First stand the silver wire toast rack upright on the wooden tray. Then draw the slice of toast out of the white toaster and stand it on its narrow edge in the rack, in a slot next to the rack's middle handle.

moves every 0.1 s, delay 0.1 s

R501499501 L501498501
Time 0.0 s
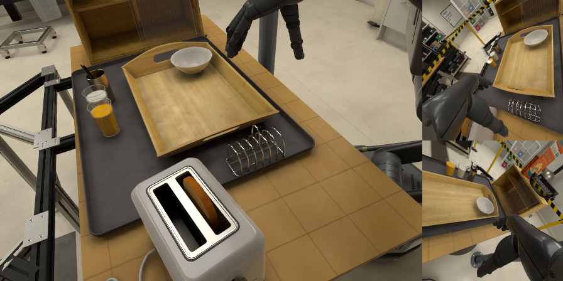C544 R552572468496600496409498541096t515488623i521606624m504606625r487607622l472604602e601541536 L513567372502600495592497460096t515512623i521394624m504394625r487393622l472396602e590553316

hold
Li501500500r500511501l500502501
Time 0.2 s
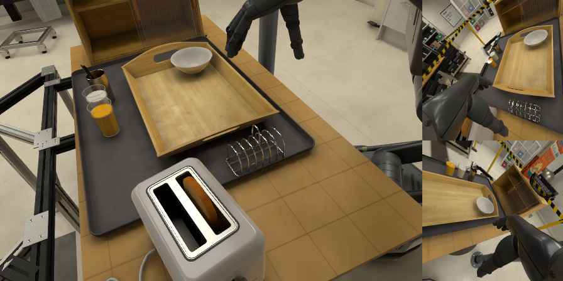C544 R552572468496600496409498541096t515488623i521606624m504606625r487607622l472604602e601541536 L513567372502600495592496460096t515512623i521394624m504394625r487393622l472396602e590553316

R502499500 Li502500500m501500500r500542494l502524507
L502499500i502500500m502500500r502563467l506554496
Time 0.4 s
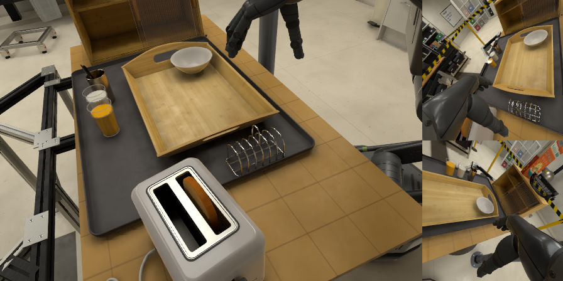C544 R552572468496600496409498541096t515488623i521606624m504606625r487607622l472604602e601541536 L513567373502600495592496460096t515512623i522395624m504394625r487401622l472398603e590552316

Lr503550448l507561468
Ll505538455
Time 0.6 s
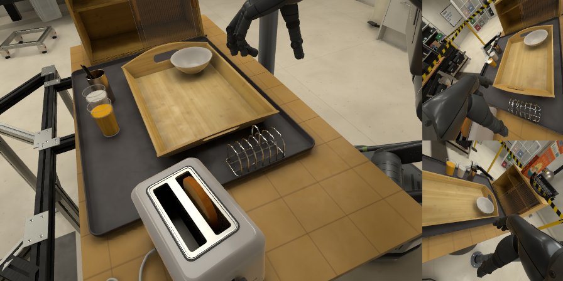C544 R552572468496600496409498541096t515488623i521606624m504606625r487607622l472604602e601541536 L513567372502600495592496460096t515512623i523395624m505394625r488450602l476438605e590553316

Ll501511465
Ll500500486
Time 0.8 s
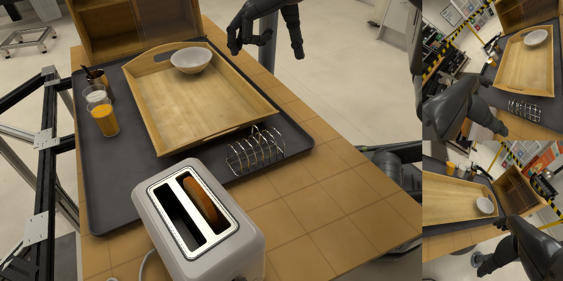C544 R552572468496600496409498541096t515488623i521606624m504606625r487607622l472604602e601541536 L513567372502600495592496460096t515512623i523394624m506394625r490460571l479462566e590553316

Li501502501r500499495l500499494
L500504502500497500500t500494501i500509501m500506500
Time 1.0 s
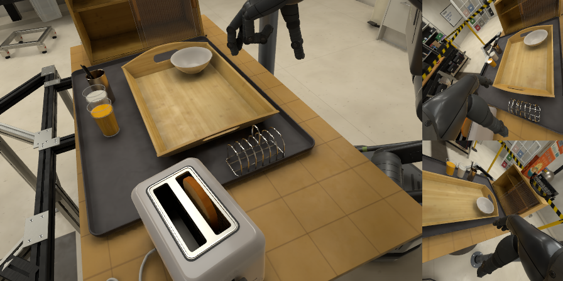C544 R552572468496600496409498541096t515488623i521606624m504606625r487607622l472604602e601541536 L513567372502600495592496460096t515512623i523394624m506394625r490460570l478462563e590553316

L499513504500493500500t500489501i500514501m500512500
L498522505500488500500t500488501i500512500m500512500r500500499
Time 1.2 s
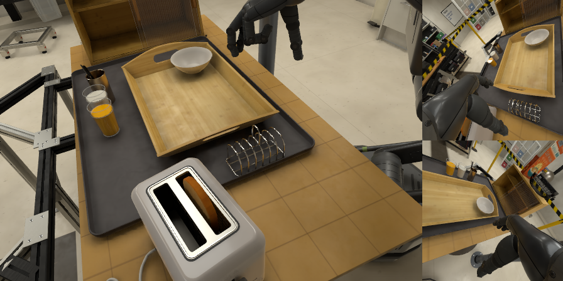C544 R552572468496600496409498541096t515488623i521606624m504606625r487607622l472604602e601541536 L513569373502600495593496464089t515506624i523404626m506400625r490459566l478461560e590554316

L498527505500484500500t500487500i500510500m500512500
L498527505500481501500t500488500i500511500m500512500
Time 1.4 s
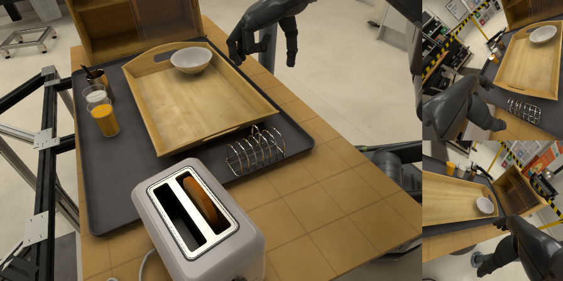C544 R552572468496600496409498541096t515488623i521606624m504606625r487607622l472604602e601541535 L512575373503600495596496474075t515499624i523411626m506408625r490459566l478461560e589557316

L498525505500481501500t500487500i500511500m500512500
L498524504499480500500t500487500i500511500m500512500
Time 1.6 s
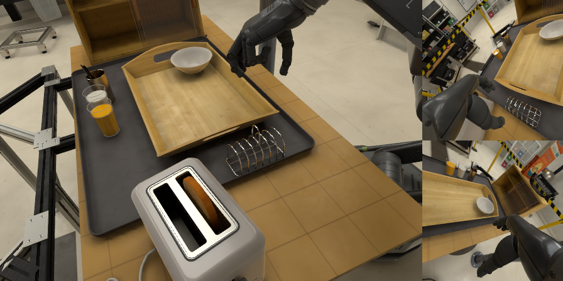C544 R552572468496600496409498541096t515488623i521606624m504606625r487607622l472604602e601541535 L512579373503600496599497484062t515493624i523416626m506414625r490460566l478461560e588559316

L499525503499480500500t500489500i500512500m500512500
L500525503500480500500t500490500i500511500m500512500
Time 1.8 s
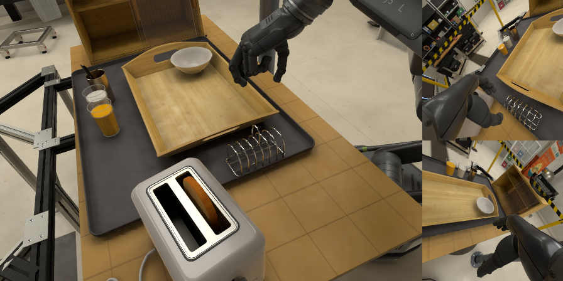C544 R552572468496600496409498541096t515488623i521606624m504606625r487607622l472604602e601541536 L511585373504600496600496501044t515483624i523425626m506423625r490460566l478461560e587557316

L500524503500480500500t500491500i500506500m500505500
L500525503500480500500t500498500i500503500m500505500
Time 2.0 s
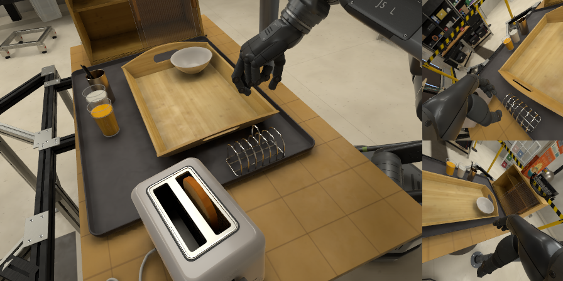C544 R552572468496600496409498541096t515488623i521606624m504606625r487607622l472604602e601541535 L512591373504600497599496515032t515477624i523431626m506429625r490460566l478461560e587555317

L501528503500481500500t500497500
L501528502500483501500i500503499
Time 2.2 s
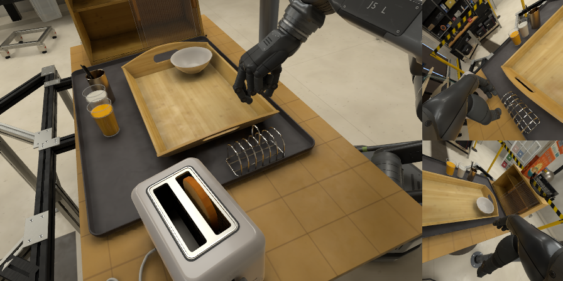C544 R552572468496600496409498541096t515488623i521606624m504606625r487607622l472604602e601541535 L512595373505600497597496524030t515476624i523432626m506431625r490460566l478461560e586552318

L500524501500485501500t501491498i500505498m500504498r500500498l500499498
L499520501500489500500t500498500i500501500m500501500r500501500l500499500
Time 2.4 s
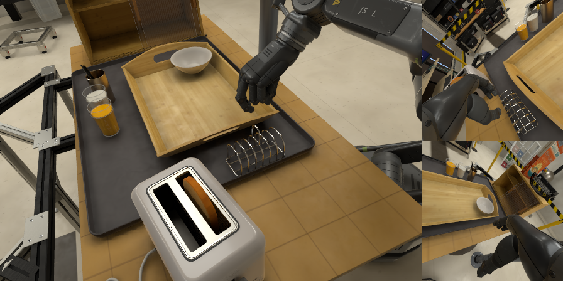C544 R552572468496600496409498541096t515488623i521606624m504606625r487607622l472604602e601541535 L512602372505600497593497538025t515473624i523435625m506433625r490460566l478461559e584548320

L500516502500494500500i500498500
L501509501i500497501r500500501
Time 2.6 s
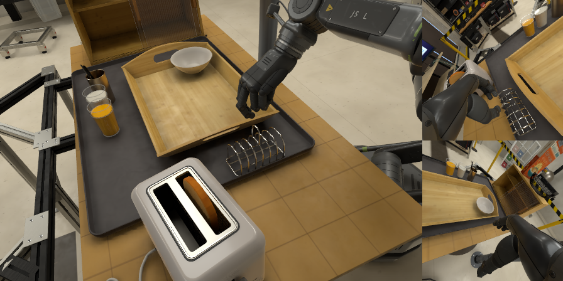C544 R552572468496600496409498541096t515488623i521606624m504606625r487607622l472604602e601541535 L512605372505600498591496542023t515472624i523435625m506433625r490460566l478461559e583547321

L502504501
hold
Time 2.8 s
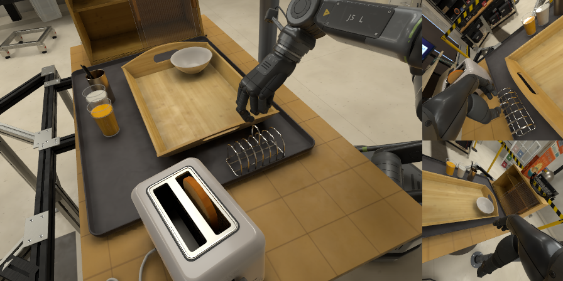C544 R552572468496600496409498541096t515488623i521606624m504606625r487607622l472604602e601541535 L512607372505600498590497542026t515473624i523432625m506433625r490460566l478460560e582547321

hold
hold
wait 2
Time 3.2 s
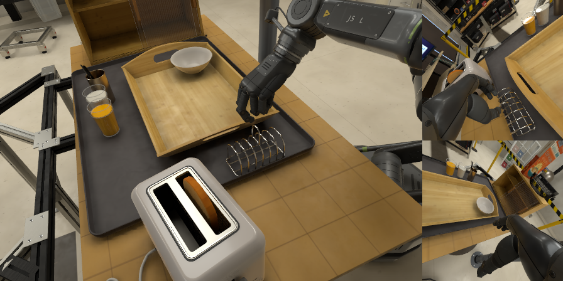C544 R552572468496600496409498541096t515488623i521606624m504606625r487607622l472604602e601541535 L512607372505600498591497542026t515473624i523432625m506433625r490460566l478460560e582547322

L502497501
hold
hold
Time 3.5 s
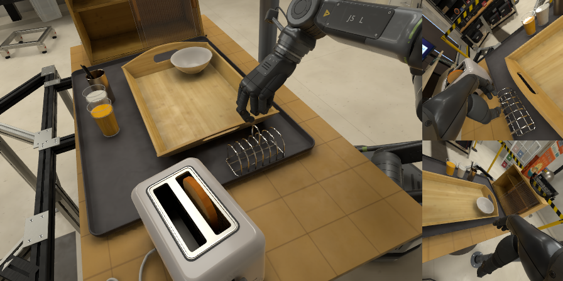C544 R552572468496600496409498541096t515488623i521606624m504606625r487607622l472604602e601541535 L512606373505600498591497542026t515473624i523432625m506433625r490460566l478460560e582547322

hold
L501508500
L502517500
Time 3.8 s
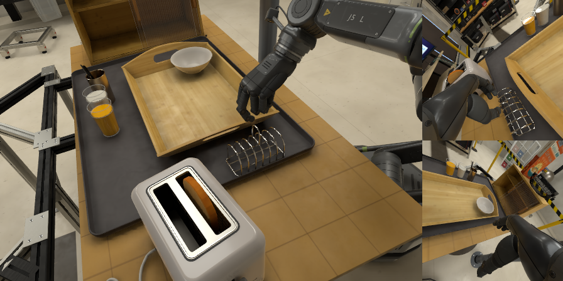C544 R552572468496600496409498541096t515488623i521606624m504606625r487607622l472604602e601541535 L512606373505600498591497542026t515473624i523432625m506433625r490460566l478460560e582547322

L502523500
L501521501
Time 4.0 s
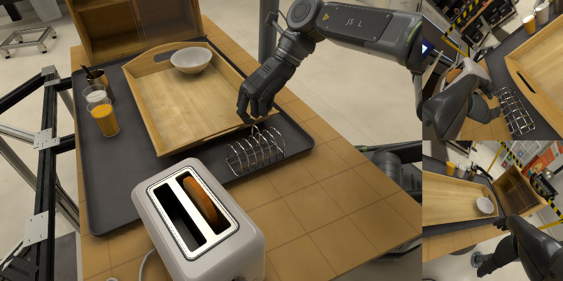C544 R552572468496600496409498541096t515488623i521606624m504606625r487607622l472604602e601541535 L512610372505600497591497542026t515473624i523432625m506433625r490460566l478460560e582548321

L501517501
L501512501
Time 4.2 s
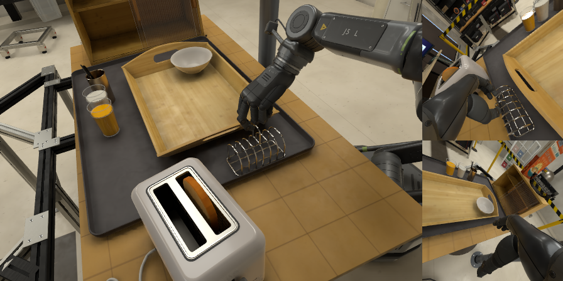C544 R552572468496600496409498541096t515488623i521606624m504606625r487607622l472604602e601541535 L512614372505600497591497542026t515473624i523432625m506433625r490460566l478460560e581550321

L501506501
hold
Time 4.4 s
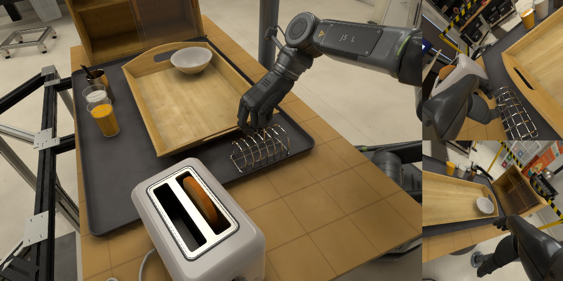C544 R552572468496600496409498541096t515488623i521606624m504606625r487607622l472604602e601541535 L512617373505600497591497542027t515475625i523432625m506433625r490460566l478460560e580550322

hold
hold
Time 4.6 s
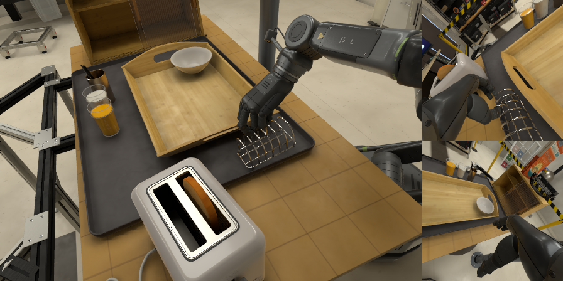C544 R552572468496600496409498541096t515488623i521606624m504606625r487607622l472604602e601541535 L512618373505600498591497542027t515475625i523432625m506433625r490460566l478460560e580550322

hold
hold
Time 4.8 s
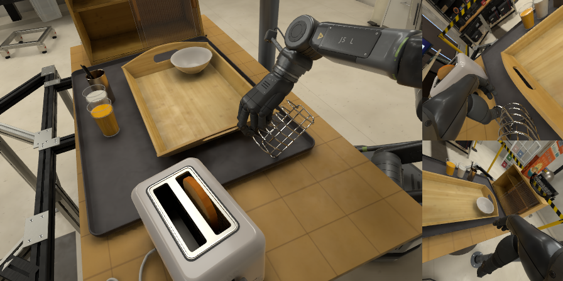C544 R552572468496600496409498541096t515488623i521606624m504606625r487607622l472604602e601541535 L512618373505600498591497542027t515474625i523432625m506433625r490460566l478460560e580550322

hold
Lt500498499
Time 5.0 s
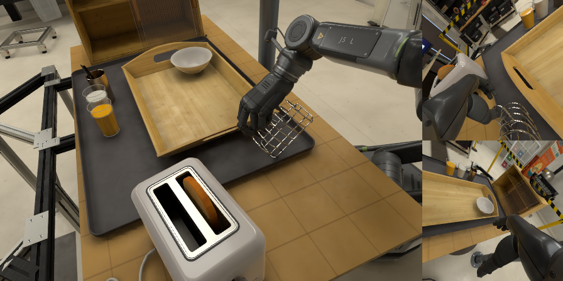C544 R552572468496600496409498541096t515488623i521606624m504606625r487607622l472604602e601541535 L512618373505600498591497542027t515474625i523432625m506433625r490460566l478460560e580550322

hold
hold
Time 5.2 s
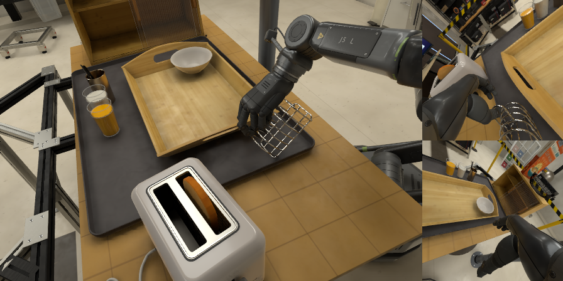C544 R552572468496600496409498541096t515488623i521606624m504606625r487607622l472604602e601541535 L512618373505600498591497542026t515474624i523432625m506433625r490460566l478460560e580550322

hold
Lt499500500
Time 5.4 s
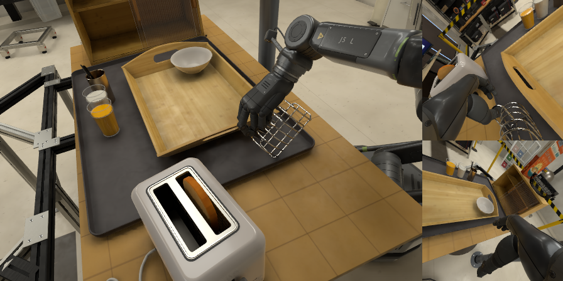C544 R552572468496600496409498541096t515488623i521606624m504606625r487607622l472604602e601541535 L512618373505600498591497542025t515473624i523432625m506433625r490460566l478460560e580550322

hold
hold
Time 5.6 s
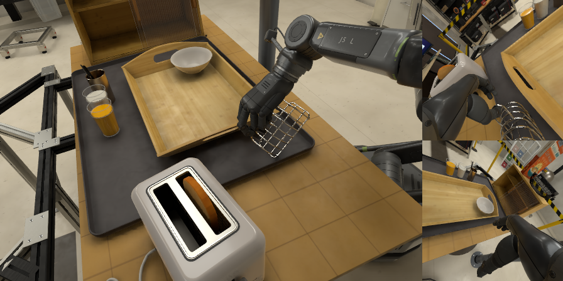C544 R552572468496600496409498541096t515488623i521606624m504606625r487607622l472604602e601541535 L512618373505600498591497542025t515473624i523432625m506433625r490460566l478460560e580550322

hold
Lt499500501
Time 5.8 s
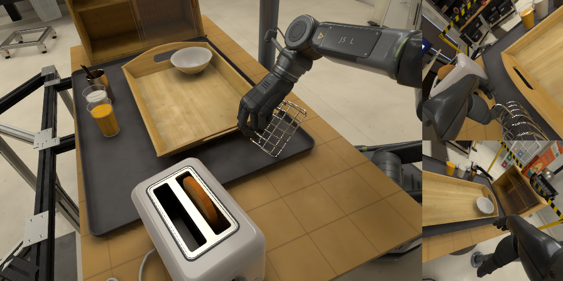C544 R552572468496600496409498541096t515488623i521606624m504606625r487607622l472604602e601541535 L512618373505600498591497542026t515473624i523432625m506433625r490460566l478460560e580550322

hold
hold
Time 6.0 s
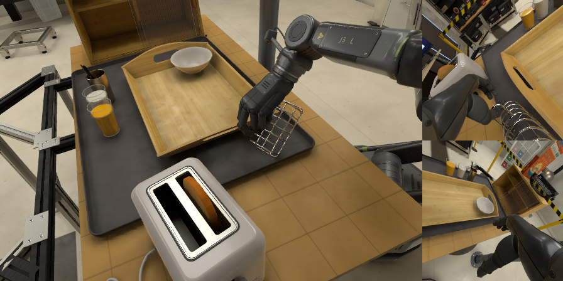C544 R552572468496600496409498541096t515488623i521606624m504606625r487607622l472604602e601541535 L512618373505600498591497542026t515473624i523432625m506433625r490460566l478460560e580550322

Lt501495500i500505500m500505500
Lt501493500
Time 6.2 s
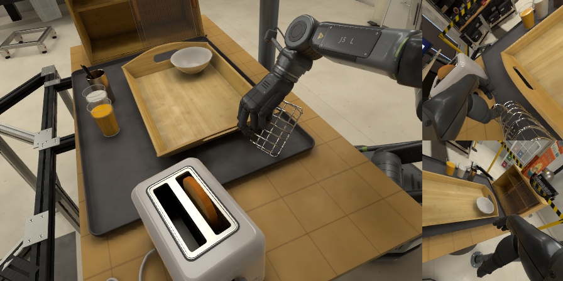C544 R552572468496600496409498541096t515488623i521606624m504606625r487607622l472604602e601541535 L512618373505600498591497542026t514473625i523432625m506433625r490460566l478460560e580550322

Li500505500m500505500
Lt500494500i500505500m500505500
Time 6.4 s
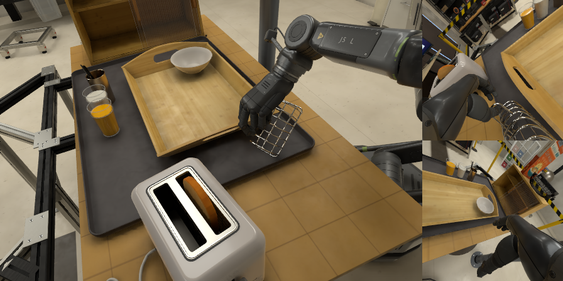C544 R552572468496600496409498541096t515488623i521606624m504606625r487607622l472604602e601541535 L512618373505600498591497542017t515469625i523437625m506437625r490460566l478460560e580550322

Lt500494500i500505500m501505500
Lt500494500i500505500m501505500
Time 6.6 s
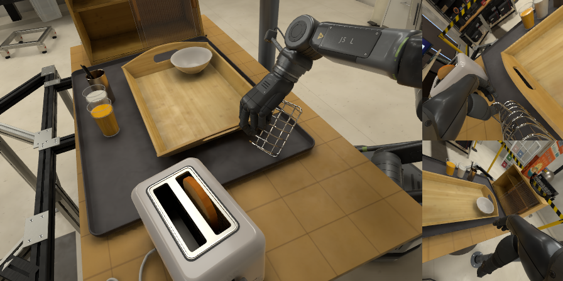C544 R552572468496600496409498541096t515488623i521606624m504606625r487607622l472604602e601541535 L512618373505600498591497542011t515466625i524439626m506440626r490460566l478460560e580550322

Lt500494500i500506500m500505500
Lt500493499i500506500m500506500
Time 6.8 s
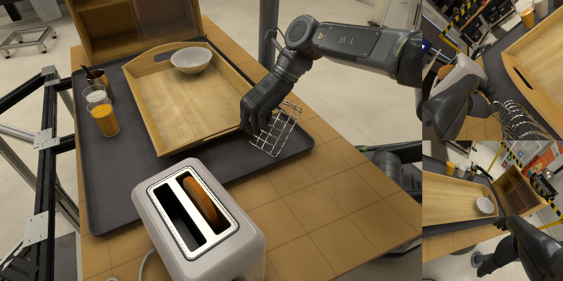C544 R552572468496600496409498541096t515488623i521606624m504606625r487607622l472604602e601541535 L512618373505600498591497542005t515463625i524442626m507443626r490460566l478460560e580550322

L503498501t500498499i500506500m500506500
L507498503t500495498i500501499m500501499
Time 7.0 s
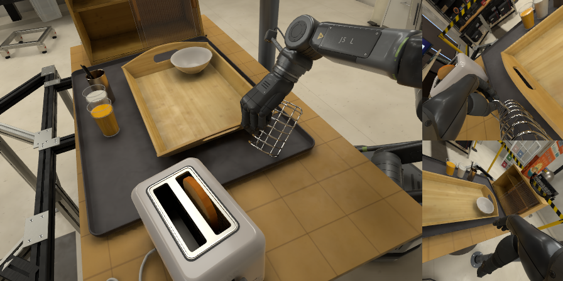C544 R552572468496600496409498541096t515488623i521606624m504606625r487607622l472604602e601541535 L512618373505600498591497542000t515459625i524447626m507448626r490460566l478460560e580551322

L512498507t500492497i499502498m499501498r500500498l501500498
L516499510t501488496i499503498m499502497r500500497
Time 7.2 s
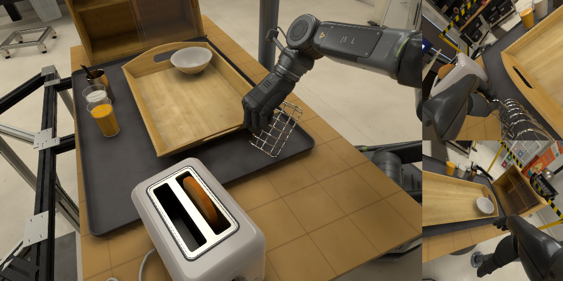C544 R552572468496600496409498541096t515488623i521606624m504606625r487607622l472604602e601541535 L514618373505600498590497542000t515458624i524448625m506448625r490460566l478460560e580551322

L518500511r500500497l501500497
L519500510t501491497r500500497
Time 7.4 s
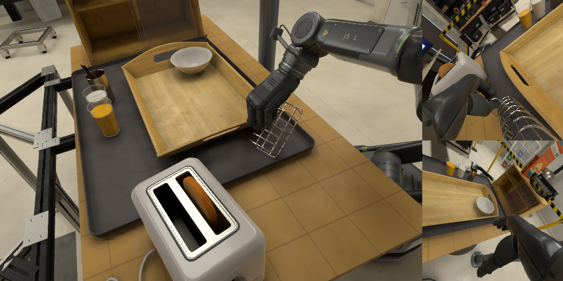C544 R552572468496600496409498541096t515488623i521606624m504606625r487607622l472604602e601541535 L517618376505600498591497542000t515455623i523447625m506448624r490460564l479460558e580550322

L518498510r500500497l500500498
L518495510i499504498m500503499r500500497l500500498
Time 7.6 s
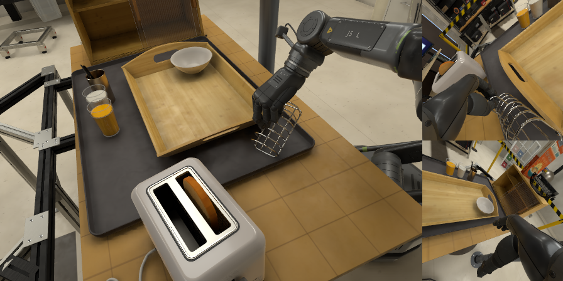C544 R552572468496600496409498541096t515488623i521606624m504606625r487607622l472604602e601541535 L520618378505600498591497542000t515455623i524447625m506447624r490460562l479460557e579549322

L517492509r500500497l500500498
L514488508r500500497l500499498
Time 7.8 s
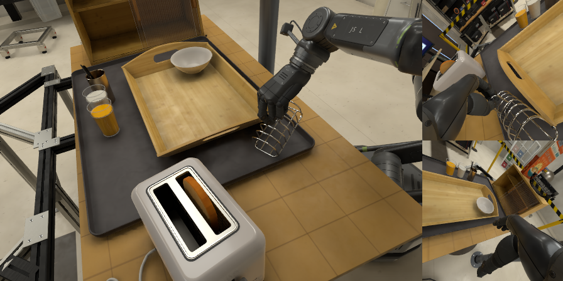C544 R552572468496600496409498541096t515488623i521606624m504606625r487607622l472604602e601541535 L523617380505600497591497542000t515455623i524447625m506447624r490460561l479460555e579547323

L511484507r500499497l500499498
L508481506t500495498i499502499m500502499l500499498
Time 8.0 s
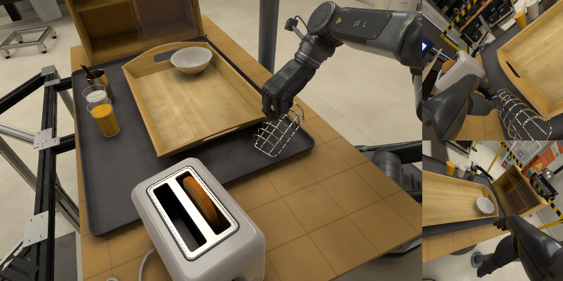C544 R552572468496600496409498541096t515488623i521606624m504606625r487607622l472604602e601541535 L526615381505600497591497542000t515455623i524447625m506447624r491460559l479460554e579546324

L506480505t500496498l500499498
L505482503t501495498r499498499
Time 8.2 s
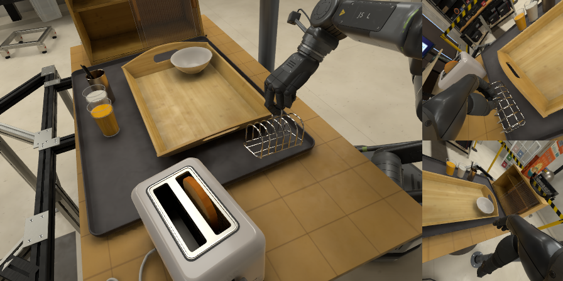C544 R552572468496600496409498541096t515488623i521606624m504606625r487607622l472604602e601541535 L527611382505600498591497542000t515455623i523446625m506447625r491459557l478459553e580544324

L504486502t501494498i499503499
Lt501492498i499504499m500504499
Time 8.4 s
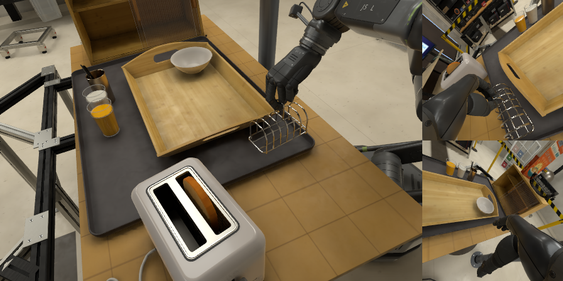C544 R552572468496600496409498541096t515488623i521606624m504606625r487607622l472604602e601541535 L528608383505600498591497542000t515455623i523446625m506447625r490458557l478458552e581542324

Lt501491497m500504498r500499499
Li499505498l500500499
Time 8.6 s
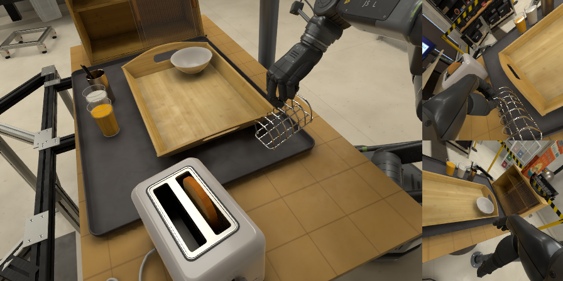C544 R552572468496600496409498541096t515488623i521606624m504606625r487607622l472604602e601541535 L528607383505600498591497542000t515455624i523446625m506447625r490457557l478458552e581542324

hold
L502497501
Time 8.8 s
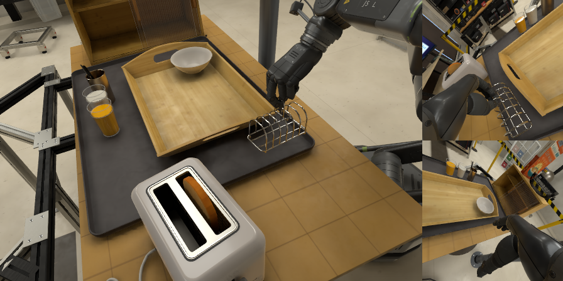C544 R552572468496600496409498541096t515488623i521606624m504606625r487607622l472604602e601541535 L528607383505600498591497542000t515455623i523446625m506447625r490457556l478458551e581542324

L501490501
L500481501
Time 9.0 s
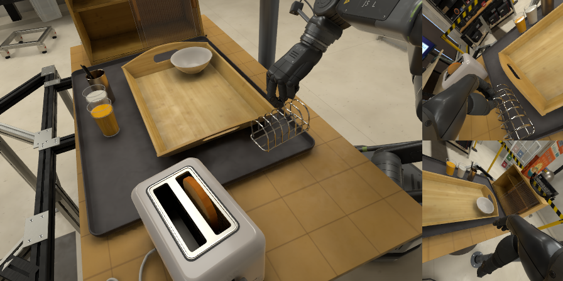C544 R552572468496600496409498541096t515488623i521606624m504606625r487607622l472604602e601541535 L528607383505600498591497542000t515454623i523446625m506447625r490457556l478458551e581541324

L499471501
L497464503
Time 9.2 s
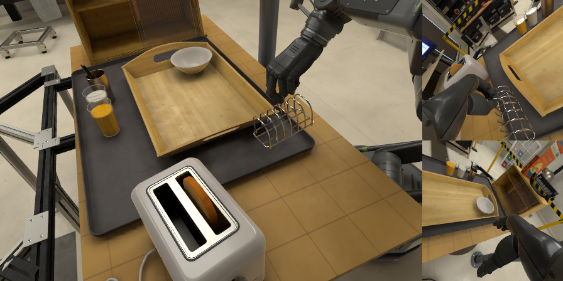C544 R552572468496600496409498541096t515488623i521606624m504606625r487607622l472604602e601541535 L527603383505600498591497542000t515454623i523447625m506447625r490457556l478458551e581540324

L486464509
L472468517500501500500
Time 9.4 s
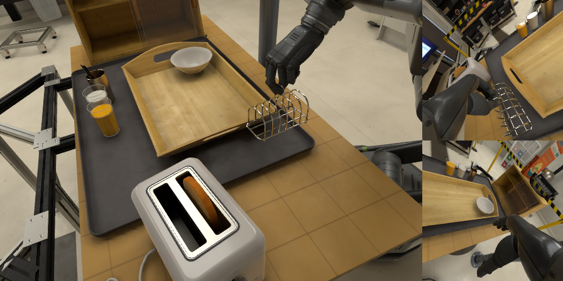C544 R552572468496600496409498541096t515488623i521606624m504606625r487607622l472604602e601541535 L526596383505600498591497542000t515454623i523447625m506447625r490457556l478458551e583538325

L460479525
L453489530500501500500
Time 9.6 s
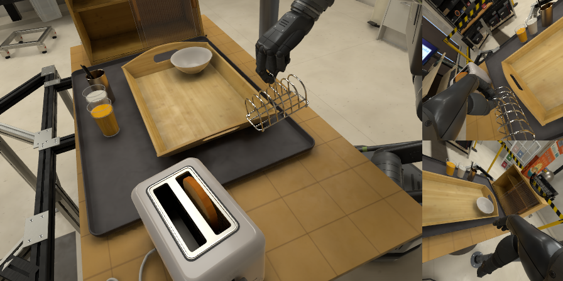C544 R552572468496600496409498541096t515488623i521606624m504606625r487607622l472604602e601541535 L520591387505600497591497542000t515454623i523447625m506447625r490457556l478458551e582531329

L449496530500501500500
L448497529500502501500
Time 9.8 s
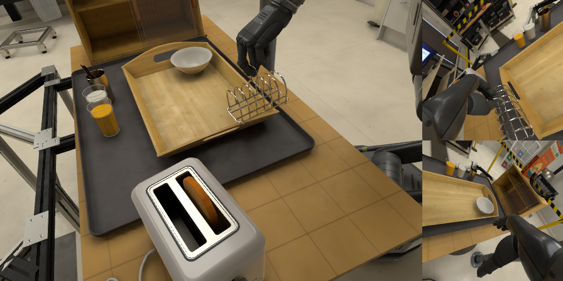C544 R552572468496600496409498541096t515488623i521606624m504606625r487607622l472604602e601541535 L510589392506600497591496541000t515454623i523447625m506447625r490457556l478458551e577525337

L450497528
L452497528501501501500e471503538
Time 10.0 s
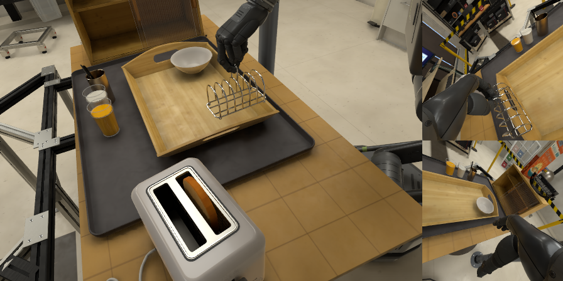C544 R552572468496600496409498541096t515488623i521606624m504606625r487607622l472604602e601541535 L496589399506600497592496540000t515454623i523447625m506447625r490457556l478458551e568521350

L455499528501501501500e469513534
L456504527e468523530
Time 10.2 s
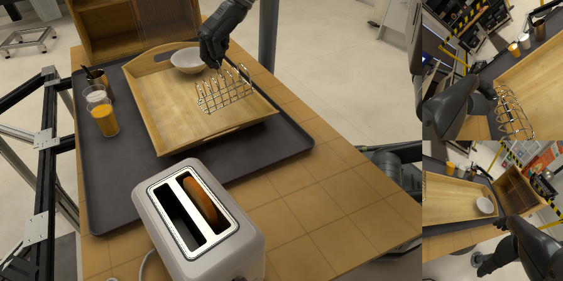C544 R552572468496600496409498541096t515488623i521606624m504606625r487607622l472604602e601540535 L489589403506600497592496540000t515454623i523447625m506447625r490457556l478458551e565521354

L462514522500501501500e469529524
L470525515500501501500e474529517
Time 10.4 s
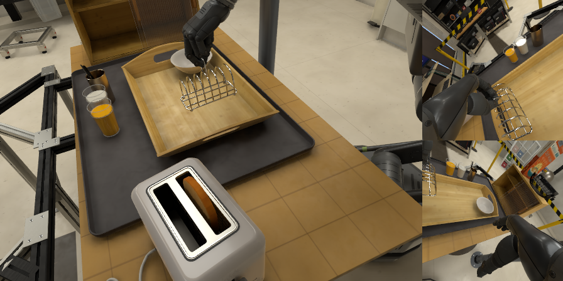C544 R552572468496600496409498541096t515488623i521606624m504606625r487607622l472604602e601541535 L480590408506600497592496539000t515454623i523447625m506447625r490457556l478458551e559525360

L481531507e483523510
L491534502
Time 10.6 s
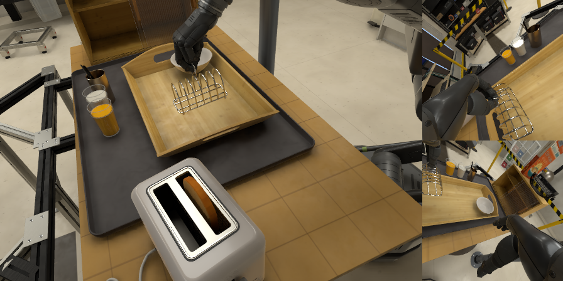C544 R552572468496600496409498541096t515488623i521606624m504606625r487607622l472604602e601540535 L474596411506600497592496538000t515454623i523447625m506447625r490457556l478458551e553531364

L498533500500500501500
L500529500
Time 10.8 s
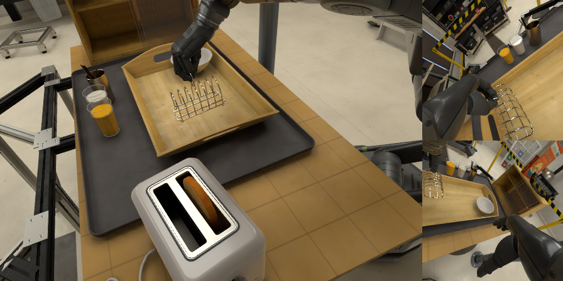C544 R552572468496600496409498541096t515488623i521606624m504606625r487607622l472604602e601541535 L473603411505600497592496538000t515454623i523447625m506447625r490457556l478458551e551534365

L502526500
L502523500
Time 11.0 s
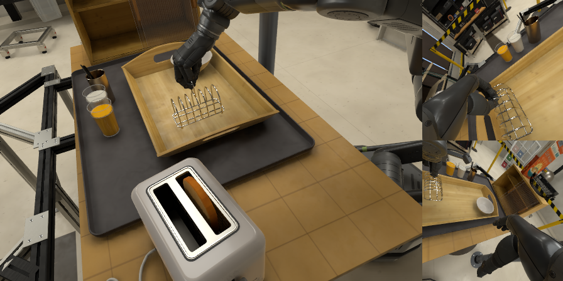C544 R552572468496600496409498541096t515488623i521606624m504606625r487607622l472604602e601540535 L473609411505600497593496538000t515454623i523447625m506447625r490457556l478458551e549536366

L503519500
L504515500
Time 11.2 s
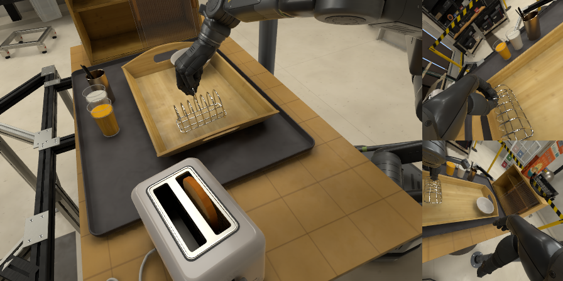C544 R552572468496600496409498541096t515488623i521606624m504606625r487607622l472604602e601540535 L473614411505600497592496538000t515454623i523447625m506447625r490457556l478458551e548538366

L505511501
L504507501
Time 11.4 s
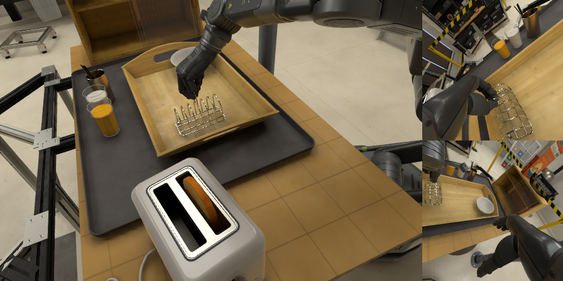C544 R552572468496600496409498541096t515488623i521606624m504606625r487607622l472604602e601540535 L473617411505600497593497538000t515454623i523447625m506447625r490457556l478458551e548539366

L503503501
hold
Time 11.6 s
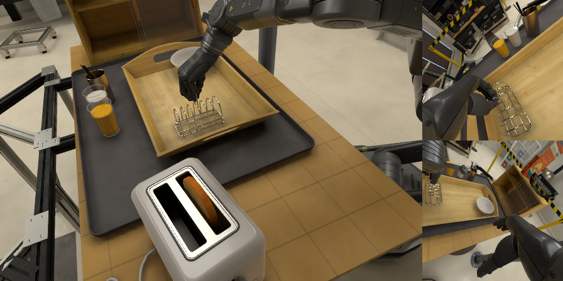C544 R552572468496600496409498541096t515488623i521606624m504606625r487607622l472604602e601540535 L474618411505600497593497538000t515454623i523447625m506447625r490457556l478458551e548540366

L502500501
hold
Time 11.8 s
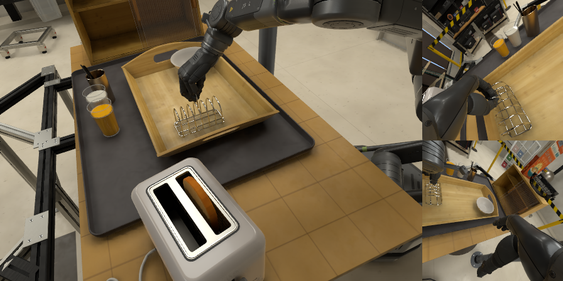C544 R552572468496600496409498541096t515488623i521606624m504606625r487607622l472604602e601540535 L474619411505600497592497538000t515454623i523447625m506447625r490457556l478458551e548540366

hold
L501498500
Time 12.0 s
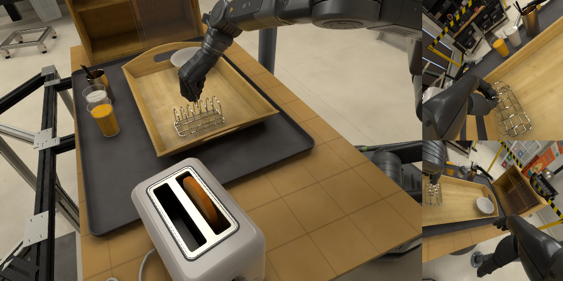C544 R552572468496600496409498541096t515488623i521606624m504606625r487607622l472604602e601540535 L474619411505600497593497538000t515454623i523447625m506447625r490457556l478458551e547540366

hold
Lt500498498i500500499m500500499r500501502l500501501
Lt500510501i501492501m500492501r500503503l501501503
Lt500519502i501490501m500488501r500502508l501502507
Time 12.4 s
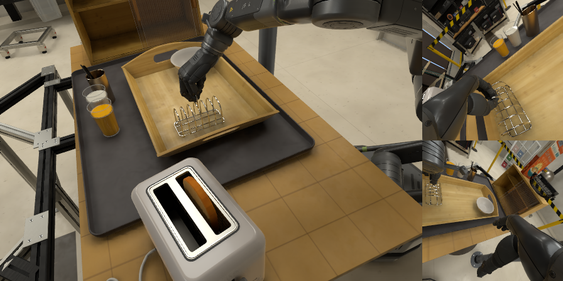C544 R552572468496600496409498541096t515488623i521606624m504606625r487607622l472604602e601540535 L474619411505600497593496538000t515455623i523446624m506446624r490458557l478459551e548540366

Lt500519502i501488501m500487501r500501505
Li500491500r500500503
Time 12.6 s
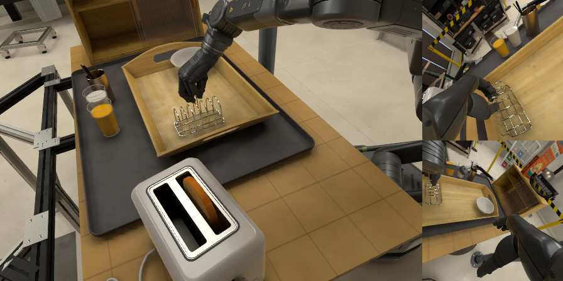C544 R552572468496600496409498541096t515488623i521606624m504606625r487607622l472604602e601540535 L474619411505600497593496538014t515467625i524439625m506438625r490460562l479460556e548540366

Lm500496500r500500502l500500502
Ll500500502
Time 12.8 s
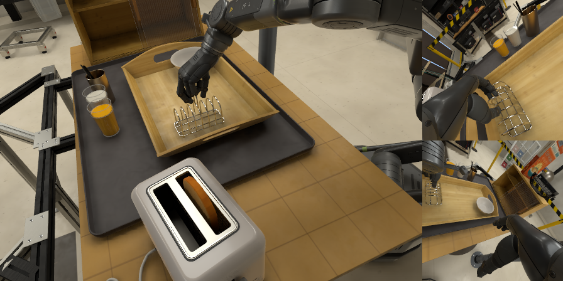C544 R552572468496600496409498541096t515488623i521606624m504606625r487607622l472604602e601540535 L474619411505600497593497538026t515474625i524433625m506433625r490460563l479461558e548540366

Lr500500502
Lr500500502
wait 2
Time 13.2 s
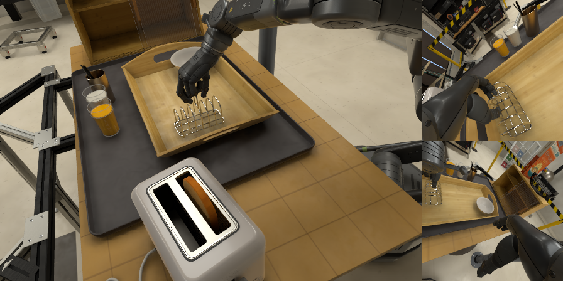C544 R552572468496600496409498541096t515488623i521606624m504606625r487607622l472604602e601540535 L474619411505600497593497538028t515475625i524431625m506432625r490460566l479461559e548540366

hold
L502490500
L502480499
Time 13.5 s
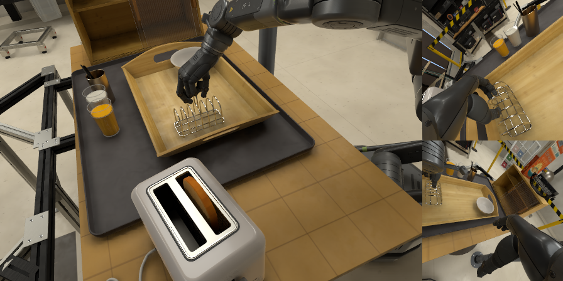C544 R552572468496600496409498541096t515488623i521606624m504606625r487607622l472604602e601540535 L474618411505600497593496538028t515475625i524431625m506432625r490460566l479461560e548540366

L502468498
L502463496501500500500
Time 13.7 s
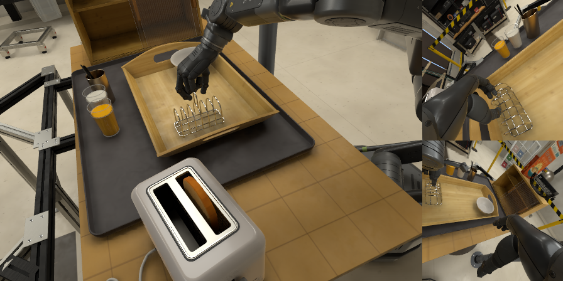C544 R552572468496600496409498541096t515488623i521606624m504606625r487607622l472604602e601540535 L474614411505600497592496538028t515475625i524431625m506432625r490460566l479461560e548539366

L502458489502499501500
L502457478502499501500
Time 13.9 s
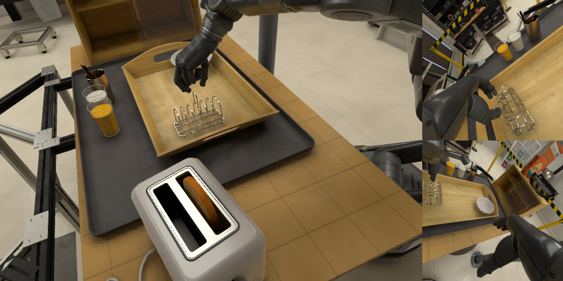C544 R552572468496600496409498541096t515488623i521606624m504606625r487607622l472604602e601540535 L474607410505600498592496538028t515475625i524431625m506432625r490460566l479461560e550536364

L503460465503498502500
L503466454504498502500
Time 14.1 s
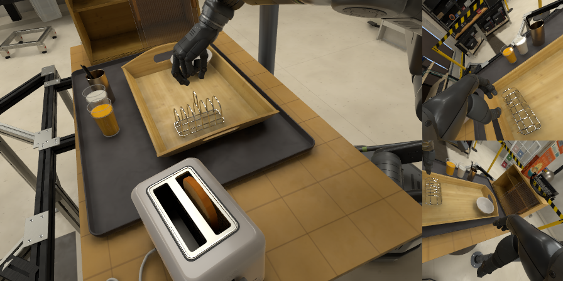C544 R552572468496600496409498541096t515488623i521606624m504606625r487607622l472604602e601540535 L475598405504600500592497539028t515475625i524431625m506432625r490460566l479461560e553534360

L504472449504497502500
L504475448504497502500e521513458
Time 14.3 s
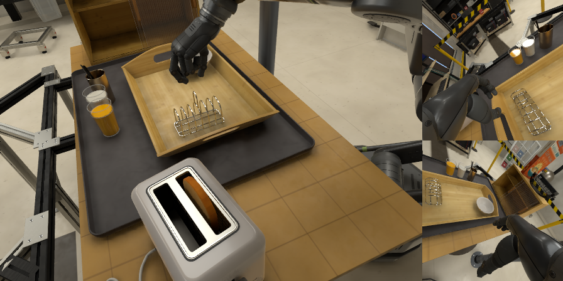C544 R552572468496600496409498541096t515488623i521606624m504606625r487607622l472604602e601540535 L475592396502600503592497540028t515475625i524431625m506432625r490460566l479461560e557533352

L505477448504497502500
L505478447504497502500
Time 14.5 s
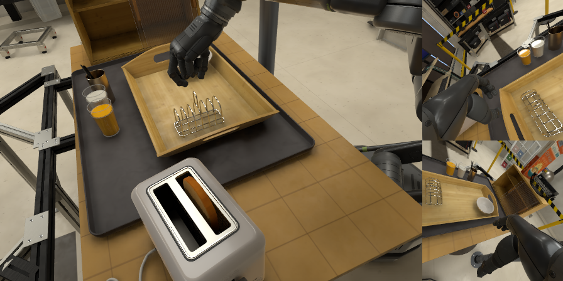C544 R552572468496600496409498541096t515488623i521606624m504606625r487607622l472604602e601541535 L476588385500600506591497542028t515475625i524431625m506432625r490460566l479461560e562535344

L506480447504497502500
L506484447504496502500
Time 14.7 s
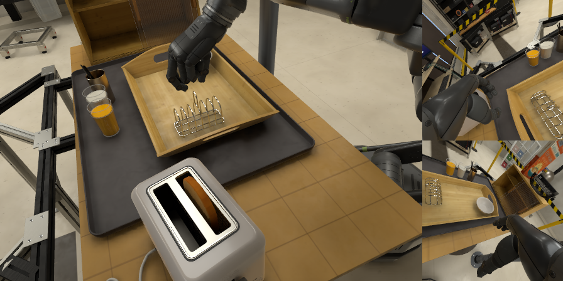C544 R552572468496600496409498541096t515488623i521606624m504606625r487607622l472604602e601541535 L478583372498600509590497544028t515475625i524431625m506432625r490460566l479461560e569541333

L505488447505496502500
L505491447505497502500
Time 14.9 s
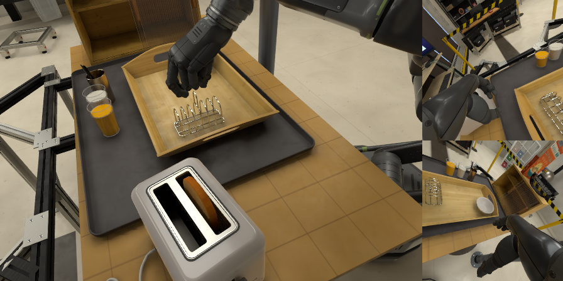C544 R552572468496600496409498541096t515488623i521606624m504606625r487607622l472604602e601541535 L479581364497599512589497546028t515475625i524431625m506432625r490460566l479461560e572544330

L504493445504497502500
L504495444504497502500
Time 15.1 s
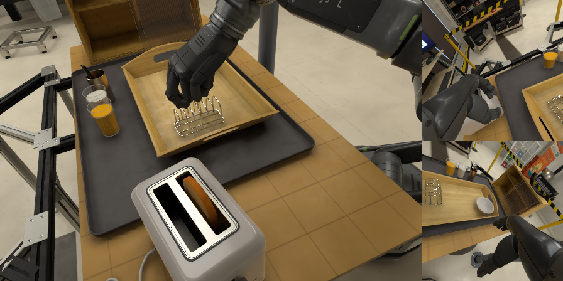C544 R552572468496600496409498541096t515488623i521606624m504606625r487607622l472604602e601541535 L480580354495599516588497548028t515475625i524431625m506432625r490460566l479461560e576549325

L504498444504497502500
L505501444504497502500
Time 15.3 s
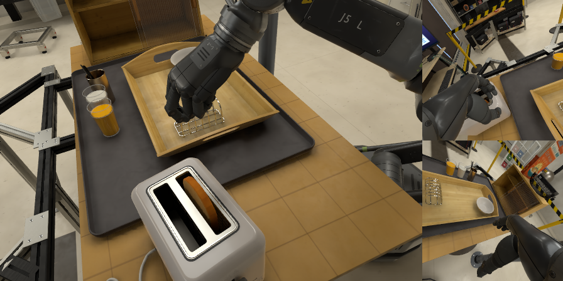C544 R552572468496600496409498541096t515488623i521606624m504606625r487607622l472604602e601541536 L481580343493598518587497549028t515475625i524431625m506432625r490460566l479461560e579556321

L504504447503497502500
L503505451502497502500
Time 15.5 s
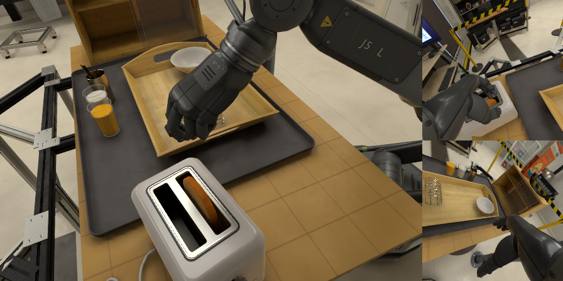C544 R552572468496600496409498541096t515488623i521606624m504606625r487607622l472604602e601541536 L482580332491597521586497551028t515475625i524431625m506432625r490460566l479461560e581563319

L503505458502498501500
L503505464502498501500
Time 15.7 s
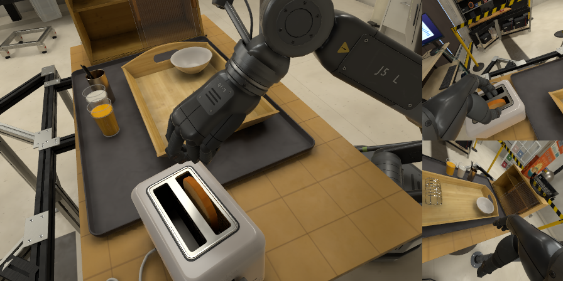C544 R552572468496600496409498541096t515488623i521606624m504606625r487607622l472604602e601541536 L483582320490597523585497553028t515475625i524431625m506432625r490460566l479461560e583570317

L503508470
L502511476501499501500
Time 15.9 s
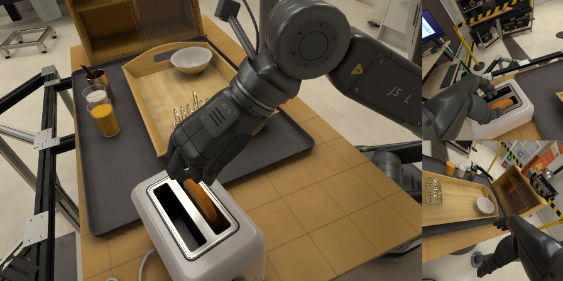C544 R552572468496600496409498541096t515488623i521606624m504606625r487607622l472604602e601541536 L483583315489596524585496553028t515475625i524431625m506432625r490460566l479461560e584571317

L502510482e504508498
L502508487
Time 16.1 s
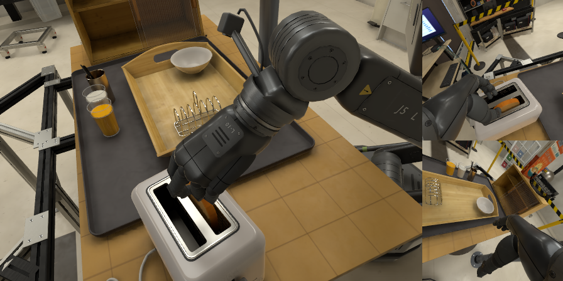C544 R552572468496600496409498541096t515488623i521606624m504606625r487607622l472604602e601541536 L483586311489596525584496553028t515475625i524431625m506432625r490460566l479461560e584574317

L502504493
hold
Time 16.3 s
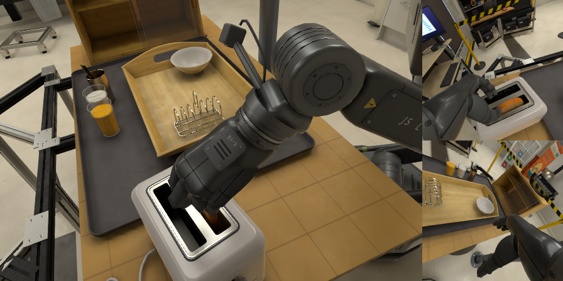C544 R552572468496600496409498541096t515488623i521606624m504606625r487607622l472604602e601541536 L484587308489596525584496553028t515475625i524431625m506432625r490460566l479461560e585575317

hold
hold
L502508502
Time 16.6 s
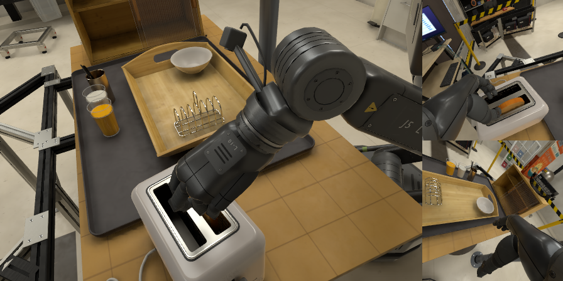C544 R552572468496600496409498541096t515488623i521606624m504606625r487607622l472604602e601541536 L484588308489596525584496554028t515475625i524431625m506432625r490460566l479461560e585575317

L503518502
L503525503
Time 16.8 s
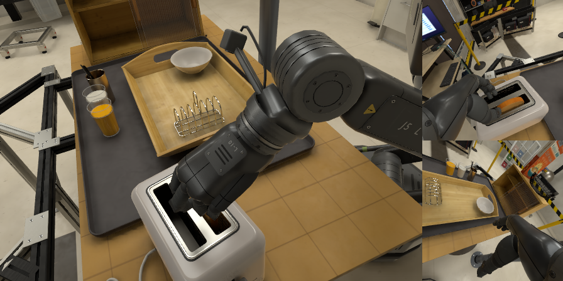C544 R552572468496600496409498541096t515488623i521606624m504606625r487607622l472604602e601541536 L484590308489596524584496554028t515475625i524431625m506432625r490460566l479461560e585576316

L502523503
L501518503
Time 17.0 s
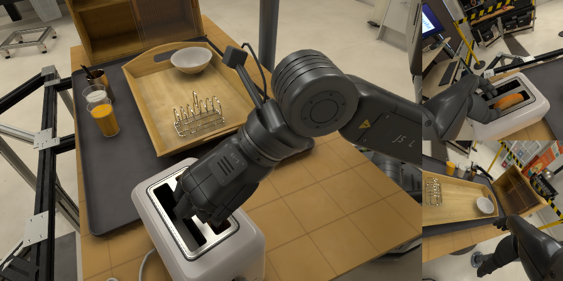C544 R552572468496600496409498541096t515488623i521606624m504606625r487607622l472604602e601541536 L484595309489596525584496554028t515475625i524431625m506432625r490460566l479461560e586580316

L501512503
L501506502
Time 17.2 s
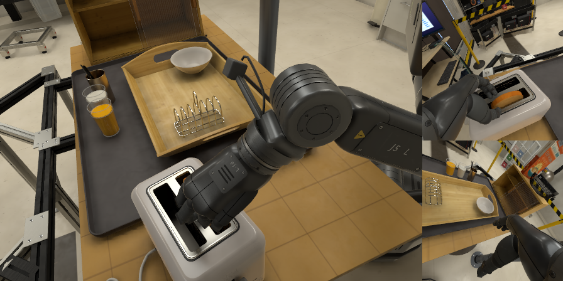C544 R552572468496600496409498541096t515488623i521606624m504606625r487607622l472604602e601541536 L484599309489596525584496554028t515475625i524431625m506432625r490460566l479461560e587583316

hold
hold
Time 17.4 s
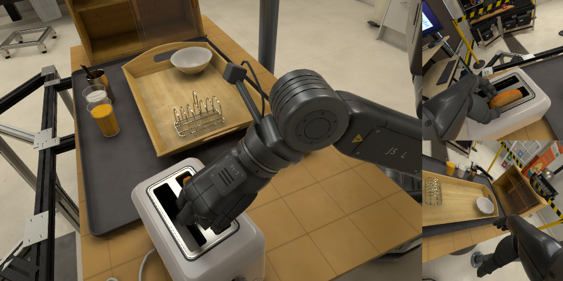C544 R552572468496600496409498541096t515488623i521606624m504606625r487607622l472604602e601541536 L484600310489596525584496554028t515475625i524431625m506432625r490460566l479461560e587584316

hold
Lt500494500i500505500m500505500
Li500511500
Lt500494500i500507500m500505500
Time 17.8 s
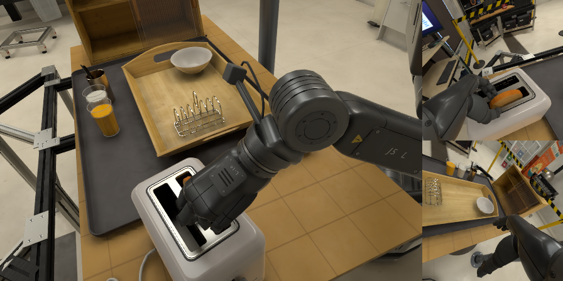C544 R552572468496600496409498541096t515488623i521606624m504606625r487607622l472604602e601541536 L484600309489596525584496554026t515474625i524432625m506433625r490460566l479461560e587584316

Lt500494500i500505500m500505500
Li500502500m500505500
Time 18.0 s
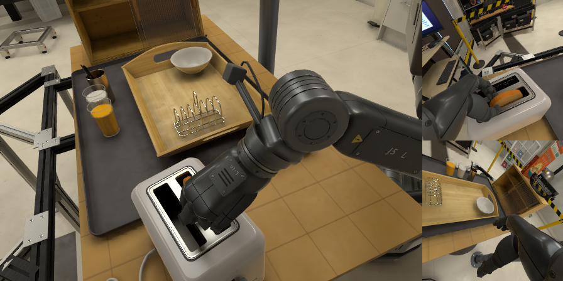C544 R552572468496600496409498541096t515488623i521606624m504606625r487607622l472604602e601541536 L484600309489596525584496554016t515469625i524440625m506437625r490460566l479461560e587583316

Lt500495498i499503499m500502499r500500499l500500499
Lt500493498i499506499m500503499r500500497l500500497
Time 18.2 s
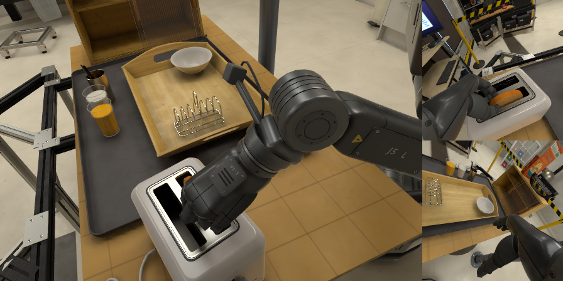C544 R552572468496600496409498541096t515488623i521606624m504606625r487607622l472604602e601541536 L484600309489596525584496554012t515467625i524440626m506440626r490460566l479461560e587583316

hold
L502495501r500500497l501500497
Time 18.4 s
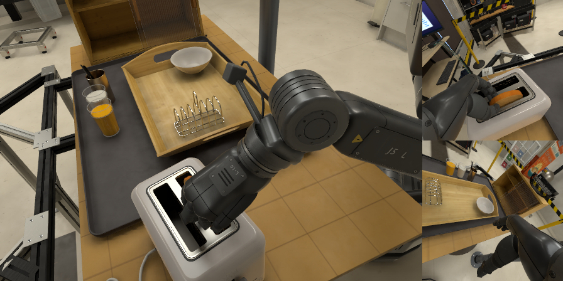C544 R552572468496600496409498541096t515488623i521606624m504606625r487607622l472604602e601541536 L484600309489596525584496554010t515465624i523442625m507440625r490460565l478461558e587583316

L502489501r500500497l501499498
L502479501l500499498
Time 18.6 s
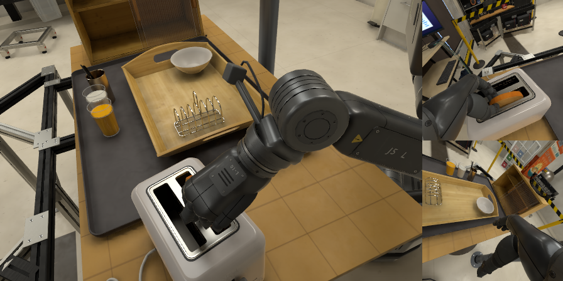C544 R552572468496600496409498541096t515488623i521606624m504606625r487607622l472604602e601541536 L484599310489596525584496554008t515465624i524443626m507441625r490460562l479461556e587583316

L502470500t500496499r500499498
L502461500t500497499i500502499r500499500
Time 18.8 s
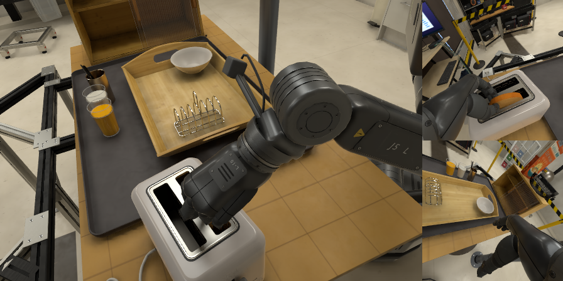C544 R552572468496600496409498541096t515488623i521606624m504606625r487607622l472604602e601541536 L484597310488596524584496554008t515465624i524443626m507441625r490460561l479460555e587582316

L502453500t500498499l500500501
L501448505m500501500r500500502l501501502
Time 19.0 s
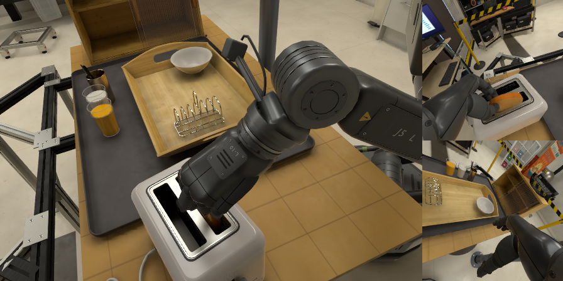C544 R552572468496600496409498541096t515488623i521606624m504606625r487607622l472604602e601541536 L484587309489596525584496554008t515465624i524443625m507441625r490459561l478460555e585574317

L501447512500501500500t501498500
L500457525t501496499m500502499
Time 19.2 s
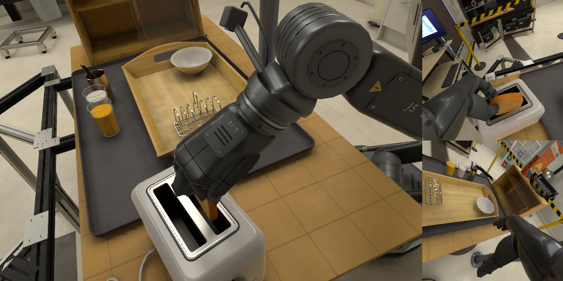C544 R552572468496600496409498541096t515488623i521606624m504606625r487607622l472604602e601541536 L484580310489596525584496554009t514466624i524444625m507441625r490459561l479460556e584570317

L500476540501502501500t501495499i499503500
L500493552502503501500i499502500r500500499
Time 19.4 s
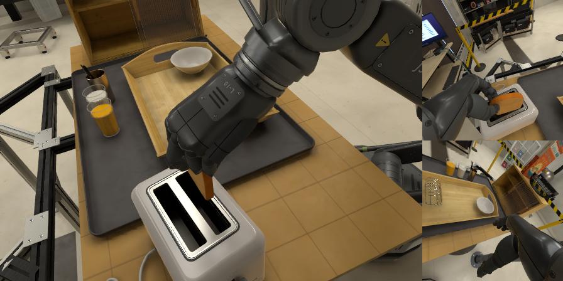C544 R552572468496600496409498541096t515488623i521606624m504606625r487607622l472604602e601541536 L483570316489596525585496553008t515466624i524443625m507441625r490459562l479461556e582561318

L501501556503503501500t500496499
L502502556503503501500t500497499i500502499m500501500
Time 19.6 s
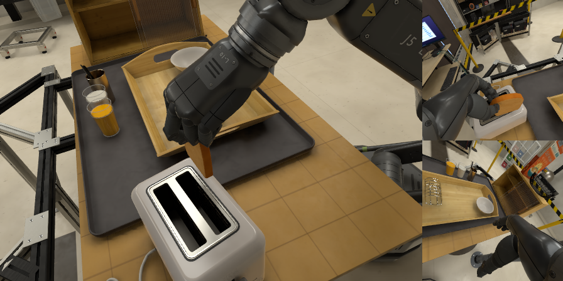C544 R552572468496600496409498541096t515488623i521606624m504606625r487607622l472604602e601541536 L483569324488596526586497551008t515465624i524444626m507441625r490459562l479461556e582561318

L502503556503503502500r500500501
L501503556503504502500t500498499i500501499l500500501e494492505
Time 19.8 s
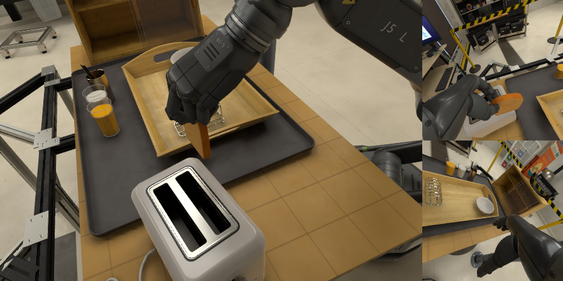C544 R552572468496600496409498541096t515488623i521606624m504606625r487607622l472604602e601541536 L482570335488595528587496550008t515465624i523444626m507441625r490459562l479461556e582560319

L501503556503504502500t500498500m500501500r500500502e493490506
L501502556504504501500e492486508
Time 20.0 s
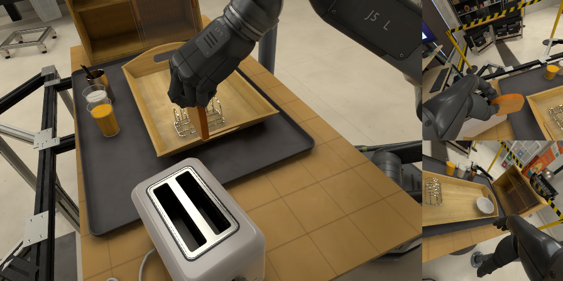C544 R552572468496600496409498541096t515488623i521606624m504606625r487607622l472604602e601541536 L482571346488595530588497548008t515466624i524444625m507441625r490459563l479461557e581558320

L501500557504504502500t501496499i500502499
L501501556503504501500i500502500
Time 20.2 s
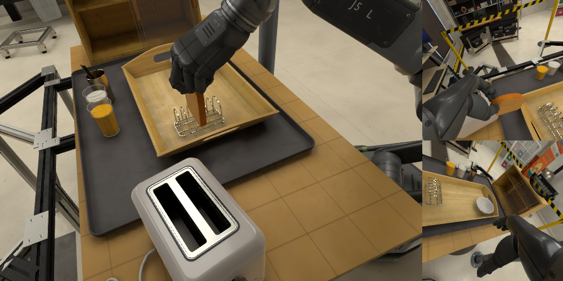C544 R552572468496600496409498541096t515488623i521606624m504606625r487607622l472604602e601540536 L481572357488594532589497545009t514466625i524443625m507441626r490459564l479461557e579555321

L500504553503504501500t501497499r500500499
L500508550503503501500
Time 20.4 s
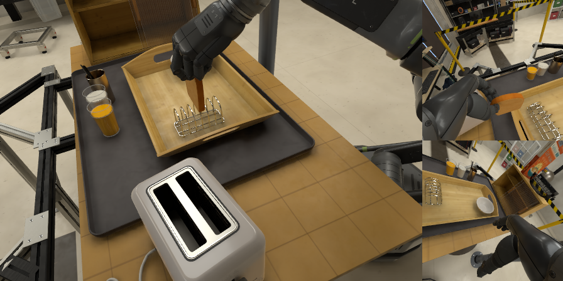C544 R552572468496600496409498541096t515488623i521606624m504606625r487607622l472604602e601541536 L480572369488593534590496543008t515465624i524443625m507441626r490459564l479461557e577551324

L501510547503503502500t500498500r499500500
L501511544502503502500r500500501
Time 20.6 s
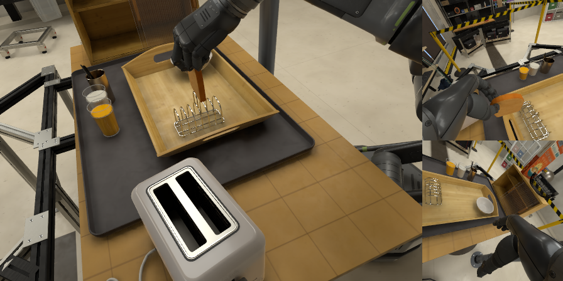C544 R552572468496600496409498541096t515488623i521606624m504606625r487607622l472604602e601541536 L479574379488593536591496541008t515465624i524443626m507441626r490459563l479461557e574547326

L501512539502502501500l500500501
L502514534502502501500
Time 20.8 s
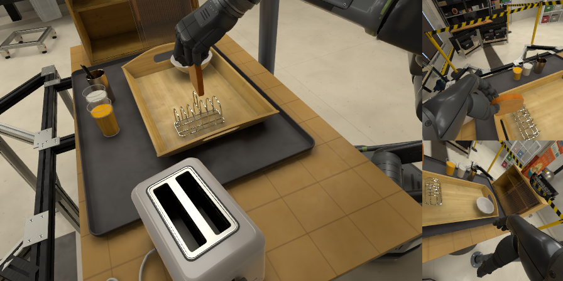C544 R552572468496600496409498541096t515488623i521606624m504606625r487607622l472604602e601541535 L479576388487592537592497539009t515466625i524444626m507441626r490459563l479461557e572544329

L503515529r500500501e489498511
L502515524501501501500
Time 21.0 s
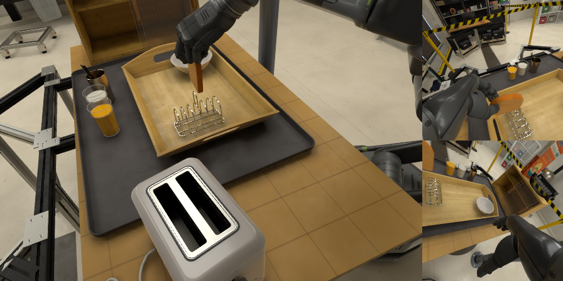C544 R552572468496600496409498541096t515488623i521606624m504606625r487607622l472604602e601541535 L479580395488591538593497538009t515466625i524444626m507441626r490459564l479461558e570541332

L501515519501501500500
L501513513
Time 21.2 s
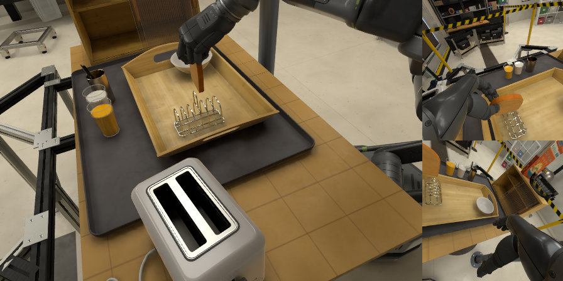C544 R552572468496600496409498541096t515488623i521606624m504606625r487607622l472604602e601540535 L478584401487591539593497537009t515466625i524444626m507441626r490459565l479461558e567541335

L501510509
L501506507
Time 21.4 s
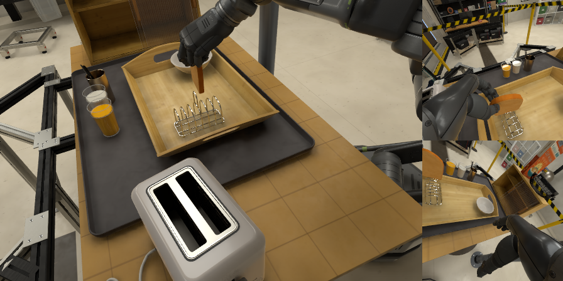C544 R552572468496600496409498541096t515488623i521606624m504606625r487607622l472604602e601540535 L478586403488591540593496536009t515466625i524444626m507441626r490459565l479461558e566541336

hold
hold
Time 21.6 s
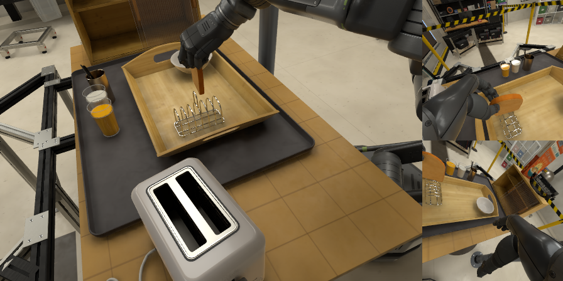C544 R552572468496600496409498541096t515488623i521606624m504606625r487607622l472604602e601540535 L478588405488591540593496536009t515466625i524444626m507441626r490459565l479461558e566541336

hold
hold
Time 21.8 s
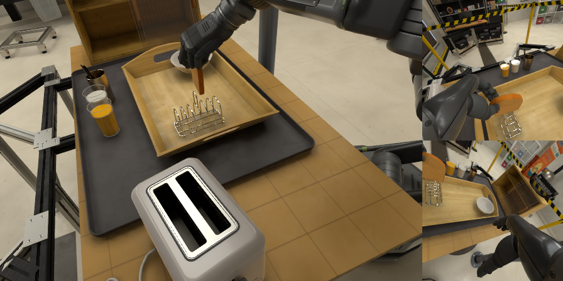C544 R552572468496600496409498541096t515488623i521606624m504606625r487607622l472604602e601540535 L478588405488591540593496536009t515466625i524444626m507441626r490459565l479461558e565541337

L501503499501498500500
L501508499502497500500
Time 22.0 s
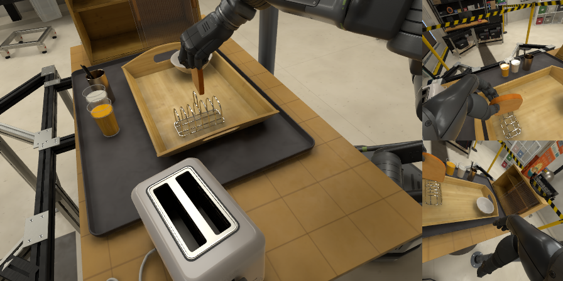C544 R552572468496600496409498541096t515488623i521606624m504606625r487607622l472604602e601540535 L478588405488591540593496537009t515466625i524444626m507441626r490459565l479461558e565541337

L501513499503495500500
L502515500503494500500
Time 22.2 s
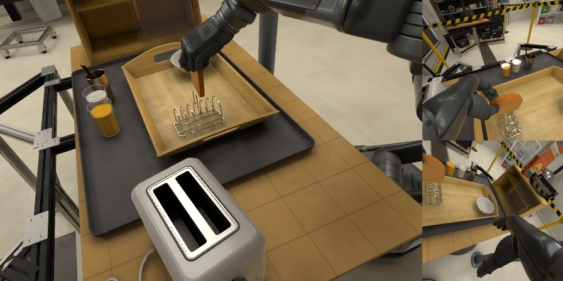C544 R552572468496600496409498541096t515488623i521606624m504606625r487607622l472604602e601540535 L478591404487590541592495540009t515466625i524444626m507441626r490459565l479461558e565542336

L502518500503495500500
L503521500502497500500
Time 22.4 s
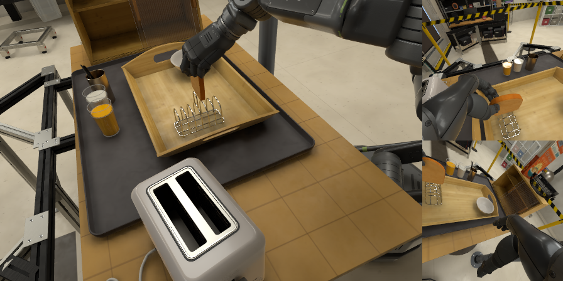C544 R552572468496600496409498541096t515488623i521606624m504606625r487607622l472604602e601540535 L478594404485589542590495543009t515466625i524444626m507441626r490459565l479461558e565542336

L502526499501498500500
L501528500
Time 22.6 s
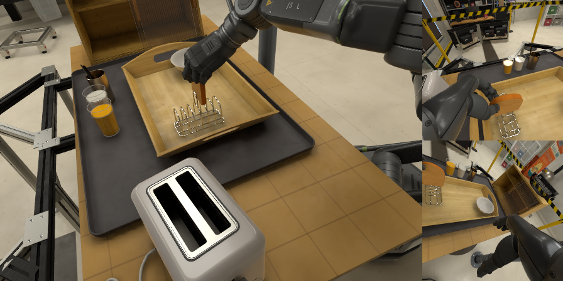C544 R552572468496600496409498541096t515488623i521606624m504606625r487607622l472604602e601540535 L478599404485589543589494544009t515466625i524444626m507441626r490459565l479461558e565544336

L500527501
L500525502
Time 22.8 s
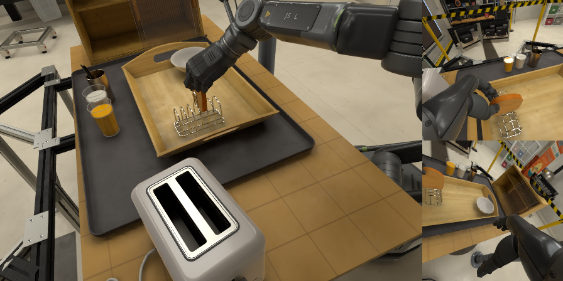C544 R552572468496600496409498541096t515488623i521606624m504606625r487607622l472604602e601540535 L478605404484589543589494545009t515466625i524444626m507441626r490459565l479461558e564545336

L501522501
L501520500
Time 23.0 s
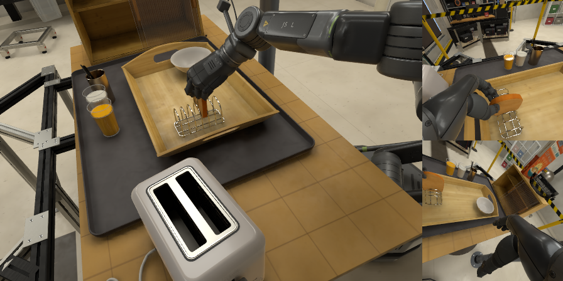C544 R552572468496600496409498541096t515488623i521606624m504606625r487607622l472604602e601540535 L478611405484589543589494545009t515466625i524444626m507441626r490459565l479461558e562547337

L501516499
L502514500
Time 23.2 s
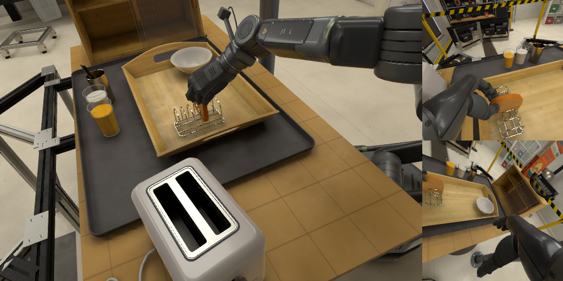C544 R552572468496600496409498541096t515488623i521606624m504606625r487607622l472604602e601540535 L478614404484589543589494545009t515466625i524444626m507441626r490459565l479461558e562548337

L502511500
L502509500
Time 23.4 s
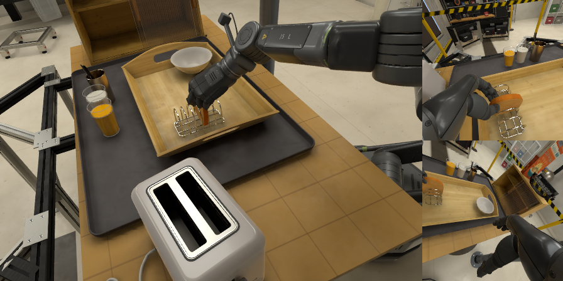C544 R552572468496600496409498541096t515488623i521606624m504606625r487607622l472604602e601540535 L478617404484589543589494545009t515466625i524444626m507441626r490459565l479461558e561548337

L501504500
hold
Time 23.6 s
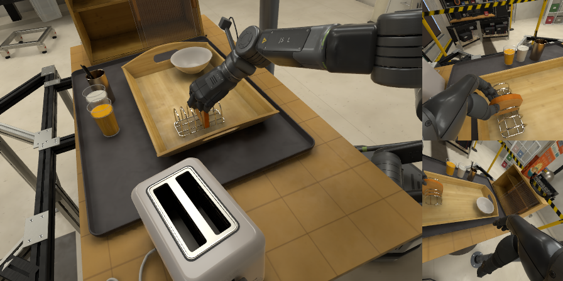C544 R552572468496600496409498541096t515488623i521606624m504606625r487607622l472604602e601540535 L478619404484589543589494545009t515466625i524444626m507441626r490459565l479461558e561549337

L501499500
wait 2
Lt500498500i500501500m499500500
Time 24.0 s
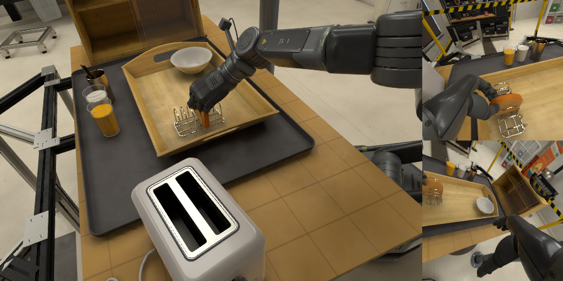C544 R552572468496600496409498541096t515488623i521606624m504606625r487607622l472604602e601540535 L478619404484589543589494545009t515466625i524444626m507441626r490459565l479461558e561549337

Lt500502500i500496500m500497500r500500501l500500501
Lt500507500i500491500m500493500
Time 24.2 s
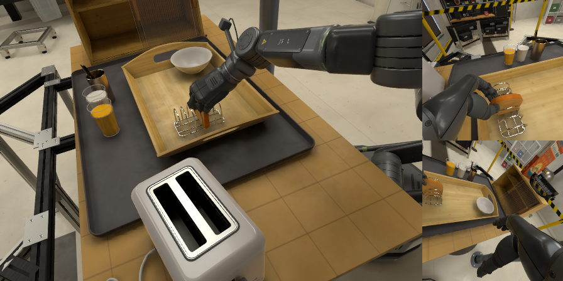C544 R552572468496600496409498541096t515488623i521606624m504606625r487607622l472604602e601540535 L478619404484589543589494545009t515466625i524443626m506441626r490459565l479461558e561549337

Lt500508499i499490499m500492499
Lm500494500
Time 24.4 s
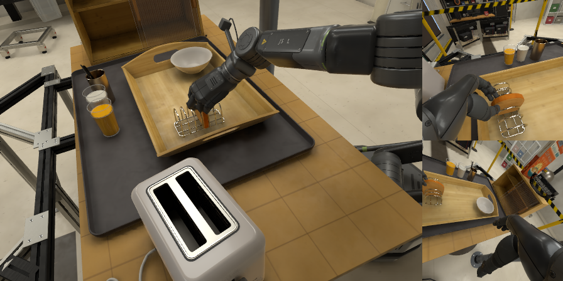C544 R552572468496600496409498541096t515488623i521606624m504606625r487607622l472604602e601540535 L478619404484589543589494545018t515470625i524438626m507436625r490459565l479461559e561549337

Li500496500
hold
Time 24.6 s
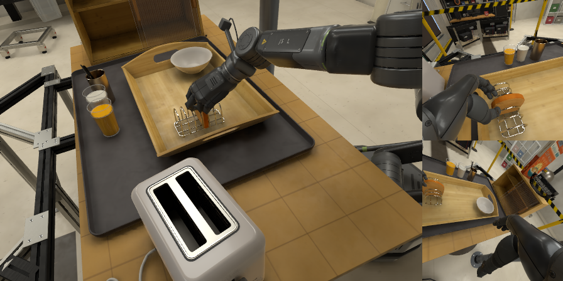C544 R552572468496600496409498541096t515488623i521606624m504606625r487607622l472604602e601540535 L478619404484589543589494545026t515474624i523433625m506432625r490459566l479461559e561549337

hold
L502494500
L502487498
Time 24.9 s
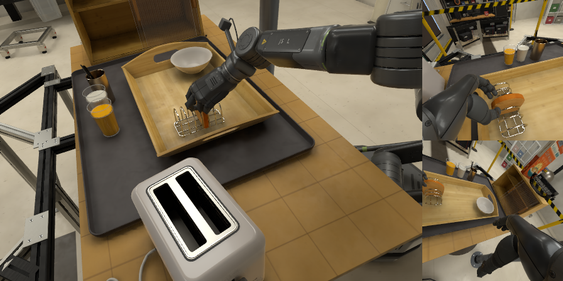C544 R552572468496600496409498541096t515488623i521606624m504606625r487607622l472604602e601540535 L478619404484589543589494545027t515474624i524432626m506432625r490459566l479461559e561549337

L503478495
L504470492
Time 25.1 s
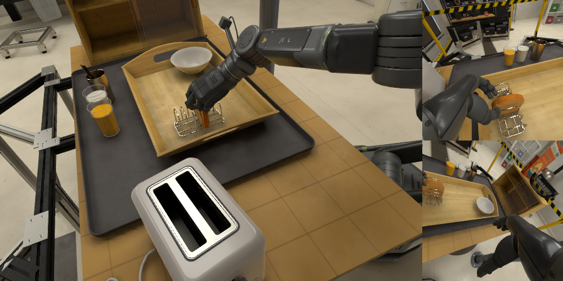C544 R552572468496600496409498541096t515488623i521606624m504606625r487607622l472604602e601540535 L478616404484589543589494545027t515474624i524432626m506432625r490459566l479461559e562549336

L504465490e511499488
L503461491e511499489
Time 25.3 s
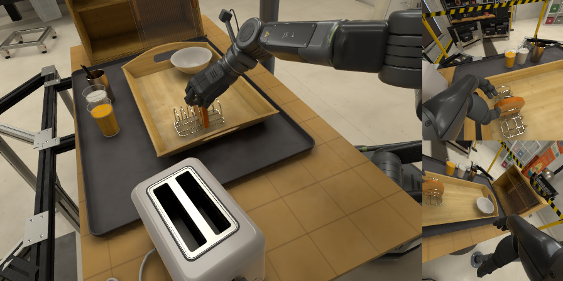C544 R552572468496600496409498541096t515488623i521606624m504606625r487607622l472604602e601540535 L479612402484589543589494545027t515474624i524432626m506432625r490459566l479461559e564548335

L502463491
L503468491
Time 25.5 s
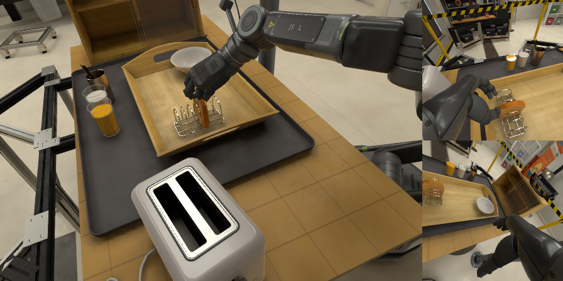C544 R552572468496600496409498541096t515488623i521606624m504606625r487607622l472604602e601540535 L479604400484589543589494545027t515474624i524432626m506432625r490459566l479461559e566548333

L504473492
L504478494
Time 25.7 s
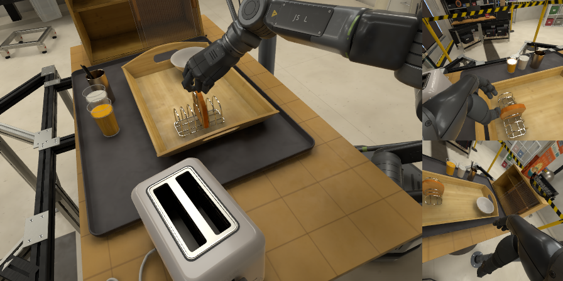C544 R552572468496600496409498541096t515488623i521606624m504606625r487607622l472604602e601541535 L480597398484589543589494545027t515474624i524432626m507432625r490459566l479461559e569547331

L504485497
L502492498
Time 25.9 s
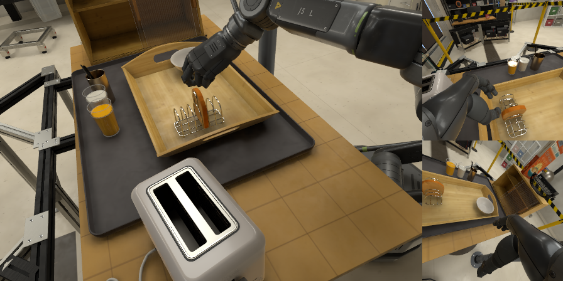C544 R552572468496600496409498541096t515488623i521606624m504606625r487607622l472604602e601541535 L480594397484589543589494545027t515474624i524432626m506432625r490459566l479461559e569547330

hold
hold
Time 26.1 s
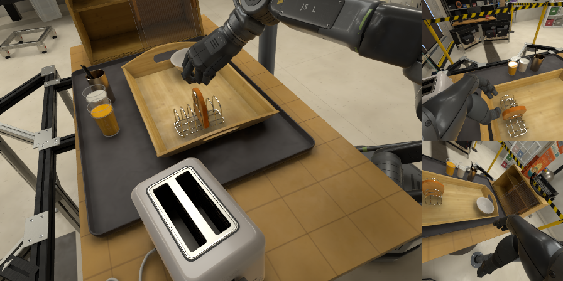C544 R552572468496600496409498541096t515488623i521606624m504606625r487607622l472604602e601541535 L481592397484589543589494545027t515474624i524432626m506432625r490459566l479461559e570547330

hold
hold
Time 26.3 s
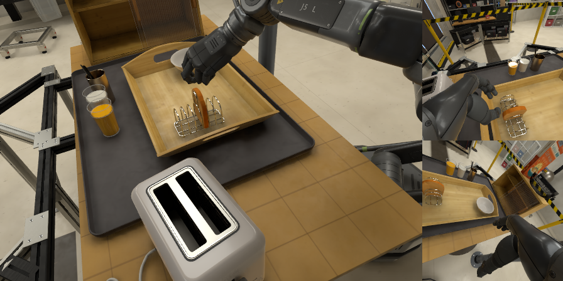C544 R552572468496600496409498541096t515488623i521606624m504606625r487607622l472604602e601541535 L481592396484589543589494545027t515474624i524432626m506432625r490459566l479461559e570547330

hold
hold
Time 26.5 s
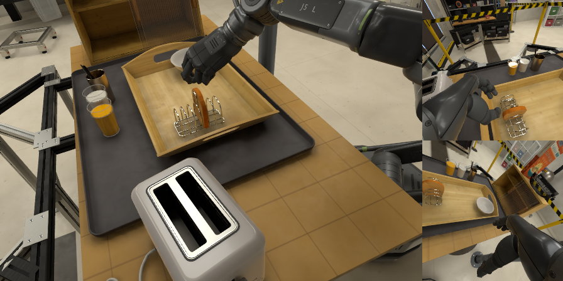C544 R552572468496600496409498541096t515488623i521606624m504606625r487607622l472604602e601541535 L481592396484589543589494545027t515474624i524432626m506432625r490459566l479461559e570547330

hold
hold
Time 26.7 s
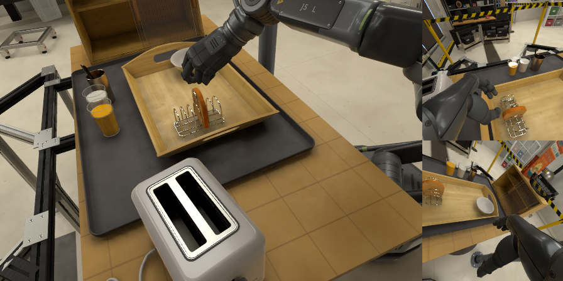C544 R552572468496600496409498541096t515488623i521606624m504606625r487607622l472604602e601541535 L481592396484589543589494545027t515474624i524432626m506432625r490459566l479461559e570547330

hold
hold
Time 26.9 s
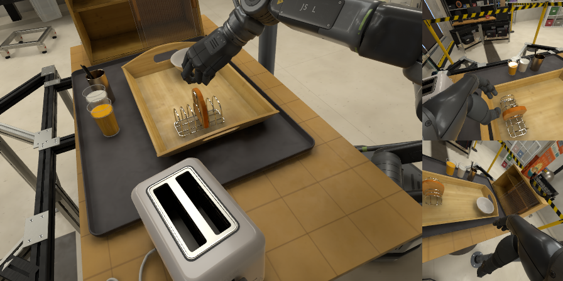C544 R552572468496600496409498541096t515488623i521606624m504606625r487607622l472604602e601541535 L481592396484589543589494545027t515474624i524432626m506432625r490459566l479461559e570547330

done
